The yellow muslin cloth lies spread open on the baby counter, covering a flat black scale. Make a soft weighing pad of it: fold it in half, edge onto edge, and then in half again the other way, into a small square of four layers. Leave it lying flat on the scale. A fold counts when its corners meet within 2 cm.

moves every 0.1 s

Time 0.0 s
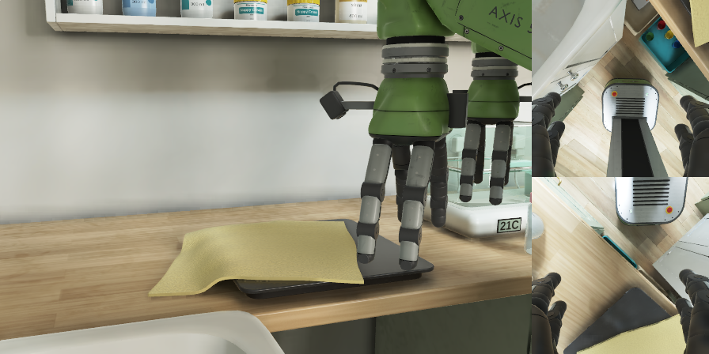C510 R580533432500600500453500412126t518426647i518574647m482574647r482426647e643498397 L536533374500600500547500588126t518574647i518426647m482426647r482574647e584497320

Lt500499500i500501500m500501500r500499500
R496499501500499500500t500506500i500494500m500494500r500506500 L497499505500499500500t500494500i500506500m500506500r500494500
R489499502500498500500t500512500i500489500m500489500r500511500 L491499515501498500500t500488500i500512500m500512500r500488500
R480499504500496500500i500489500m500489500r500511500 L483498527502496500500t500488500i500512500m500512500r500488500
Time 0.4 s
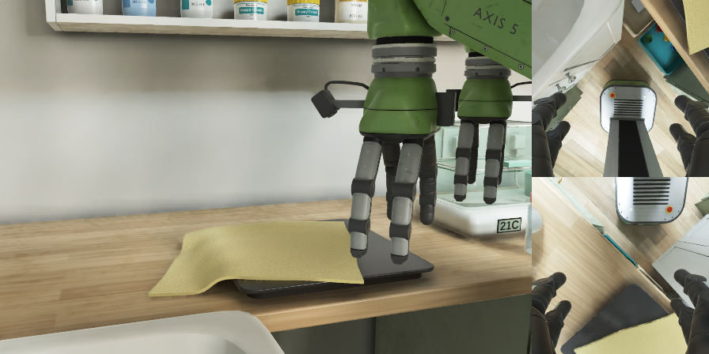C510 R577533433500600500455500411115t518435647i518566647m482566647r482434647e641498398 L533533378500600501545499589115t518565647i518435647m482435647r482565647e581498322

R471499507500495500500t500509499i500489499m500489499r500511499 L477498537503495499500t500491500i500511500m500511500r500489500
R466499509500494500500t500506500i500489500m500489500r500511500 L473497543503494499500t500494500i500511500m500511500r500489500e471497534
R466499508500493501500t500506500i500489500m500489500r500511500 L472497545503494500500t500495500i500511500m500511500r500489500e471491534
R467499507500493501500t500506500i500488500m500488500r500512500 L473497544504493500500t500495500i500511500m500511500r500489500e473489533
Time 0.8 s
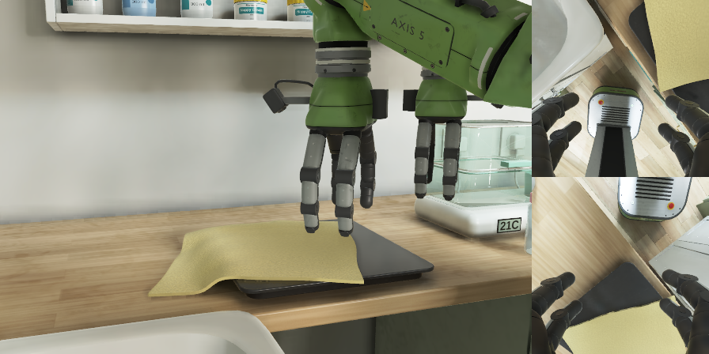C510 R562533436501600500464500407094t518443647i518553647m482553647r482447647e629498404 L521532397502600504537496593093t518557647i518448647m482448647r482552647e569495337

R468499507500493501500t500507500i500489500m500489500r500511500 L474497543505493500500t500494500i500511500m500511500r500489500
R468498507501493501500t500507500i500489500m500489500r500511500 L474497543505493500500t500493500i500511500m500511500r500489500
R467499507501493501500t500508500i500488500m500488500r500512500 L473498544505492500500t500492500i500511500m500511500r500489500
R466499507500492501500t500508500i500489500m500489500r500511500 L473499544505492500500t500491500i500511500m500511500r500489500
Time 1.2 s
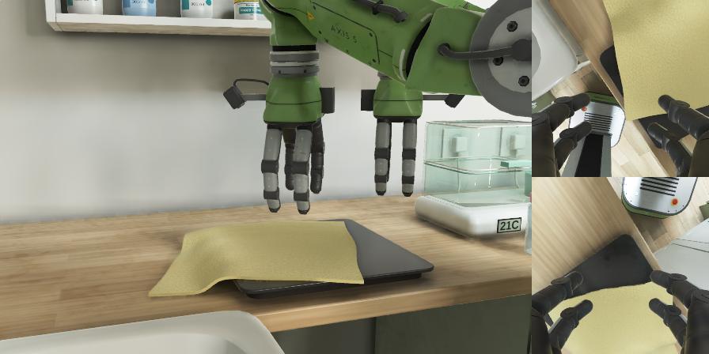C510 R548533440501600500474500403071t518452647i518540647m482540647r482460647e615497410 L509532417502600509526490596072t518548647i518460647m482460647r482540647e557492352

R466500508500492501500t500509500i500495500m500495500r500505500e472491511 L473499544505491500500t500491500i500505500m500505500r500495500
R467501508500491501500t500509500i500496500m500496500r500504500 L473499544506491500500t500491500i500504500m500504500r500496500
R467501507500490501500t500510500 L473500543506491500500t500490500
R471501506501491501500t500507499i500486497m500486497r500514497 L476500538506491500500t500496499i500509498m500509498r500491498
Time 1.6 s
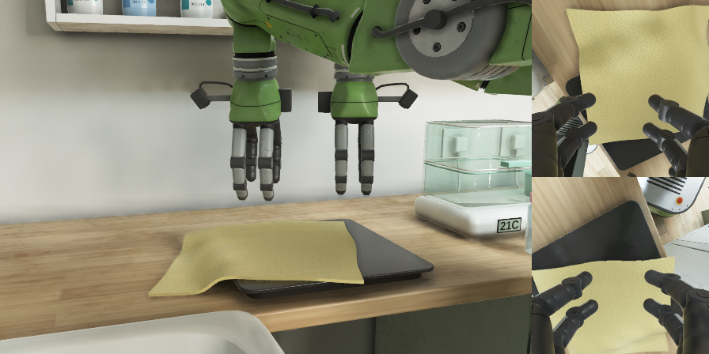C510 R533534444501600500488500401055t518463647i518534647m482534647r482466647e602493415 L497532436502599515513484598056t518537647i518465647m482465647r482535647e546485366

R476501505501493501500t500502500i500499500m500499500r500501500 L481500531505492500500t500486497i500524494m500524494r500476494
R483501503500495501500t500505499i500494499m500494499r500506499 L486501522504494501500t500497500i500503500m500503500r500497500
R490500501500496501500t500501500i500506501m500506501r500494501 L491500515503495501500t500500501i500493501m500493501r500507501
R495499500e495497502 L496500508
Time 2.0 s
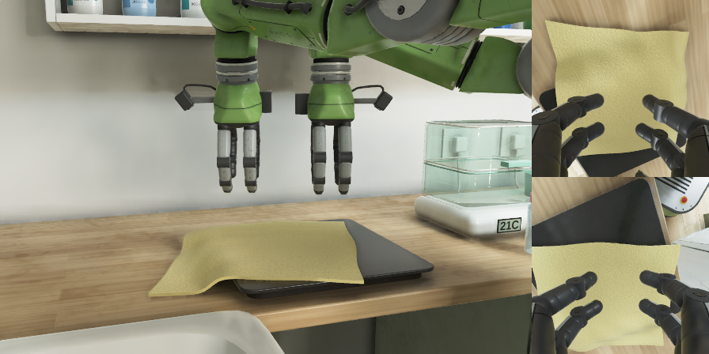C510 R526535445501600500495500400047t518467646i518530646m482530646r482470646e595492417 L491533446501598519504481598046t518533647i518471646m482471646r482529646e540476373

R499499499500499501500 L499499502502499501500i500492501m500492501r500508501
hold
hold
hold
hold
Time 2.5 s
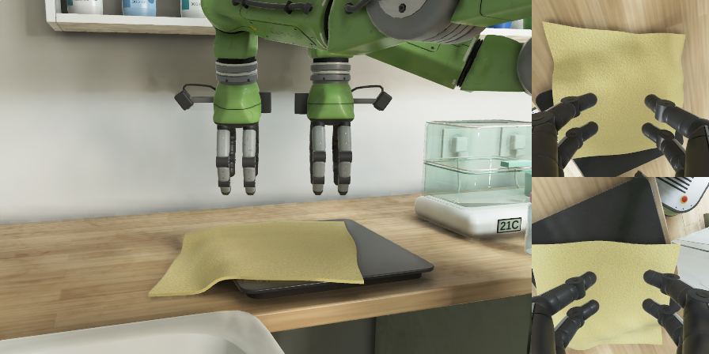C510 R525534445500600500496500400051t518467646i518534646m482534646r482466646e595491417 L491533446500598521504479598052t518534647i518466647m482466647r482534647e540476373

hold
L502499497
hold
hold
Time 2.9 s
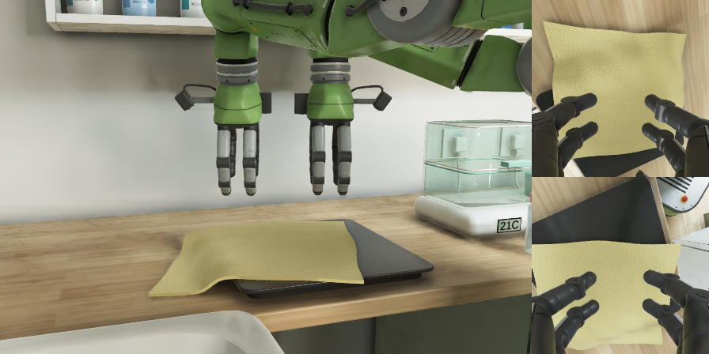C510 R525534445500600500496500400051t518467646i518534646m482534646r482466646e595491417 L491533446500598521504479598052t518534647i518466647m482466647r482534647e540477373

hold
R501499499
R501500499
R501505499e499506500 L501505498e498504501
R501513499e499514500 L502513498e498513501
R501520499e499520500 L501520498e498519501
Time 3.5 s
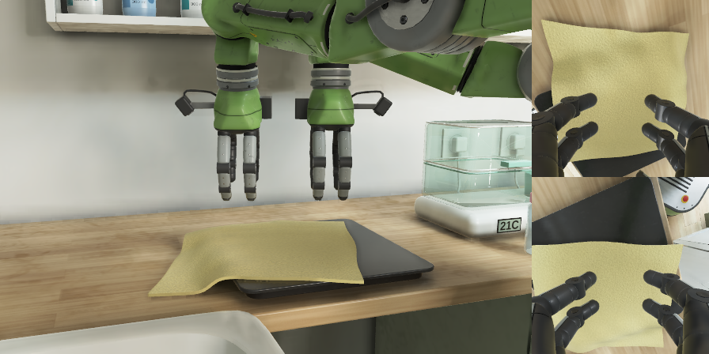C510 R526537445500600500496500400051t518467646i518534646m482534646r482466646e595494417 L492536446500598521504479598052t518534647i518466647m482466647r482534647e541480373

R501522499e499522500 L501521499e498520501
R501519499e498520500 L501519499e498519501
R501512499e498514500 L501512499e498513501
hold
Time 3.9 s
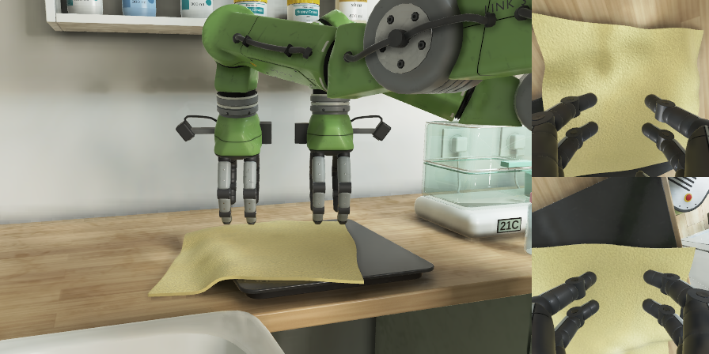C510 R526546445500600500496500400051t518467646i518534646m482534646r482466646e595503417 L491544446501598521504479598052t518534647i518466647m482466647r482534647e540488373

hold
hold
hold
hold
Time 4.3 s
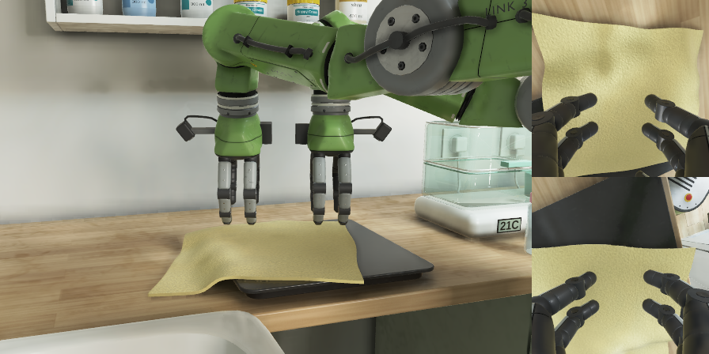C510 R526546445500600500496500400051t518467646i518534646m482534646r482466646e595503417 L492544446500598521504479598052t518534647i518466647m482466647r482534647e540488373

R503509496 L504510496498500500500
R505519493501501500500 L507520495495501499500
R506526493 L507527495495501499500
R504527495 L504526497497501500500
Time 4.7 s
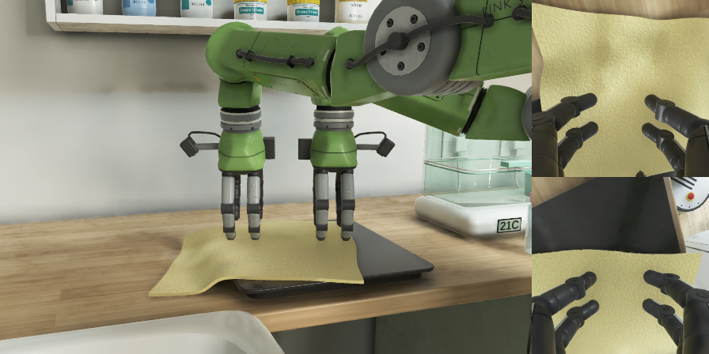C510 R527553444500600500495500400051t518467646i518534646m482534646r482466646e597508416 L493552444502599515505484599052t518534647i518466647m482466647r482534647e541488374

R503521496 L503522497
R501511498 L502512498
R501504499 L501504498500500501500
R501500499 L501500498
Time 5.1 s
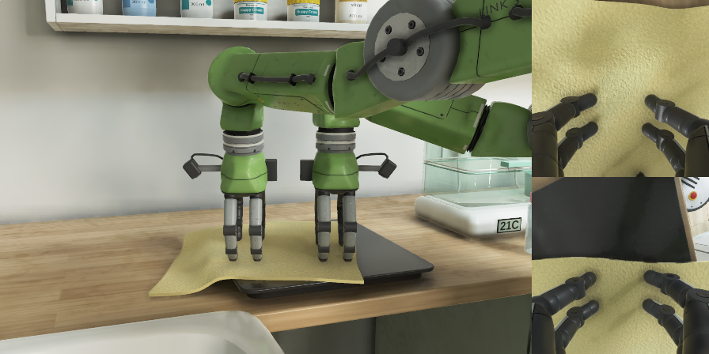C510 R528559443500600500495500400051t518467646i518534646m482534646r482466646e599511415 L494558444501599514505486599052t518534647i518466647m482466647r482534647e541489375

R501500499
hold
hold
R500501499 L501501498
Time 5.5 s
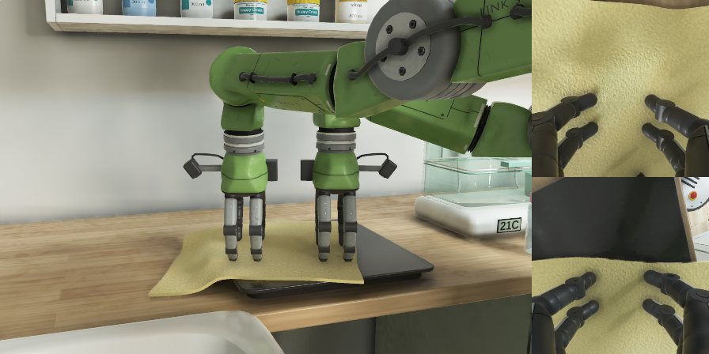C510 R528559443500600500495500400051t518467646i518534646m482534646r482466646e599512415 L494558444501599514505486599052t518534647i518466646m482466647r482534647e541489375

hold
Ri500501500m500501500 L501502498
R501501499
L501502498
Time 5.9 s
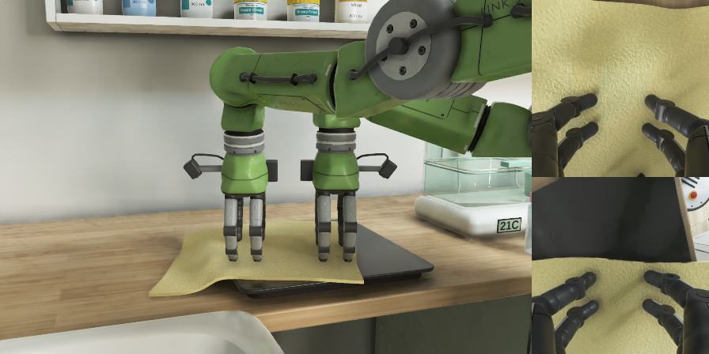C510 R528560443500600500495500400051t518467646i518534646m482534646r482466646e598512415 L494559444501599514505486599051t518534647i518467646m482467646r482534647e541489375

R501502499i500501501m500501501 L501503498i500499501
Li500498501m500499501
L502503498m500498501
R505502500500498500500r500499500 L506504498500498500500
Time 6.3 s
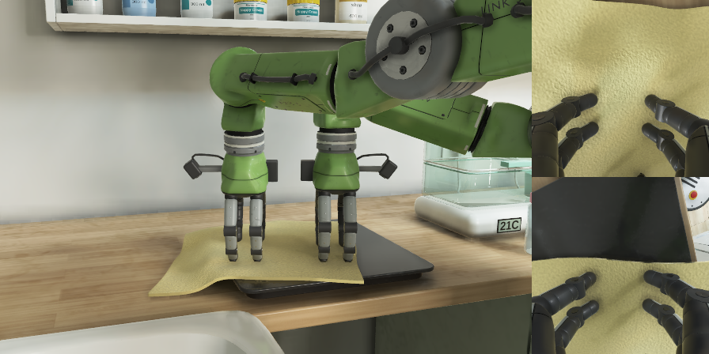C510 R528560443500600500495500400051t518467646i518534647m482533647r482466646e599512415 L494559444501599514505486599051t518534647i518467647m482467647r482534647e541489375

R511502502500496500500 L511504497499496500500
R518502504500494499500m500502500 L519504495497493499500
R523502505500492499500t500499501r500499501 L524504495497491499500i500497500
R525502506501490500500i500501500 L526504495497491499500
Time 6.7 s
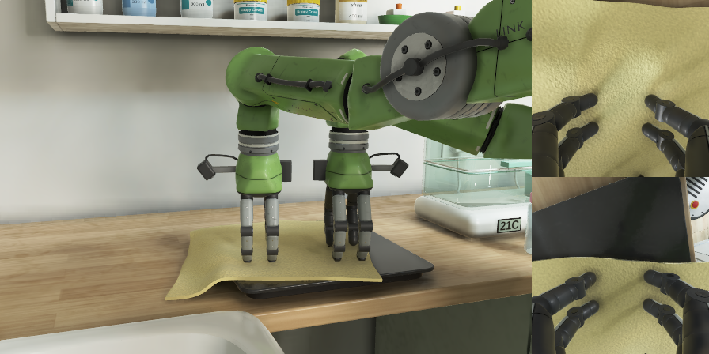C510 R534560444500600500503500400051t518467646i518534647m482534647r482467646e604512415 L500559443500599510496490599051t518534647i518467647m482467647r482534647e546495374

R524502507501490500500r500498501 L526504495496491499500m500497500
R523502507500490499500 L526504495496491499500i500497501
R523502506500491499500t500499500 L525504495497490499500
R523503506501491499500r500498500 L525504496497490499500
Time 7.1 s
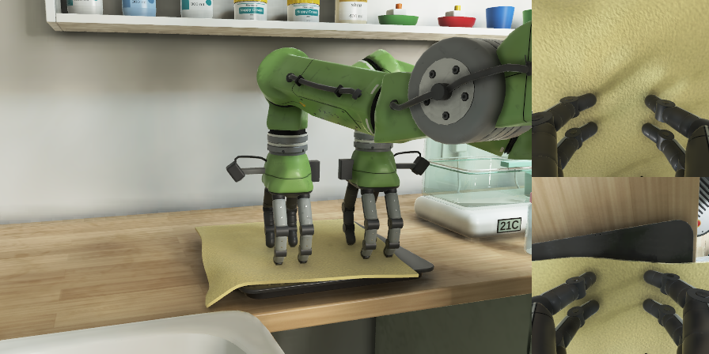C510 R543560447499600500518500402051t518466647i518534647m482534647r482467647e611513413 L510559441499600505482495598053t518534647i518466646m482466646r482534647e552500373

R522503506501491499500i500502500 L525504496496491499500m500498501
R519502506500492499500 L521504496497493499500
R514502504500494499500 L516504497498494499500m500499501
Rr500498500 L509504497
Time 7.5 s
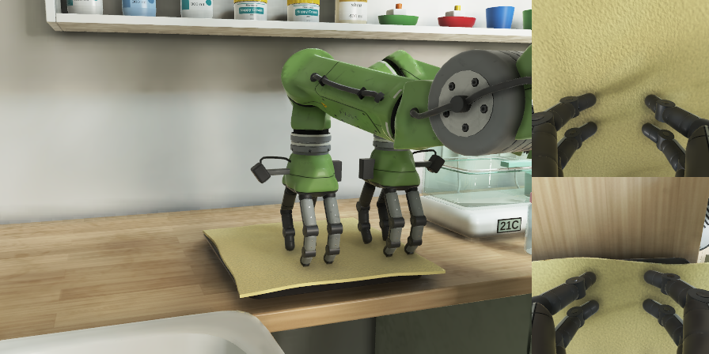C510 R551560450499600500529500404052t518466647i518534647m482534646r482466647e617513412 L518560440499600501471499596053t518534647i518465647m482465647r482534647e556502372

R503502500 L504504498
L502504498500500499500t500500499i500499500
hold
hold
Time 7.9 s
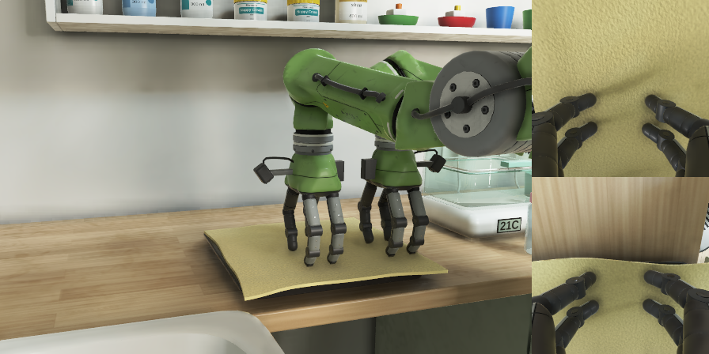C510 R551560450500600500529500404052t518466647i518534646m482534646r482466647e617513412 L519560440500600501471500596053t518534646i518465647m482465647r482534646e556502372

R502493497501499500500 L501494495501500500500m500500501
R503483493503499501500 L499485490503500501500
R503477484508500503500i500501500m500501500r500499500 L495478480507500502500i500500501m500501500
R505477475512500503500i500499500m500499500r500501500 L492477470512500503500i500501500m500501499
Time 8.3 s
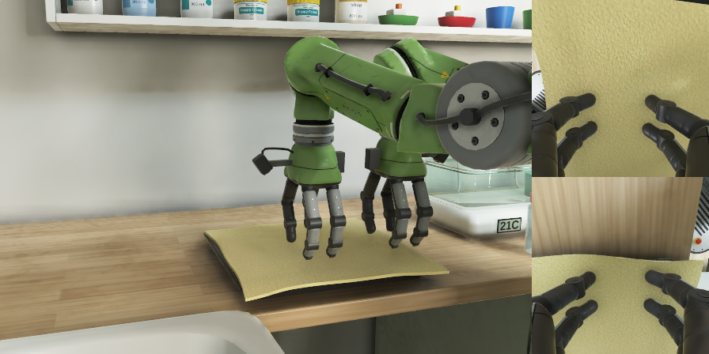C510 R552554447498600506530506405054t518466647i518535647m482535647r482465647e620512409 L518554436499600506471494595054t518534646i518465647m482465648r482534647e558506367

R506482469514500503500 L490482463513500504500
R505488468513500504500 L489488460513500504500
R505494468512500504500 L488494460512500504500
R505499469512500503500 L488499461512500503500
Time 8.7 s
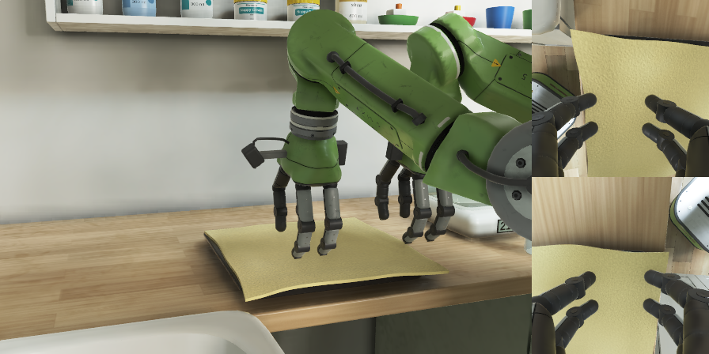C510 R554548434492596526529527408053t518466647i518535647m482534647r482465647e630513402 L513549420492596526472473592053t518534646i518466647m482466647r482534647e562517348

R505505470514500503500 L489504463513500504500
R505509473514500504500 L490508467514500505500
R504510482512500504500 L494510478512500504500
R503509491509500503500 L498509489509500502500
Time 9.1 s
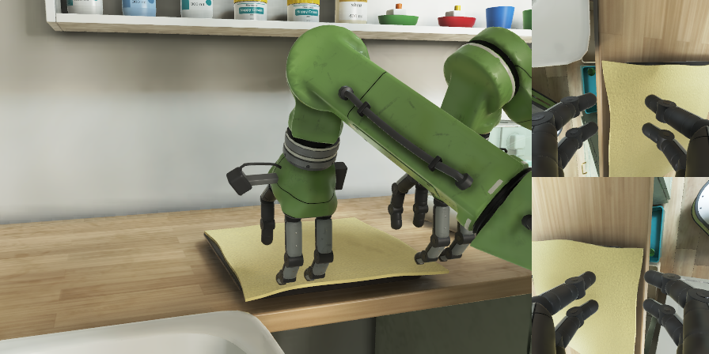C510 R556551424487588545526547416053t518466647i518534647m482534647r482466647e638517402 L508551407487589544474454585053t518534646i518466647m482466647r482534647e569527332

R501506497 L500506496504500501500
hold
hold
hold
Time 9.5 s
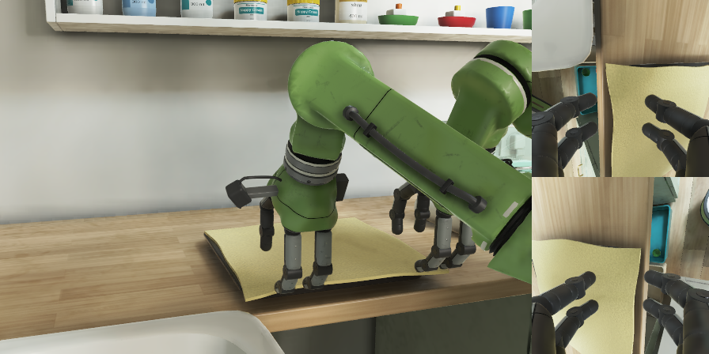C510 R555552423486587548526550417053t518466647i518534647m482534647r482466647e638518402 L508553407486587547474451583053t518534646i518466647m482466647r482534647e570528330

hold
hold
R495508498 L503508504
R489517498 L505517509
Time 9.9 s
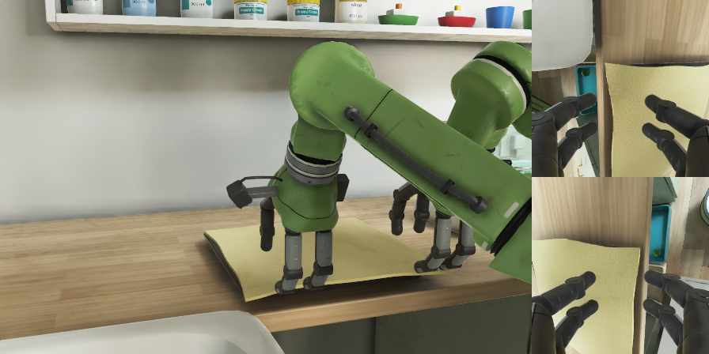C510 R555554423486587548526550417053t518466647i518534647m482534647r482466647e638519402 L508554407486587547474451583053t518534646i518466647m482466647r482534647e570529330

R488521499 L505521509501500501500
R490521499500500501500 L505520507
R494514502 L503513507
R498505507 L500505508
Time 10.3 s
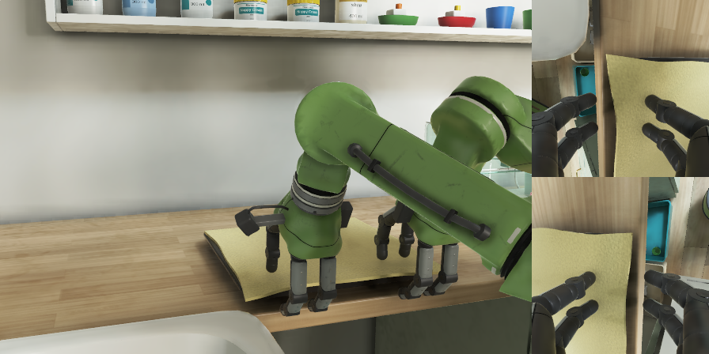C510 R550562423486587548526550417053t518466647i518534647m482534647r482466647e634522401 L510562411485587548475450583053t518534646i518466647m482466647r482534647e572531330

R498501513 L496501512
R499499517 L492499515
R504499515 L489499510
R509499510 L487499504i500506500
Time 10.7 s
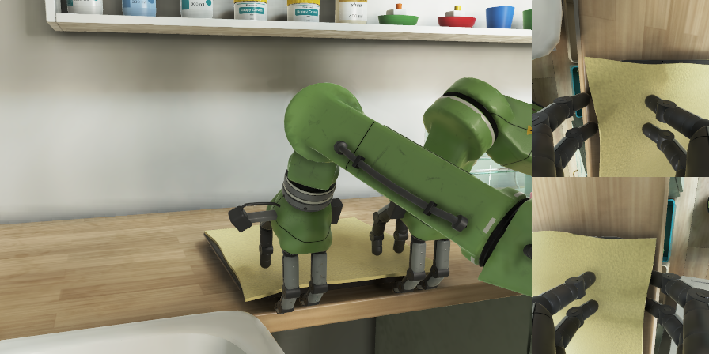C510 R550562429485587548526550417053t518466647i518534647m482534647r482466647e635523401 L507562416486587547474451583061t518534646i518458647m482466647r482534647e568529334

R511498506 L486500500501500501500i500510500
R509496504 L487498499i500513500
R506494503 L491495500i500516500
R504490502 L494490501i500518499
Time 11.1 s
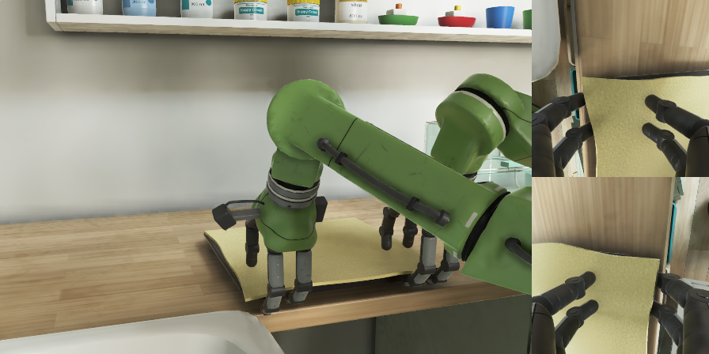C510 R554561431485587548526550417053t518466647i518534647m482534647r482466647e639522401 L503561415486587547474451583064t518534646i518455647m482466647r482534647e566528335

R502487502 L496485502i500521498
R500486502 L499485502i500508499
R501490501 L501489501i500499500
R501496500 Li500496500
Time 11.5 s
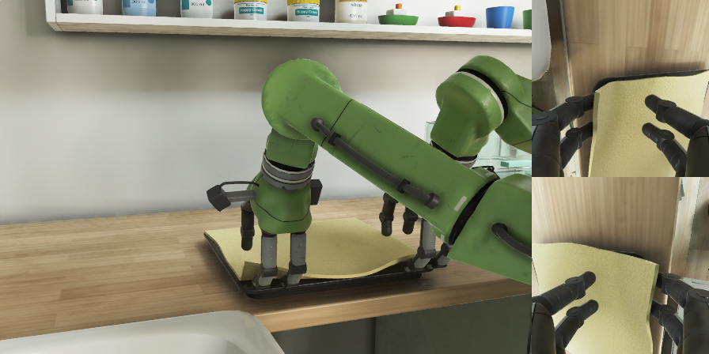C510 R554556432485587548526550417053t518466647i518534647m482534647r482466647e638521401 L501556416485586548474450583047t518534646i518471646m482466647r482534647e564527337

hold
Li500497500
hold
hold
hold
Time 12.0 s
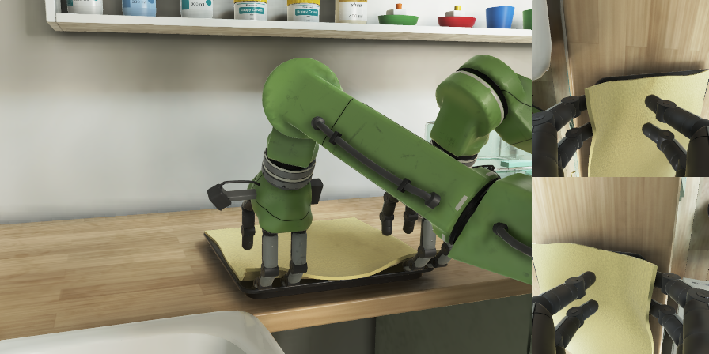C510 R554556432485587548526550417053t518466647i518534647m482534647r482466647e638521401 L501556416485586548475450583051t518534646i518467646m482466647r482534647e564527337

R501498499t500505500i500495500m500495500r500505500 L500498499t500496500i500504500m500504500r500496500
R500496499 L500497499m500505500r500495500
R500497498t500506500i500495500m500495500r500505500 L500498498t500496500m500505500r500495500
R501500497t500506500i500495500m500495500r500505500 L501500497t500496500i500504500m500505500r500495500
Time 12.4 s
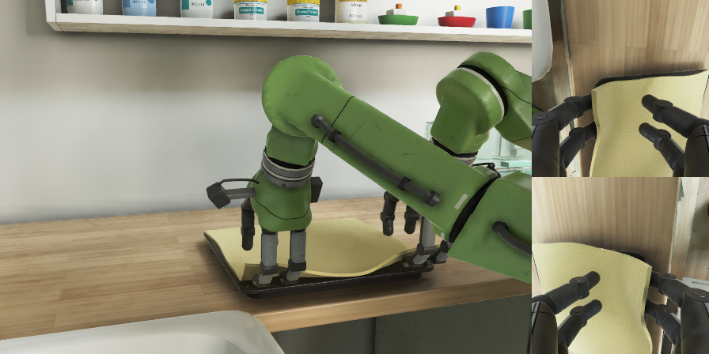C510 R554555432485587548526550417043t518471647i518530647m482530647r482470647e638520401 L501555416485586548474450583044t518530646i518470646m482470647r482530647e564527337

R502501497t500506500i500495500m500494500r500505500 L501500496t500496500i500504500m500505500r500495500
R502501497t500506500i500495500r500505500 L502500497t500496500i500504500m500505500r500495500
R502501497t500506500i500495500m500494500r500505500 L502501497t500496500i500504500m500505500r500495500
R501501497t500506500i500495500m500494500r500505500 L502501497t500496501i500504501m500505500r500495500
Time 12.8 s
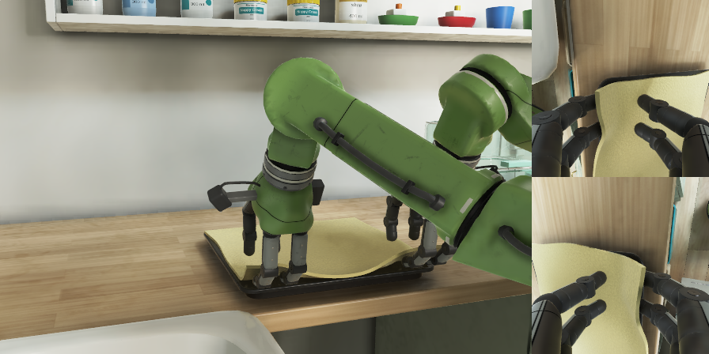C510 R555556431485587548526550417030t518479647i518524647m482524647r482476647e638521401 L502556415485586548474450583034t518525646i518475646m482476647r482524647e565527336

R501501497t500506500i500495500m500494500r500505500 L501501497t500496501i500504501m500505500r500495500
R501501497t500506500i500495500m500494500r500505500e502498500 L501501497t500496500i500504500m500505500r500495500
R502501496t500506500i500495500m500494500r500505500e502498500 L502501497t500495500i500506500m500505500r500495500
R502501496t500506500i500495500m500494500r500505500e502499500 L502501497t500494500i500506500m500505500r500495500
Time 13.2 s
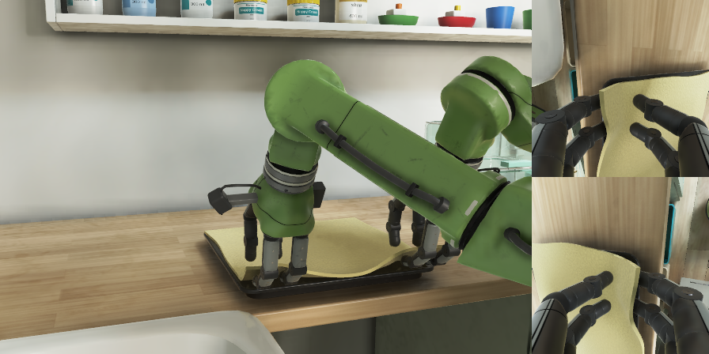C510 R555556430485587548526550417017t518486647i518519647m482517647r482481647e639520401 L502556413485586548475450583024t518520647i518480647m482481647r482519647e566527335

R502501497t500506500i500495500m500494500r500505500 L502502497i500505500m500505500r500495500
R501501497t500506500i500495500m500494500r500505500 L501501497t500495500i500506500m500505500r500495500
R501502497t500506500i500494500m500494500r500506500 L501501497t500494500i500506500m500505500r500495500
R501501497t500506500i500494500m500494500r500506500 L502500497i500506500m500505500r500495500
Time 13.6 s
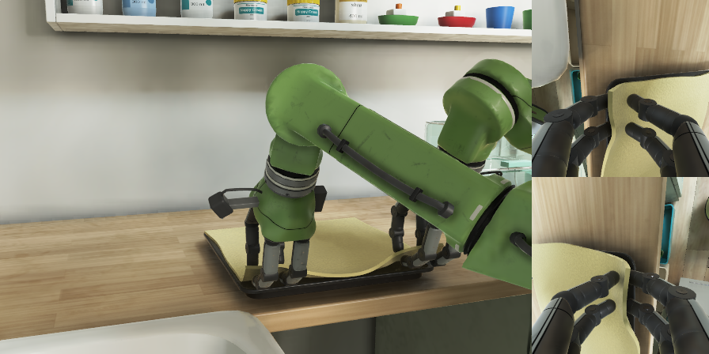C510 R555557429485587548525550417004t518493647i518513647m482510647r482487647e639520401 L502557412485586548475450583011t518513647i518486647m482487647r482513647e566528334

R501500498t500506500i500494500m500494500r500506500 L502500497t500495500i500506500m500505500r500495500
R502500498t500506500i500494500m500494500r500506500 Lt500495500i500506500m500505500r500495500
Rt500506499i500493499m500493499r500507499 L501500498t500495500i500506500m500505500r500495500
R501500499t500504499i500494499m500492499r500508499 L501500499t500494500i500506500m500506500r500495500
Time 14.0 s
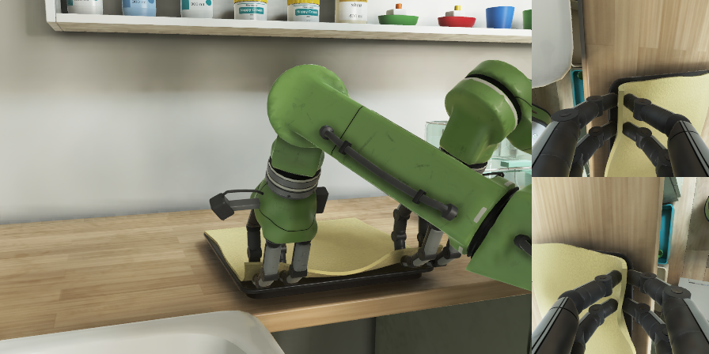C510 R555557428485587548526550417001t518495649i518512649m482508648r482489648e640520402 L503557412485586548475450583002t518509648i518491648m482491647r482509647e567528333

Rt500504498i500496498r500509498 Lt500493499i500507499m500506499r500494499
Rt500516492i500479490m500480490r500520490 Lt500492499i500509499m500507499r500492499
Rt500527484i500464478m500465476r500536477 Lt500497498i500504498m500508498
Rt500535476i500453466m500455463r500546464 Lt500489495i500515493m500513494r500487494
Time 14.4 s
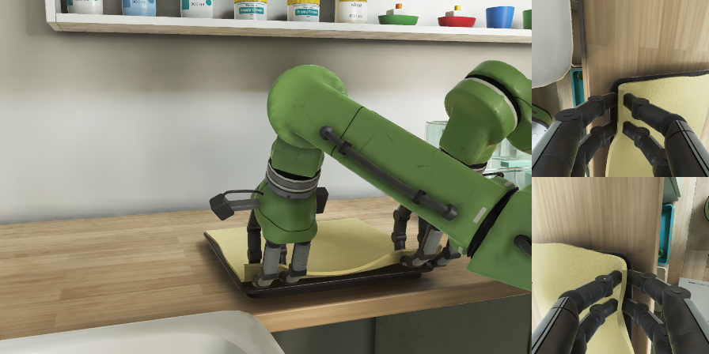C510 R555557428485587548526550417000t518496648i518511648m482506648r482491648e640520402 L503557412485586548475450583002t518509649i518491649m482491649r482508649e567528333

Lt500476487i500532481m500530482r500470482
Lt500466479i500544468m500543468r500458468
Ri500454466m500457465r500544466 Lt500464477i500547464m500545465r500455465
Rm500457466
hold
Lt500466477m500543467r500457467
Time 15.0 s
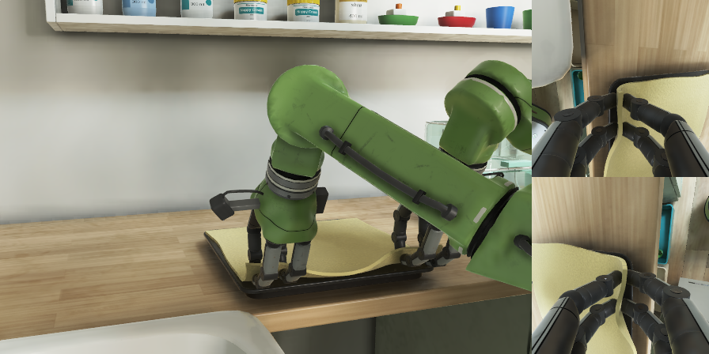C510 R555557428485587548526550417000t518496648i518511648m482505647r482491648e640520402 L503557412485586548475450583000t518507648i518491648m482494647r482506647e567528333

R502497497 L502497497
R505492492 L505492493
R508487487 L507486488
R510481484 L510480484
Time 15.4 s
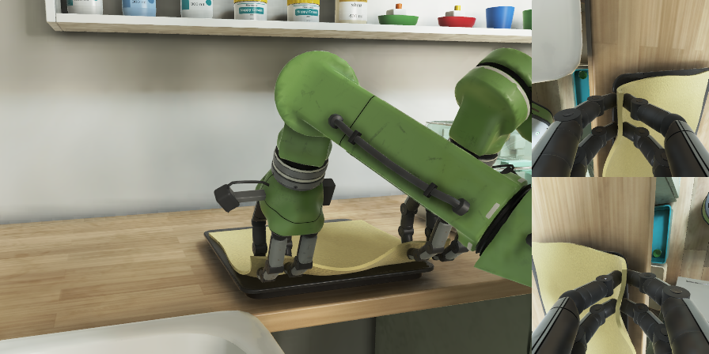C510 R558553424485587548526550417000t518496648i518511648m482505647r482491648e641519402 L505553408485586548474450582000t518507648i518491648m482494647r482506647e568528332

R511476484 L511476483
R511472485 L511473485
R510470490e500491501 L510470490e501498499
R508469497e498498500 L508468497e495491505
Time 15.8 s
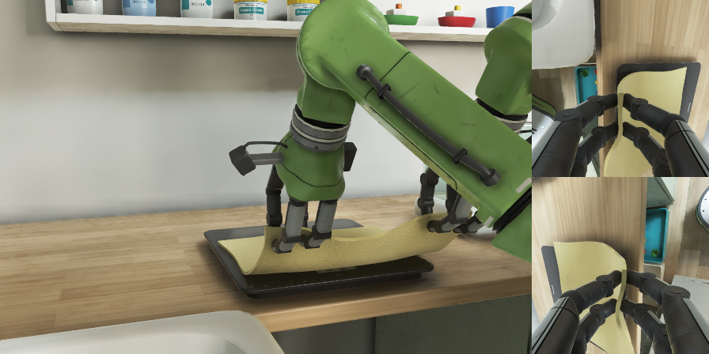C510 R562541419485586548526550417000t518496648i518511648m482505647r482491648e642514403 L509541403484586548475449582000t518507648i518491648m482494647r482506647e570527330

R504471507 L503470507
R499477518 L498476518
R495485527 L495485527499500499500
R492491531499500500500 L492491531
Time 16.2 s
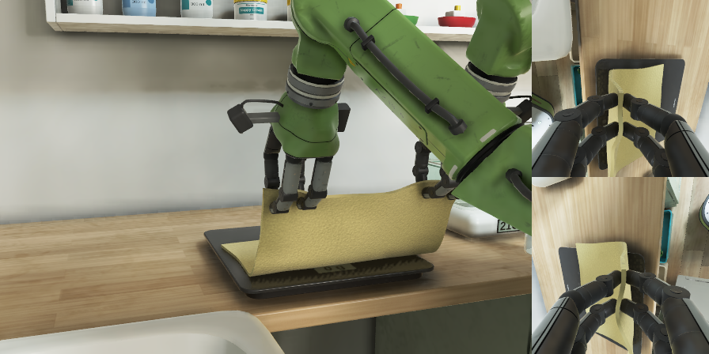C510 R561532428485587547526550417000t518496648i518511648m482505647r482491648e639512402 L508532412486587547474451583000t518507648i518491648m482494647r482506647e565521336

R490499532497500499500 L490498532497500499500
R490505531494500498500 L489504531493500498500
R490510529492500498500 L490510529491500498500
R490515528492500498500 L490515527492500498500
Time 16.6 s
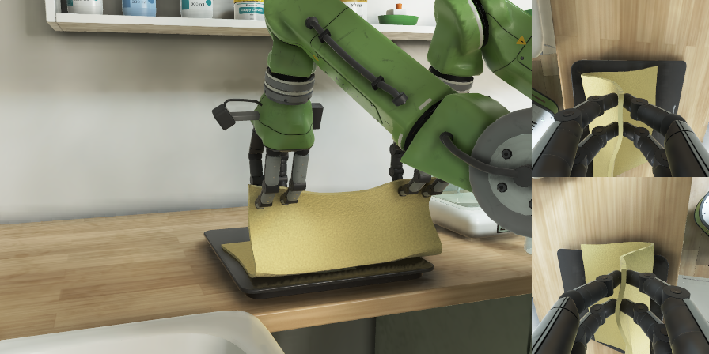C510 R556536441488592538527540412000t518497648i518511648m482505647r482491648e631513402 L503536425489592538473461588000t518507648i518491648m482495647r482506647e557514349

R491519526493500498500 L490519525493500498500
R491520524494500498500 L490521524494500498500
R492520522495500499500 L492521522495500499500
R493519519496499500500 L493519520496500500500
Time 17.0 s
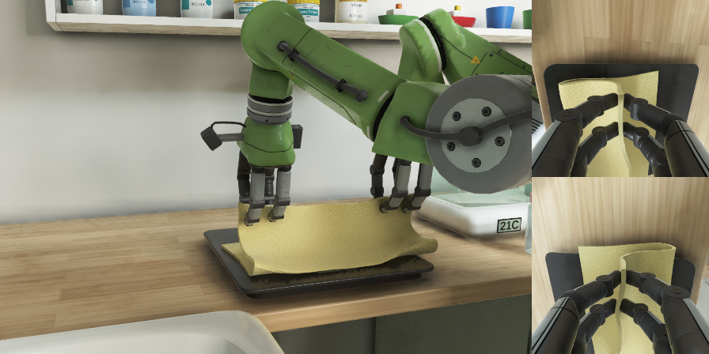C510 R552545452491595529528530409000t518497648i518510648m482505647r482491648e624516406 L499545435492595529472470591000t518507648i518491648m482495647r482506647e551508359

R494515516497500500500 L494516516498500500500
R495512512 L495513512499500500500
R497507507499500500500 L497509507499500500500
R500502502 L499503502
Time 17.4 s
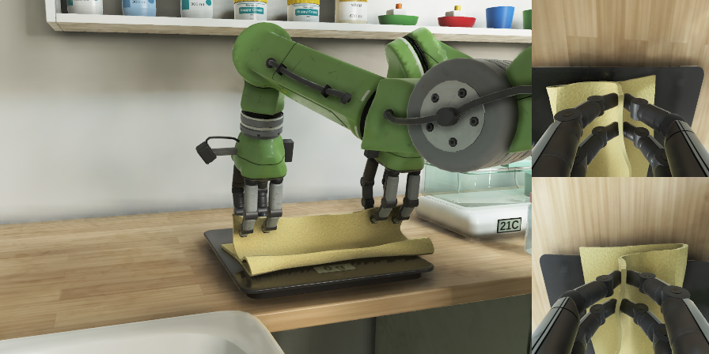C510 R550550457492596526529527408000t518497648i518510648m482505647r482491648e620518409 L497550441492596526472473592000t518507648i518491648m482495647r482506647e549504364

hold
R501499498501500500500
hold
hold
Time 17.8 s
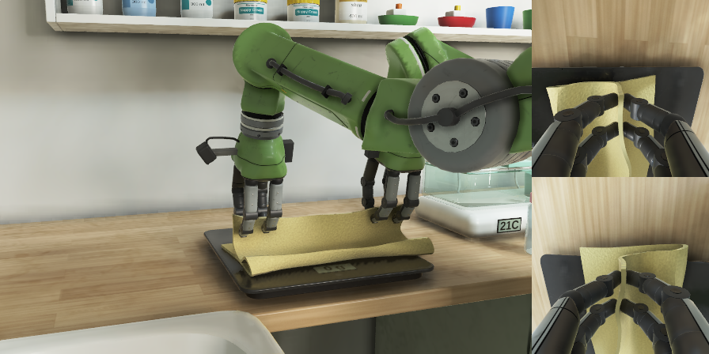C510 R550550457492596527529528408000t518497648i518510648m482505647r482491648e620518409 L497550440492596526472472592000t518507648i518491648m482495647r482506647e549504364

hold
R498499506499499500500 L498499504499499500500
R495499512 L496499509499498500500
R493502515498498499500 L495501511499498499500
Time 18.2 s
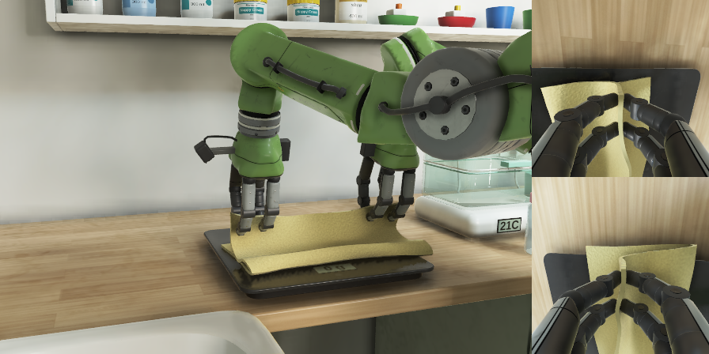C510 R548550460492596525530527408000t518497648i518510648m482505647r482491648e618517410 L495550443492596525470474592000t518507648i518491648m482495647r482506647e548502366

R494504515 L495504509498498499500
R495503511499499500500 L497503507
R498503507499499500500 L499503504499499500500
R500501503 L500501501
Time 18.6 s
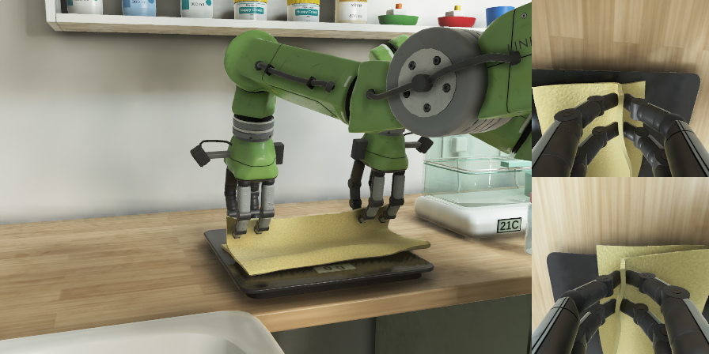C510 R546552465492597523532524408000t518497648i518510648m482505647r482491648e614517413 L494552446492597522468476592000t518506648i518491648m482495647r482506647e546497370

hold
hold
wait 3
R500499499
L500499498
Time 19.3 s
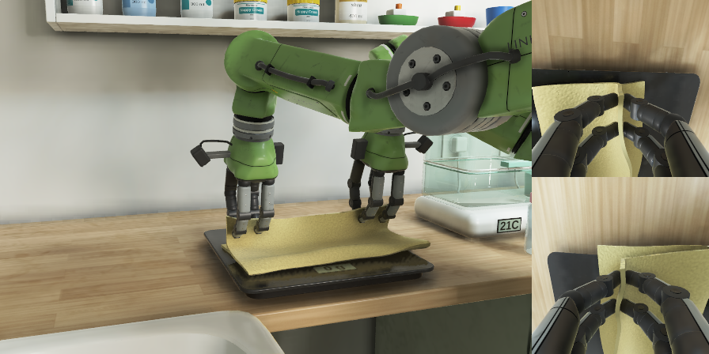C510 R546552465492597523532524408000t518497648i518510648m482505647r482491648e614517414 L494552446492597523468476592000t518506648i518491648m482495647r482506647e546497371

hold
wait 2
R501500499 L500500499
R500504501 L500504501
R499508503 L500507503
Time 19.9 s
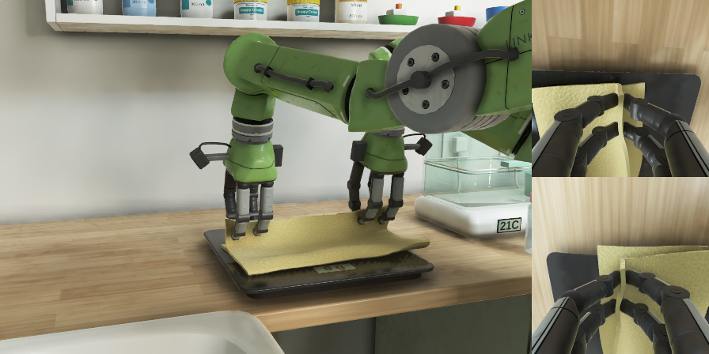C510 R546553466492597523532524408000t518497648i518510648m482505647r482491648e614517414 L493553447492597522468476592000t518506648i518491648m482495647r482506647e545497371

R499509503 L500509504501499500500
R500509503 L500509504
R500508502 L500508502
R500506501 L500505501
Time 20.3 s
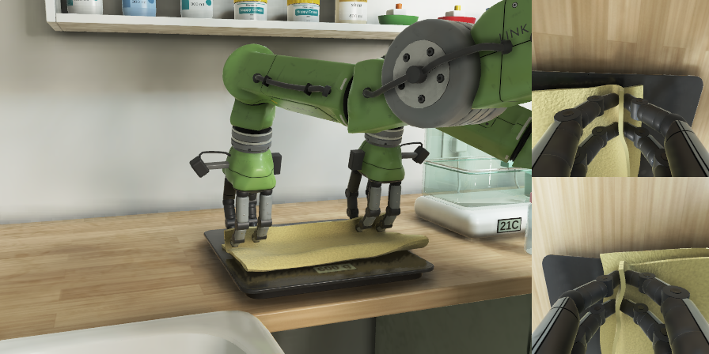C510 R546557467492597523532524408000t518496648i518510648m482505647r482491648e614519414 L493556449492597523467475591000t518507648i518491648m482495647r482506647e545495372

L501505499
hold
hold
hold
Lt500487491i500523486m500517490r500480488
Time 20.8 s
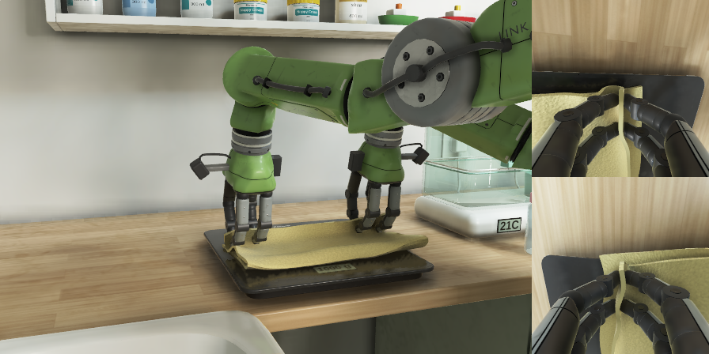C510 R546557467492597523532524408000t518496648i518510648m482505647r482491648e614519414 L493557449492597523467475591000t518507648i518492648m482495647r482506647e544495373

Lt500513499i500497498m500497500r500507499
Lt500517501
Lt500521502r500509500
Lt500523502r500511501
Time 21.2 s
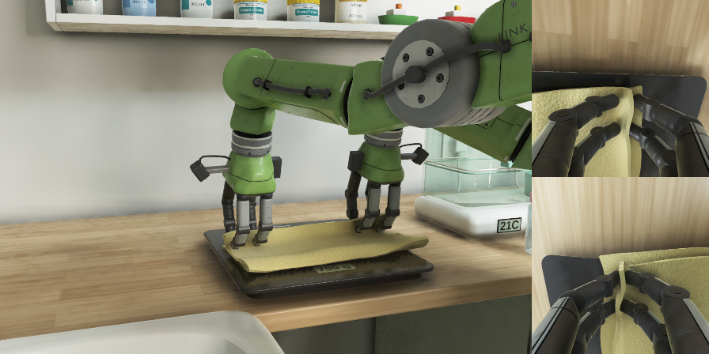C510 R546557468492597523532524408000t518496648i518510648m482505647r482491648e614519414 L493558449492597523467476591016t518523648i518490646m482493646r482514647e545495373

Lt500522500r500512501
Lt500521498r500512501
Lt500516497r500512500
Lr500512500
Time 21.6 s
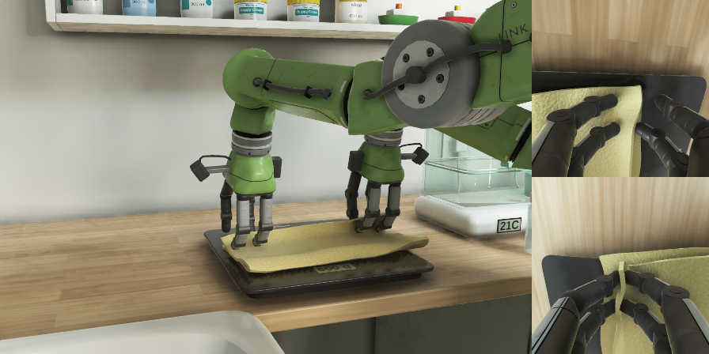C510 R546557468492597523532524408000t518496648i518510648m482505647r482491648e614519414 L493558449492597523467475591043t518548647i518489646m482493646r482527648e545496373

Lt500504499r500512499
Lr500512499
Lr500512499
hold
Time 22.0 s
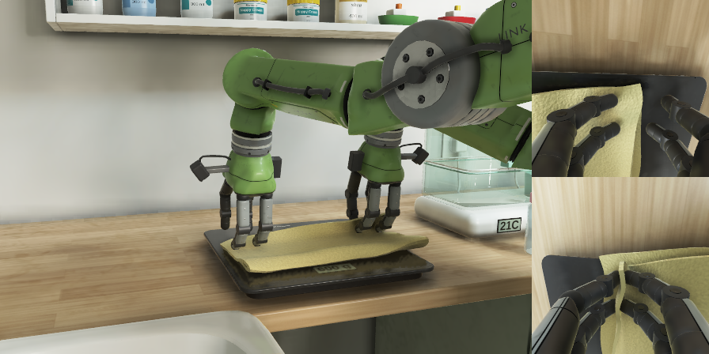C510 R546557468492597523532524408000t518496648i518510648m482505647r482491648e614519414 L493558449492597523467475591047t518552646i518489646m482493646r482541647e545496373

Rt500513490i500481490m500482489r500520488
Rt500489498i500501499m500503499r500493499
Rt500485501r500493499
Rt500481502r500491500
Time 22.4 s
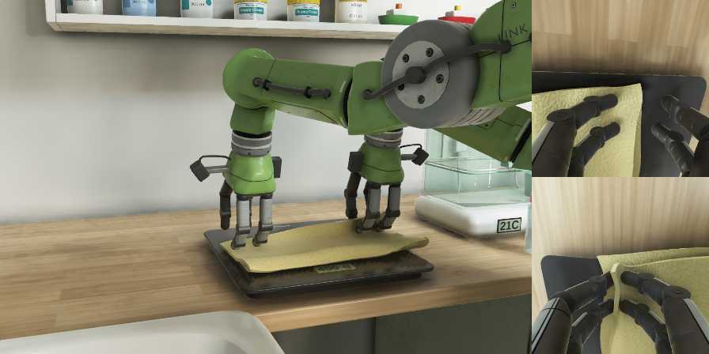C510 R546558468492597523532524408004t518488647i518508646m482506646r482487647e614519414 L493558449492597523467475591047t518552646i518489646m482493647r482546647e545496373

Rt500478503r500489501
R501499499t500479501r500488501
Rt500480499r500488500
Rt500481497r500488500
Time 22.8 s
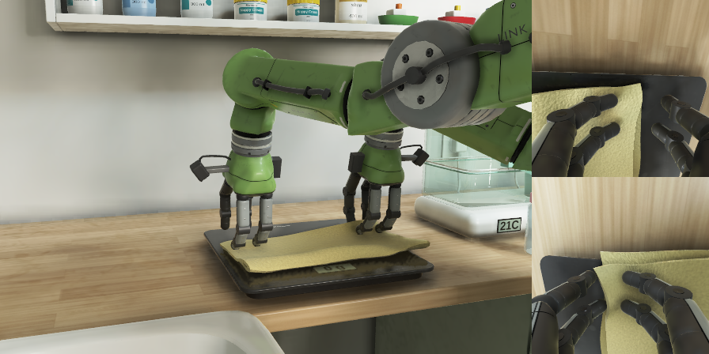C510 R546558468492597523532524408031t518462649i518510646m482507646r482474648e614519414 L493558449492597523467475591047t518552646i518489646m482493647r482546647e545496373

Rt500485497r500488499
Rr500487499
R500499499r500487499
Rr500490499
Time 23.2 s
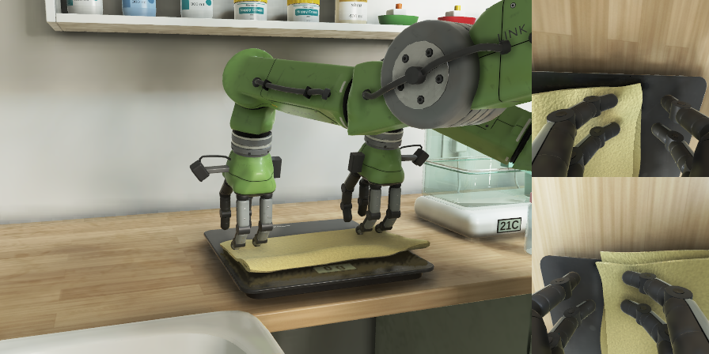C510 R546558468492597523532524408046t518448646i518510646m482507646r482460647e614519414 L493558449492597523467475591047t518552646i518489646m482493647r482546647e545496373

hold
R501496499t500514500i500526500m500525501r500505499 L501496499t500487500i500474501m500475501r500493500
R501487499t500510500i500532500m500535500r500503500 L501486499t500490500i500469501m500465500r500496500
R502479498499501501500t500508500m500531500 L500477498i500472500
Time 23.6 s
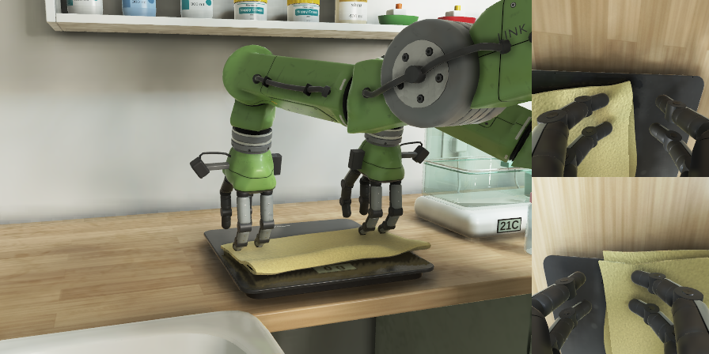C510 R546555468492597523532524408054t518457647i518527647m482524648r482458646e614518415 L493555449492597523467476591055t518544647i518473648m482476648r482542647e545495373

R504477498497506502500 L501473497499500500500m500482499
R505479498494511502500 L501475496
R505484498493514503500i500502500 L501479497
R505489498492516504500 L501485496
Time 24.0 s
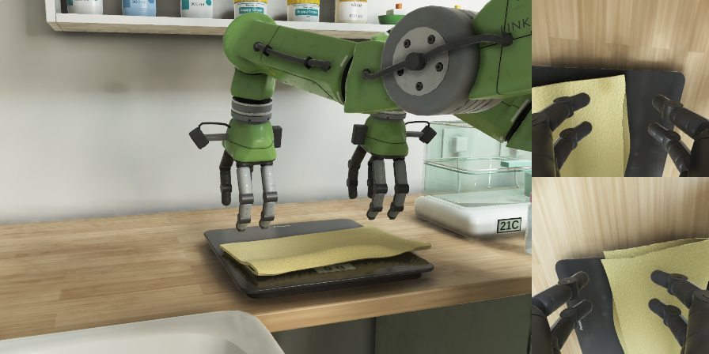C510 R548547467491598517518518403068t518458647i518542646m482541647r482458647e613514416 L493545448492597522467476591068t518543646i518458647m482459647r482542647e544492373

R505491498492516504500 L501486496
R506492498492516504500 L502486495
R506493498492516504500 L502486494
R506494498492516504500 L502487492499500500500
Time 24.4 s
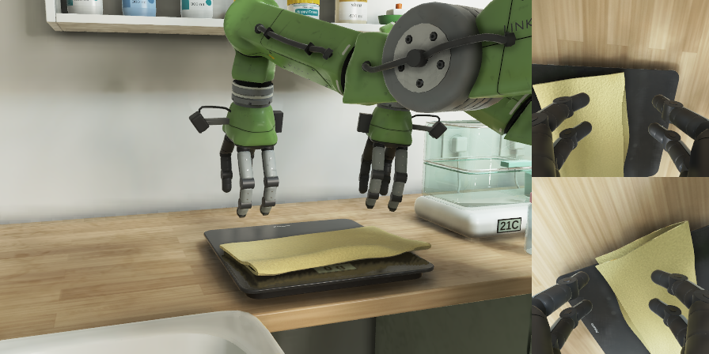C510 R550544466488599507492506400068t518458646i518542646m482541647r482458647e613513418 L493539447492597522467476591069t518543646i518458647m482459647r482542647e545492372

R506495498492516504500 L502487491
R507497498492516504500 L502488490
R507497498492516504500 L503488490
R507498497492516504500 L503488488
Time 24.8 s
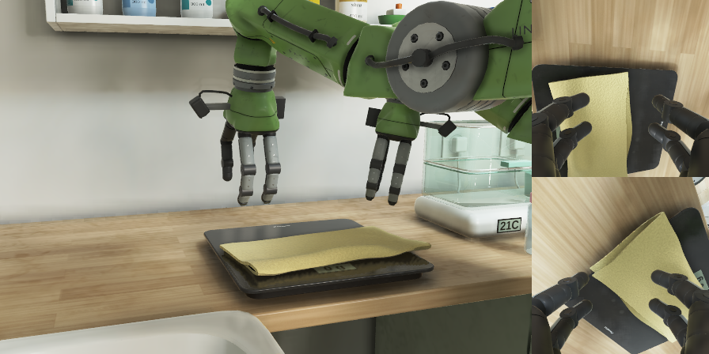C510 R552542466482598499468493405068t518458646i518542646m482541647r482458647e615514420 L494534443492597522467477592069t518543646i518458647m482459647r482542647e545492370

R507499497492516504500 L503488486499501499500
R506499497492516504500 L503488485
R506500497491516504500 L503488484
R506501498492516504500 L504489482
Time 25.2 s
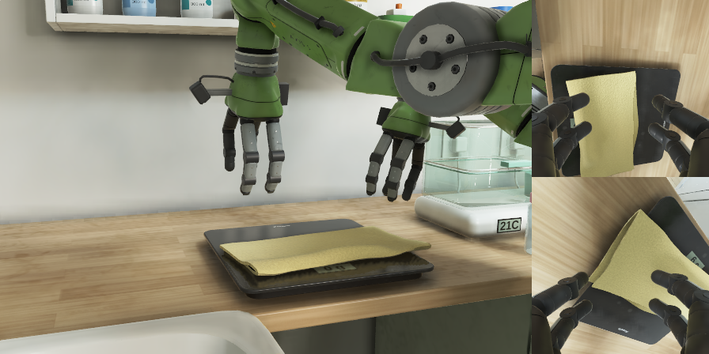C510 R555542465475596492447479418068t518458646i518542646m482541647r482458647e618517420 L495529437493597521468478592069t518543646i518458647m482459647r482542647e546493367

R506501498492516504500 L505489480
R506502498492516504500 L505488478499500500500
R505503498492516504500 L505488476
R504503498492516504500 L506489474
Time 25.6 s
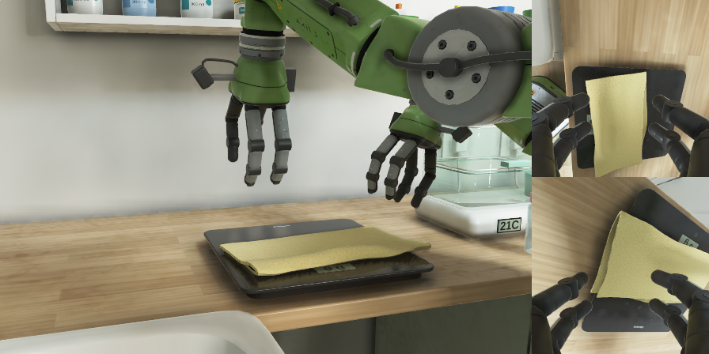C510 R557543464466593487430466437068t518458646i518542646m482541647r482458647e620522420 L497524428492598521468478592069t518543646i518458647m482458647r482542647e548494361

R504503498492516504500 L506489472
R504504498492516504500 L507488470
R504505498492516504500 L507488467
R503504498493515504500 L507488467
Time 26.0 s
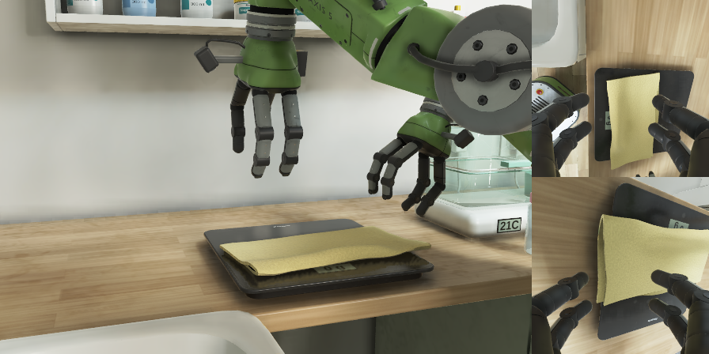C510 R558545464457589485420455461068t518458646i518542646m482541647r482458647e623528418 L500519416492597521468478592069t518543646i518458647m482458647r482542647e552495353

R502503499494512503500 L506490473
R501503499496508502500 L504494480498500499500
L502498490
R500500499 L501499497
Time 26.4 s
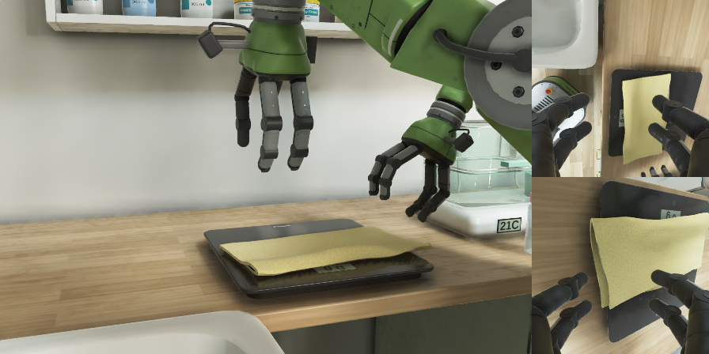C510 R558547464452587486417450474068t518458646i518542646m482541647r482458647e625531417 L502516407493598520468479592069t518543646i518458647m482458647r482542647e554494348

R500499499500500500500 L500499499500500500500
hold
hold
R501499499
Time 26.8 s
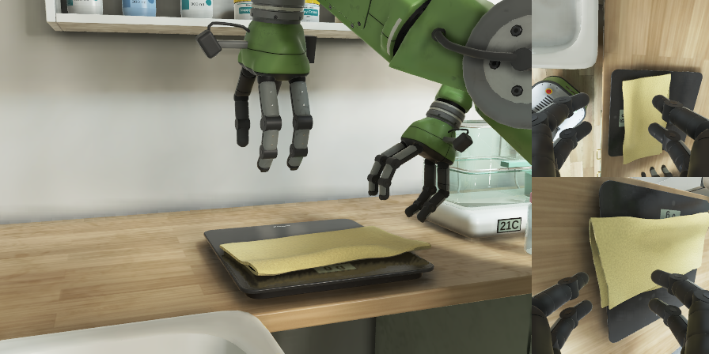C510 R558547464452587486417450474068t518458646i518542646m482541647r482458647e625531417 L502516407493598520468479592069t518543646i518458647m482458647r482542647e554494348

hold
R497499498
R492499496
R486500495
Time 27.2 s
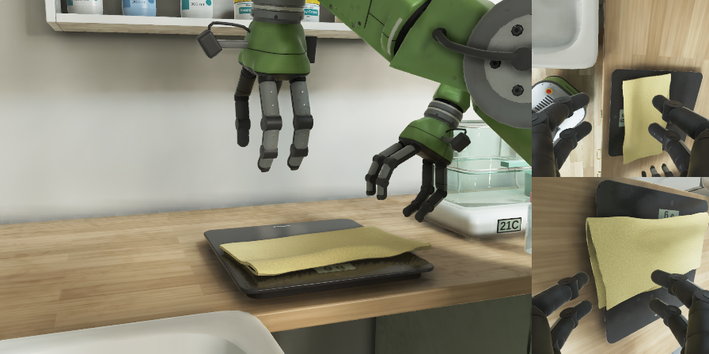C510 R556547463452587486417450474068t518458646i518542646m482541647r482458647e624531417 L502516407493598520468479592069t518543646i518458647m482458647r482542647e554494348

R481501493
R478502492
R479503491
R480506492
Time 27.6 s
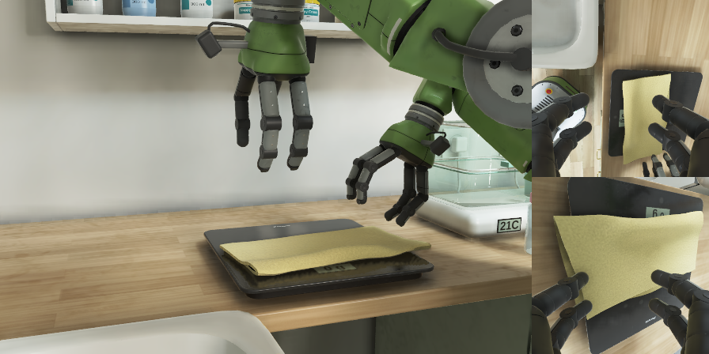C510 R547548460452587486417450474068t518458646i518542646m482541647r482458647e621532418 L502516407493598520468479592069t518543646i518458647m482458647r482542647e554494348

R482510493
R488511495
R494509497
R499505498
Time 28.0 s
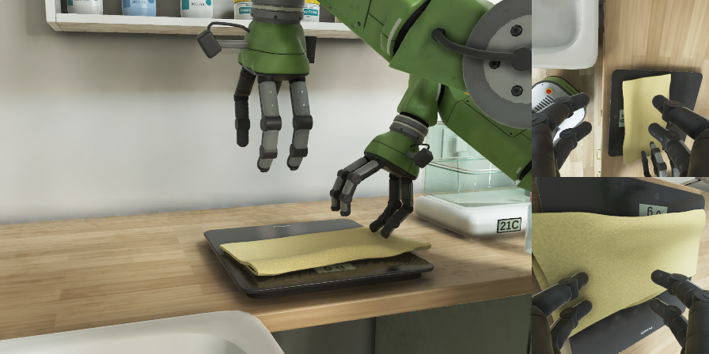C510 R541553458452587486417450474068t518458646i518542646m482541647r482458647e619533418 L502516407493598520468479592069t518543646i518458647m482458647r482542647e554494348

hold
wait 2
R500500499
hold
R500500499
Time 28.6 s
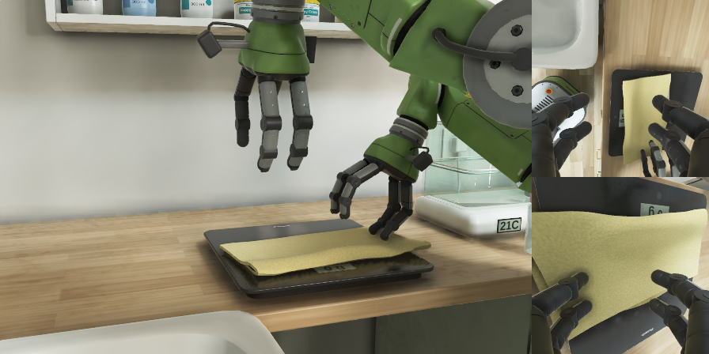C510 R541553458452587486417450474068t518458646i518542646m482541647r482458647e619533418 L502516407493598520468479592069t518543646i518458647m482458647r482542647e554494348

R501500499
hold
R502501500
R504501500
R505500500r500499500
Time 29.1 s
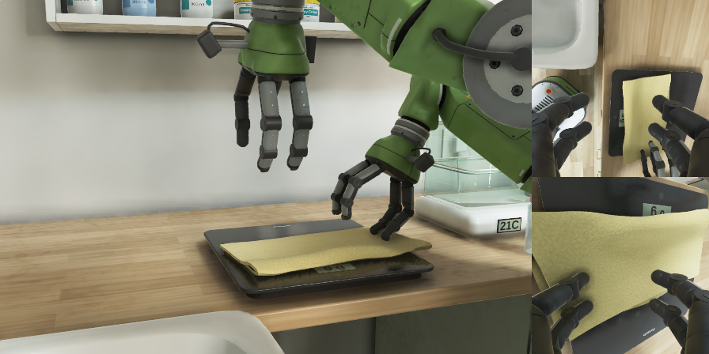C510 R542554459452587486417450474067t518459646i518542646m482541647r482459647e620533417 L502516407493598520468479592069t518543646i518458647m482458647r482542647e554494348

R505500501
R504500501r500498500
hold
hold
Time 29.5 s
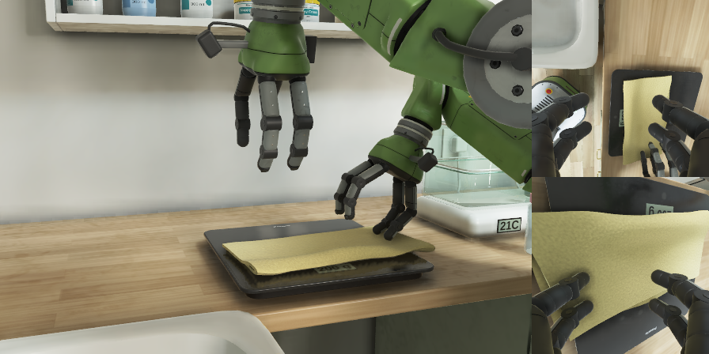C510 R543554459452587486417450474067t518459646i518542646m482541647r482459647e620533417 L502516407493598520468479592069t518543646i518458647m482458647r482542647e554494348

R502494500t500498500r500497500
R504489500
R511486502r500498500
R517485504r500501500
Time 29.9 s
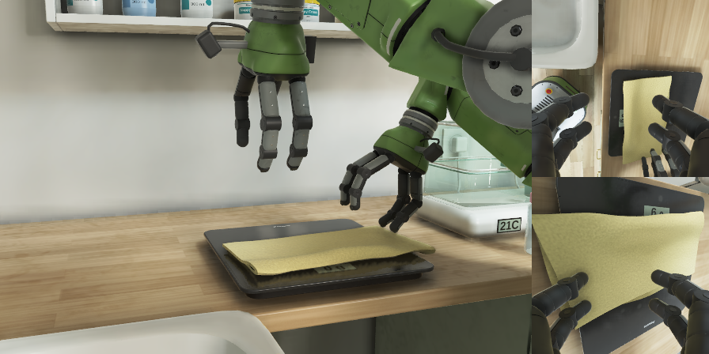C510 R546549460452587486417450474069t518457646i518542646m482541647r482457647e620533418 L502516407493598520468479592069t518543646i518458647m482458647r482542647e554494348

R522489506t500501500r500501500
R523493506
R520497505
R516499505 L501500499
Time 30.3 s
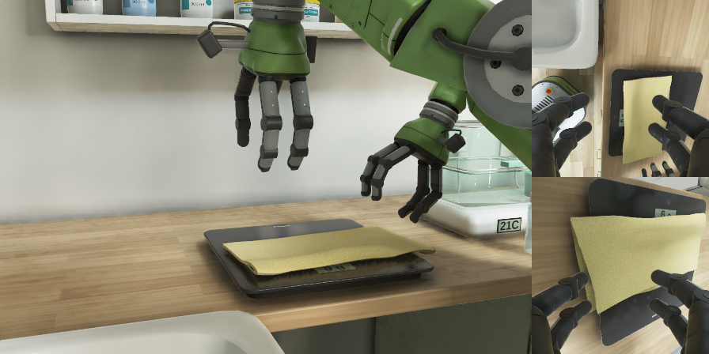C510 R555547463452586486418450474068t518458646i518542646m482541647r482458647e624532417 L502516407493598520468479592069t518543646i518458647m482458647r482542647e554494348

R512500503
R508499501
hold
hold
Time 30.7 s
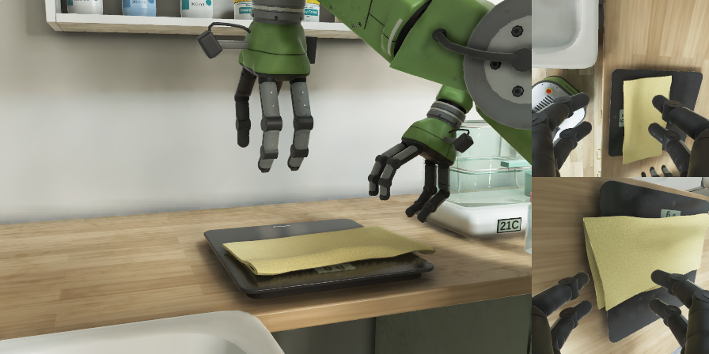C510 R558547464452587486417450474068t518458646i518542646m482541647r482458647e625532417 L502517407493598520468479592069t518543646i518458647m482458647r482542647e554494348

hold
R500512500500499500500
R499525501500498500500
R499531501500498500500
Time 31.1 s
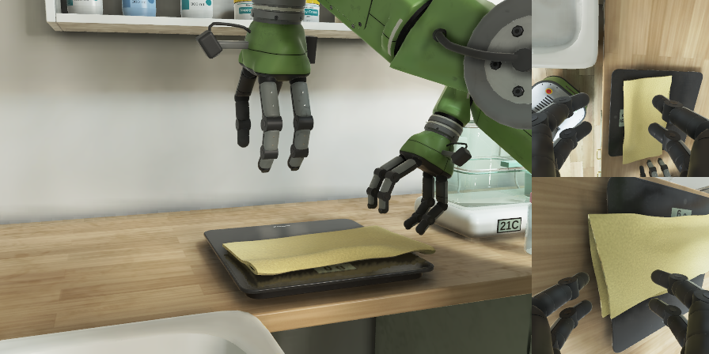C510 R558554464452587484418450473068t518458646i518542646m482541647r482458647e625533416 L502517407493598520468479592069t518543646i518458647m482458647r482542647e554494348

R499530501500498500500
R497520498500498500500
R493508496500498500500
R486501494
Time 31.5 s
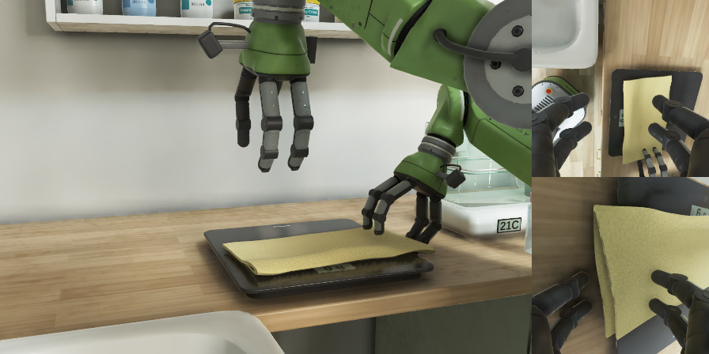C510 R555562464453587483419450470067t518459646i518542646m482541647r482458647e626535415 L502516407493598520468479592069t518543646i518458647m482458647r482542647e554494348

R482499492
R486498493t500499500
R493496497
R497492499
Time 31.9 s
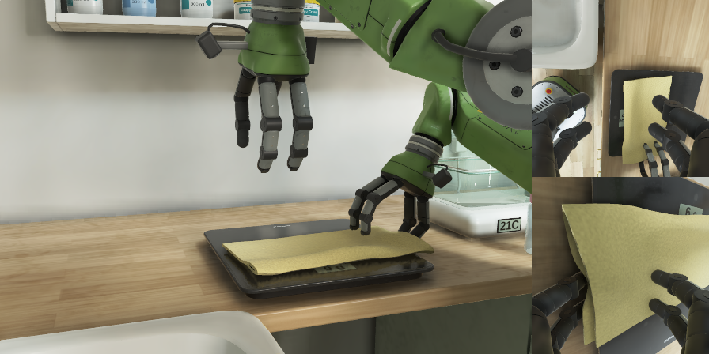C510 R550561462453587483418450470068t518458646i518542646m482541647r482458647e624535416 L502517407493598520468479592069t518543646i518458647m482458647r482542647e554494348

R499488498
R499485498
R499485498
R499490499
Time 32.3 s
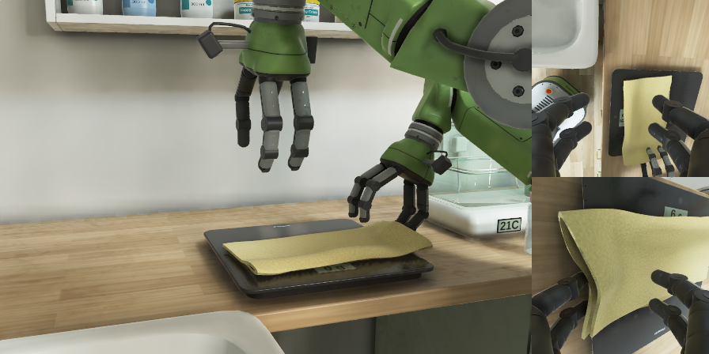C510 R549555461453587483419450470068t518458646i518542646m482541647r482458647e622534417 L502517407493598520468479592069t518543646i518458647m482458647r482542647e554494348

hold
R500499499
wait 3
R501498499t500504500i500496500m500496500r500504500
R502496499t500505500i500495500m500495500r500505500
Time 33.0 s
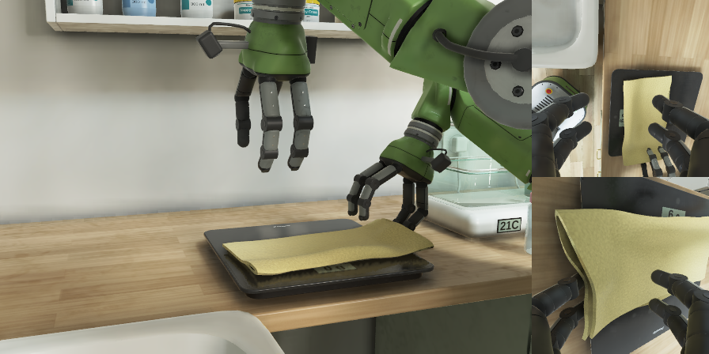C510 R549555461453587483419450470067t518458646i518542647m482541647r482458647e622533418 L502517407493598520468479592069t518543646i518458647m482458647r482542647e554494348

R503497499i500495500r500505500
R503500500t500505500i500495500m500495500r500505500
R503501500t500505500i500495500m500495500r500505500
R503501500t500505500i500495500m500495500r500505500
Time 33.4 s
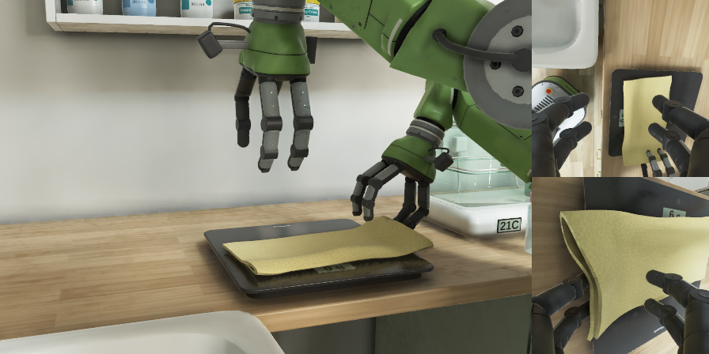C510 R550554462453587483419450470055t518465646i518536647m482535647r482464647e622533418 L502517407493598520468479592069t518543646i518458647m482458647r482542647e554494348

R503500500t500505500i500495500m500495500r500505500
R503500500t500505500i500495500m500495500r500505500
R503501500t500505500i500495500m500495500r500505500
R503501500t500505500i500495500m500495500r500505500
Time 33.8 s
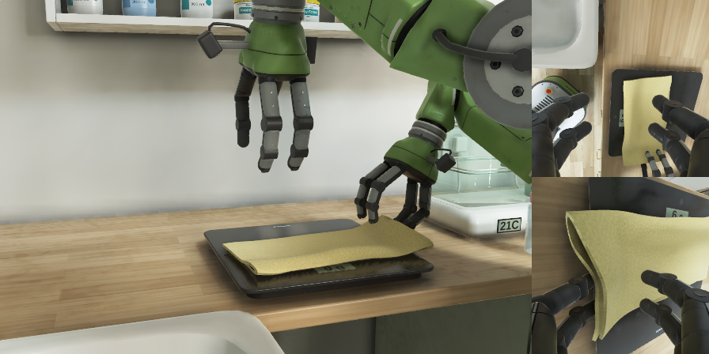C510 R551555462453587483419450470044t518471646i518530647m482530647r482470647e623533417 L502517407493598520468479592069t518543646i518458647m482458647r482542647e554494348

R503501500t500505500i500495500m500495500r500505500
R503501500t500505500i500495500m500495500r500505500
R504501500t500504500i500495500m500495500r500505500
Rt500504500i500495500m500495500r500505500
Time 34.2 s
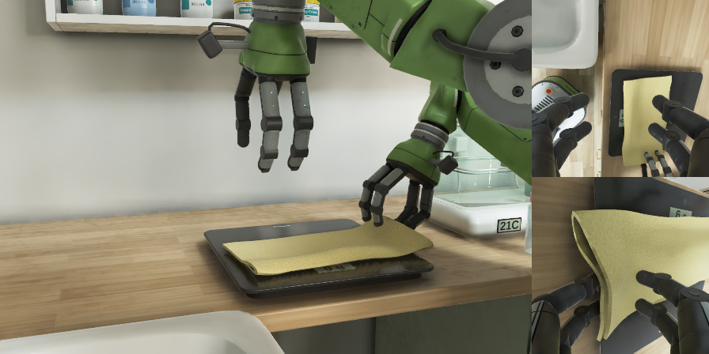C510 R552556462453587483419450470032t518477646i518525647m482524647r482475647e624534417 L502517407493598520468479592069t518543646i518458647m482458647r482542647e554494348

R503500500t500504500i500495500m500495500r500505500
R503501500t500504500i500495500m500495500r500505500
R503501500t500504500i500495500m500495500r500505500
R503501500t500504500i500495500m500495500r500505500
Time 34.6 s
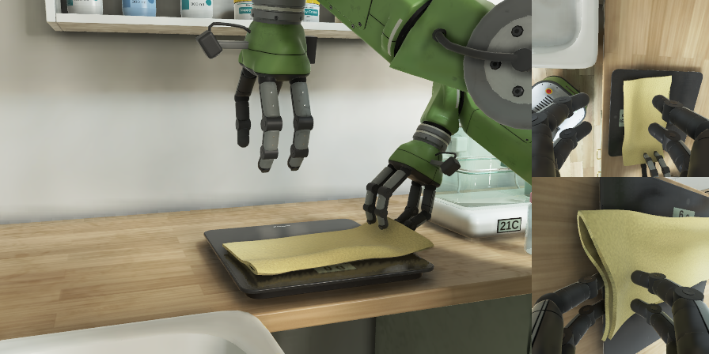C510 R553556463453587483419450470022t518481646i518519647m482518647r482481647e624534417 L502517407493598520468479592069t518543646i518458647m482458647r482542647e554494348

R504501500t500504500i500495500m500495500r500505500
R504501500t500504500i500495500m500495500r500505500
R503500500t500504500i500495500m500495500r500505500
R502500500t500504500i500495500m500494500r500505500
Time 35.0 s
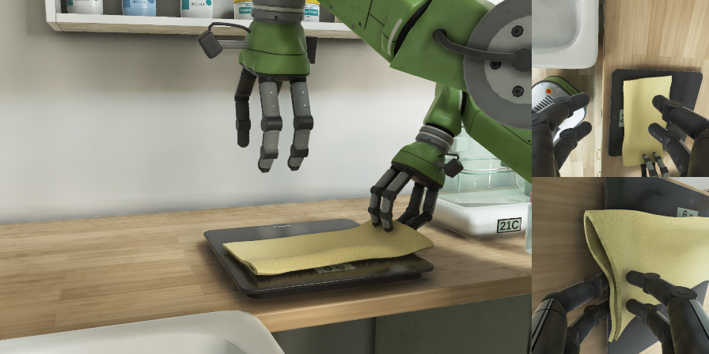C510 R555557463453587483419450470011t518486646i518514647m482513647r482486647e625534416 L502517407493598520468479592069t518543646i518458647m482458647r482542647e554494348

R502500500t500504500i500495500m500494500r500505500
R502500499t500505501i500494500m500494500r500506500
R501500499t500505500i500494499m500493499r500506499
Rt500506500i500493499m500492499r500507499
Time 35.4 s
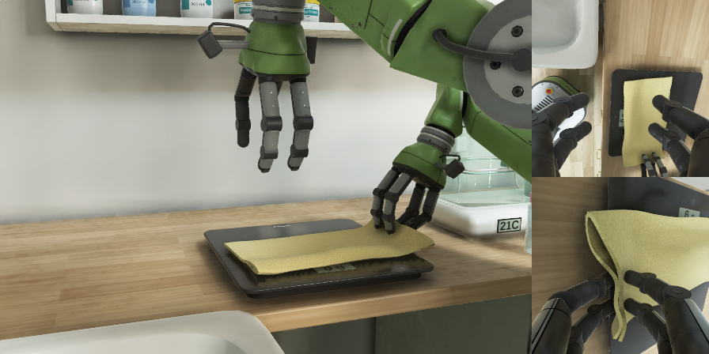C510 R555557463453587483419450470006t518489648i518511648m482511648r482489648e625534416 L502517407493598520468479592069t518543646i518458647m482458647r482542647e554494348

Rt500508499i500491499m500491498r500508499
Rt500508496i500488495m500487494r500512495
Rt500521489i500470484m500470483r500530484
Rt500531480i500456469m500456469r500543470
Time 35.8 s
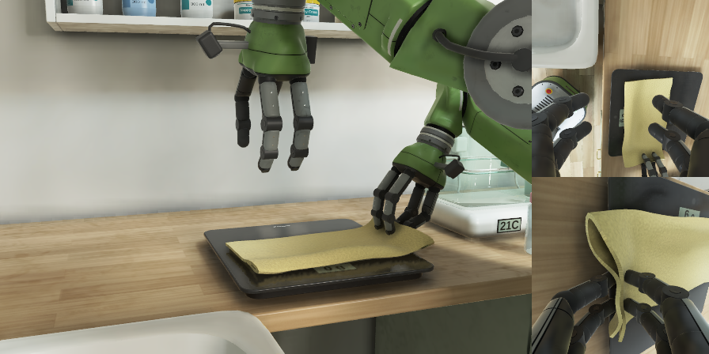C510 R555557463453587483419450470003t518491648i518511649m482509648r482490648e625534416 L502517407493598520468479592069t518543646i518458647m482458647r482542647e554494348

R500497499t500534478i500453464m500453464r500546465
R498490498500500499500i500453465m500454465r500545466
R494483496501499498500
R489475495501499497500
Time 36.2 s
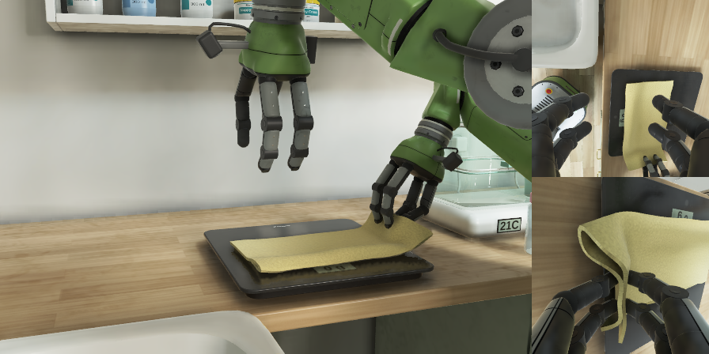C510 R554554463454587483418451470001t518493647i518510648m482507648r482491647e623533418 L502517407493598520468479592069t518543646i518458647m482458647r482542647e554494348

R484470493501499496500
R478467490502499496500
R473467488502499495500
R470470487502499495500
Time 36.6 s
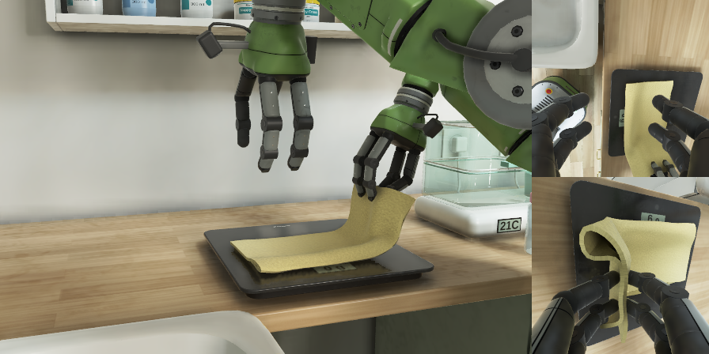C510 R544540460461591485415458467001t518493647i518510648m482507648r482491647e614525423 L502517407493598520468479592069t518543646i518458647m482458647r482542647e554494348

R466475486502498496500
R463482485502498496500
R462489484502499495500
R461495484502499495500
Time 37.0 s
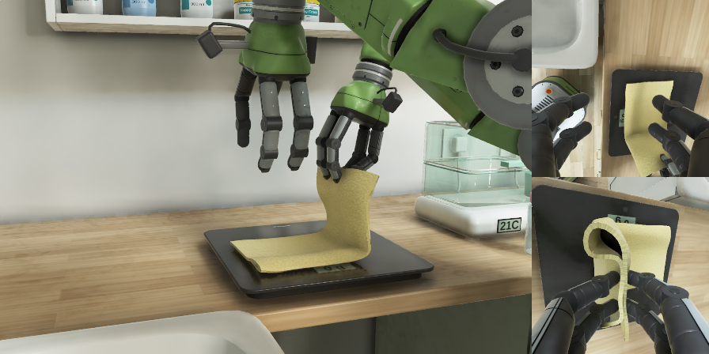C510 R528533453468594486413466464001t519493647i518510648m482507648r482491647e601516425 L502517407493598520468479592069t518543646i518458647m482458647r482542647e554494348

R461502484503499496500
R463510485503499496500
R468516486502498496500
R477518490502499496500
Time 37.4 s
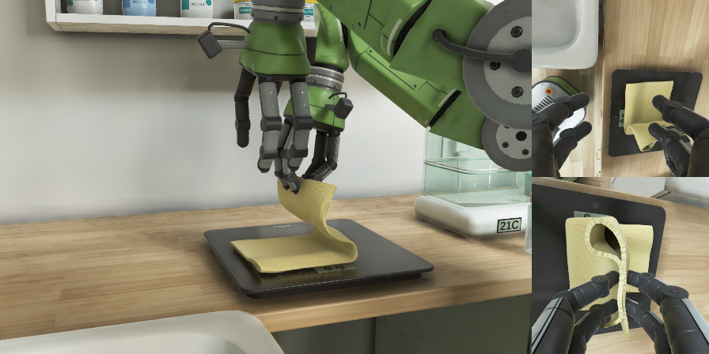C510 R512537447476597489412474461001t519493647i518510648m482507648r482491647e588514425 L502517407493598520468479592069t518543646i518458647m482458647r482542647e554494348

R486515494502499498500
R495507497
Re505485497
Re505484497
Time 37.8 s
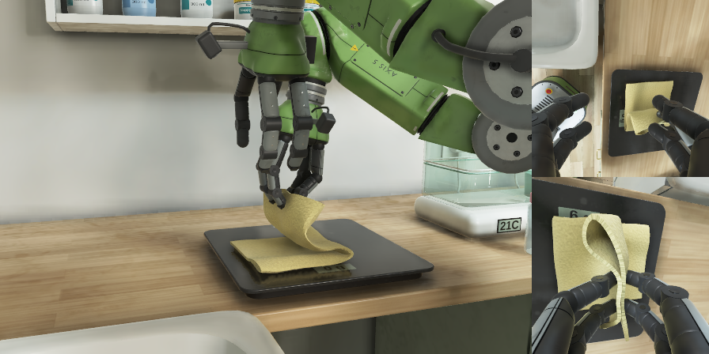C510 R508541446478597490412476460001t519493647i518510648m482507648r482491647e585514424 L502517407493598520468479592069t518543646i518458647m482458647r482542647e554494348

hold
Re504483497
hold
hold
hold
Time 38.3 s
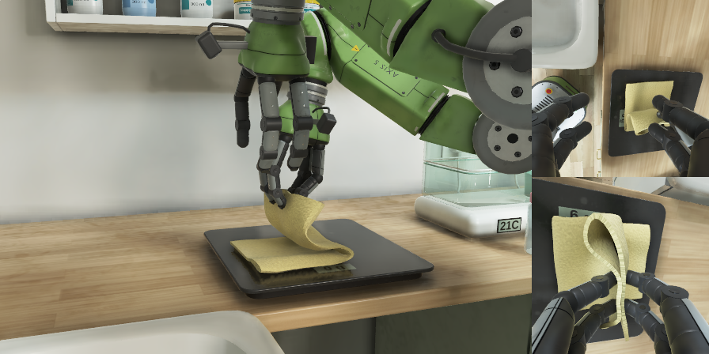C510 R508541446478597490412476460001t519493647i518510648m482507648r482491647e585515424 L502517407493598520468479592069t518543646i518458647m482458647r482542647e554494348

R497506499500501499500
R493514498501502498500
R491519497501503498500
R490521497501503498500
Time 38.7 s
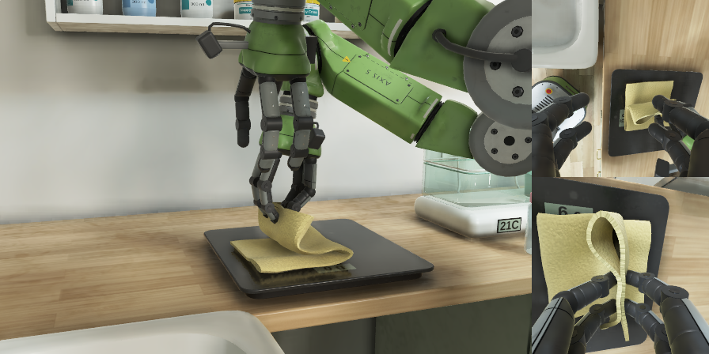C510 R505548445481598492410479463001t519493647i518510648m482507648r482491647e583515423 L502517407493598520468479592069t518543646i518458647m482458647r482542647e554494348

R491519498501503498500
R494515498501502499500
R497510499501502500500
R499507499
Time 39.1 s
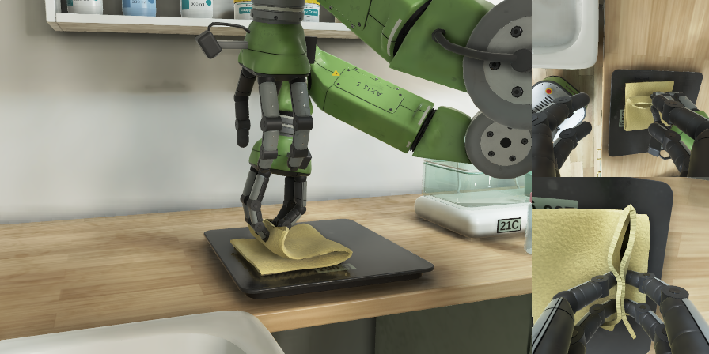C510 R502554445482598494408481465001t518493647i518510648m482507648r482491647e582516422 L502517407493598520468479592069t518543646i518458647m482458647r482542647e554494348

R500504499500501499500
R501503499
hold
hold
hold
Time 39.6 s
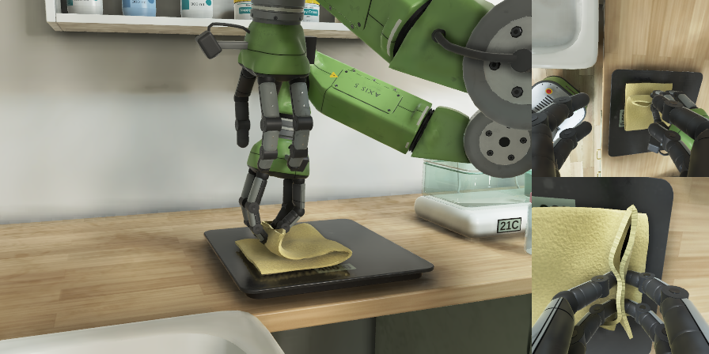C510 R502554445483598494408482466001t518493647i518510648m482507648r482491647e581516422 L502517407493598520468479592069t518543646i518458647m482458647r482542647e554494348

Rt500507496i500477487m500479487r500520489
Rt500498499i500507499m500507499r500498499
Ri500508499m500507499r500498499
Ri500509500m500509500
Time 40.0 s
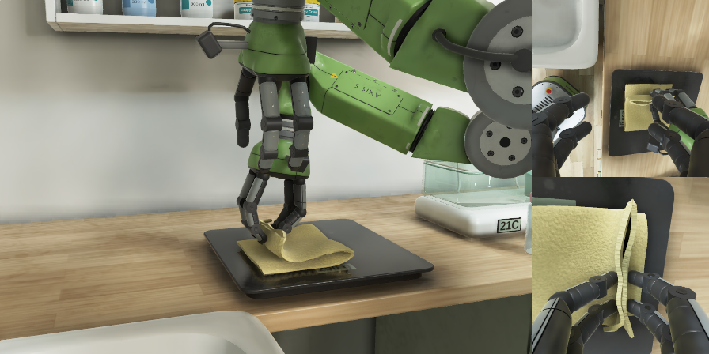C510 R502555445483598494408482466009t518491646i518516647m482513647r482490646e581516422 L502517407493598520468479592069t518543646i518458647m482458647r482542647e554494348

Ri500512501m500512501
Rt500499501i500513501m500512501
Ri500513501m500512501
Ri500512500m500512500 L501499499
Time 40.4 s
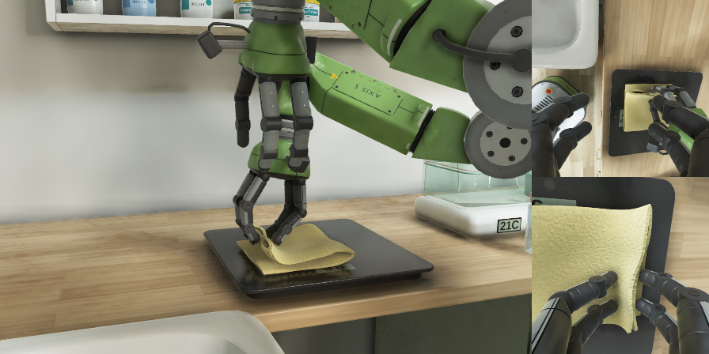C510 R502555445483598493408482466023t518490647i518529648m482526648r482490646e582516422 L502517407493598520468479592069t518543646i518458647m482458647r482542647e554494348

Ri500512499m500512500
Ri500512499m500512499
Ri500512499m500513499
Ri500510499m500513499
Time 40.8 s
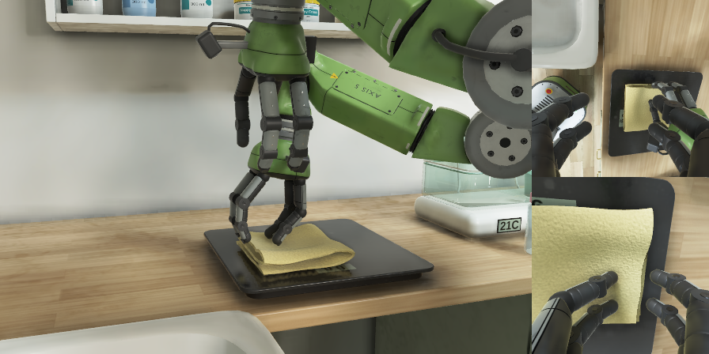C510 R502555445483598493408482466036t518490647i518543647m482540647r482489646e581516422 L502517407493598520468479592069t518543646i518458647m482458647r482542647e554494348

Rm500509499
hold
R501496499
R501488499
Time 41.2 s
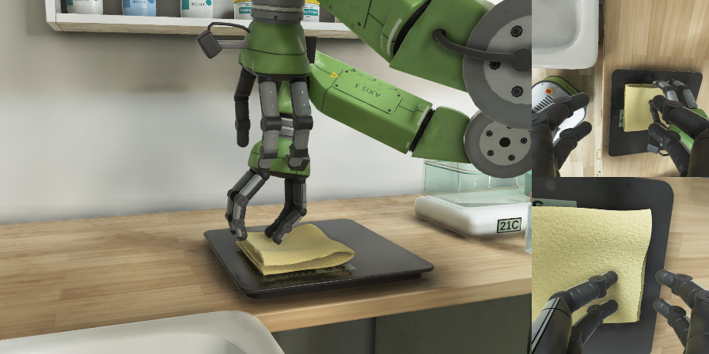C510 R502554445483598493408482466041t518490647i518547647m482547647r482489646e581516422 L502517407493598520468479592069t518543646i518458647m482458647r482542647e554494348

R502478499
R505465499
R506463499
R504478499
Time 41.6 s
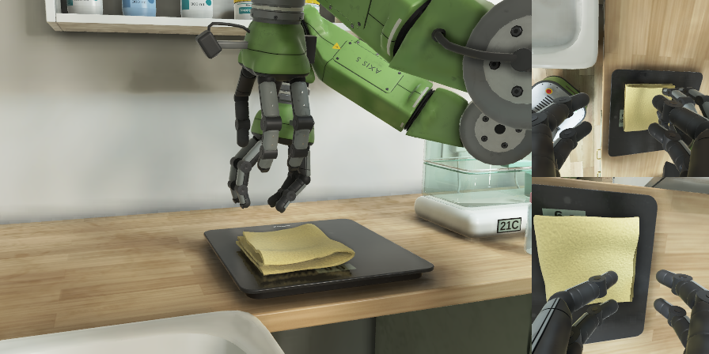C510 R503540445482598494408481466041t518490647i518548647m482547647r482489646e580512423 L502516407493598520468479592069t518543646i518458647m482458647r482542647e554494348

hold
hold
hold
R505489499t500482500i500480500m500481500r500483500
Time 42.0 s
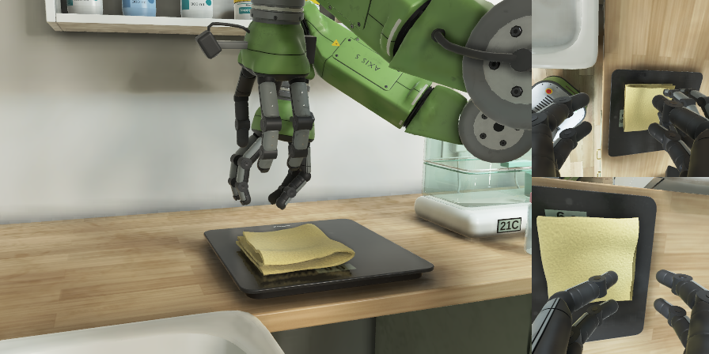C510 R504540445483598493408482466041t518490647i518547647m482547647r482489646e580511423 L502517407493598520468479592069t518543646i518458647m482458647r482542647e554494348

R511477499t500476500i500486500m500486500r500477500
R515470499t500477500i500491500m500491500r500477500
R517467499
R518465499
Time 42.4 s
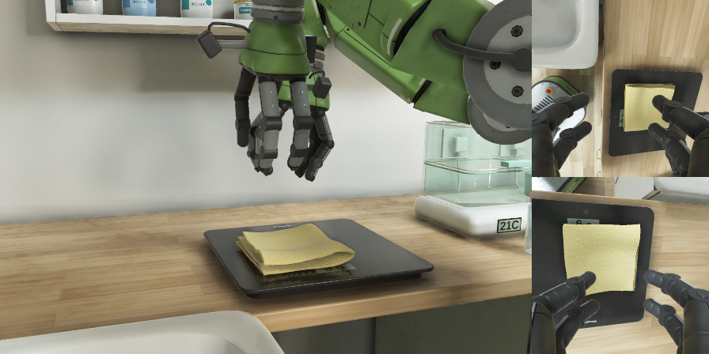C510 R510527444483598494408481466054t518465647i518535647m482535647r482466647e582505423 L502516407493598520468479592069t518543646i518458647m482458647r482542647e554494348

R518466499
R515473499
R511480499
R506490499
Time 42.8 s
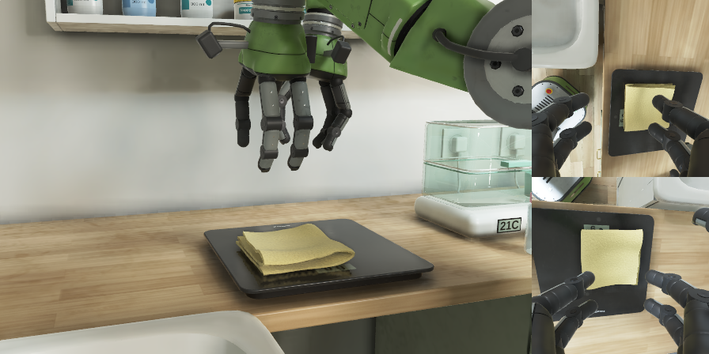C510 R515517444483598494408482466055t518465647i518536647m482536647r482464647e588493422 L502516407493598520468479592069t518543646i518458647m482458647r482542647e554494348

hold
hold
hold
hold
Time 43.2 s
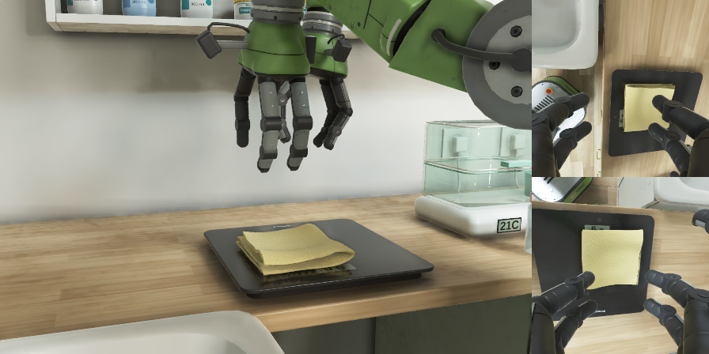C510 R515517444483598493408482466055t518465647i518536647m482536647r482464647e588492422 L502517407493598520468479592069t518543646i518458647m482458647r482542647e554494348

hold
hold
R501499499
hold
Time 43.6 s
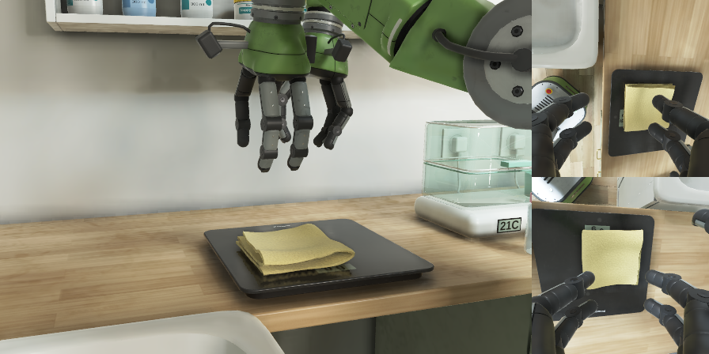C510 R515517444483598493408482466055t518465647i518536647m482536647r482464647e588492421 L502517407493598520468479592069t518543646i518458647m482458647r482542647e554494348

hold
hold
hold
hold
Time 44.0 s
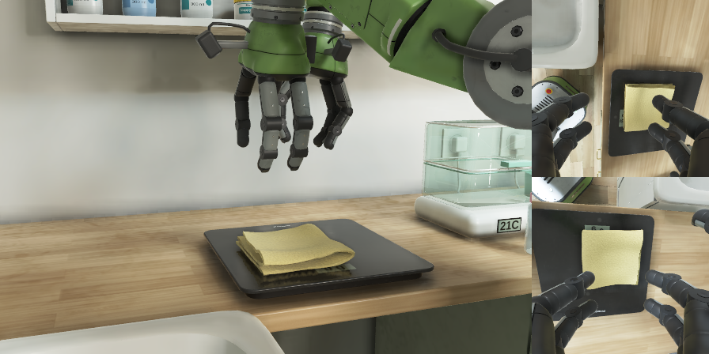C510 R515517444483598493408482466055t518465647i518536647m482536647r482464647e588492421 L502517407493598520468479592069t518543646i518458647m482458647r482542647e554494348

done
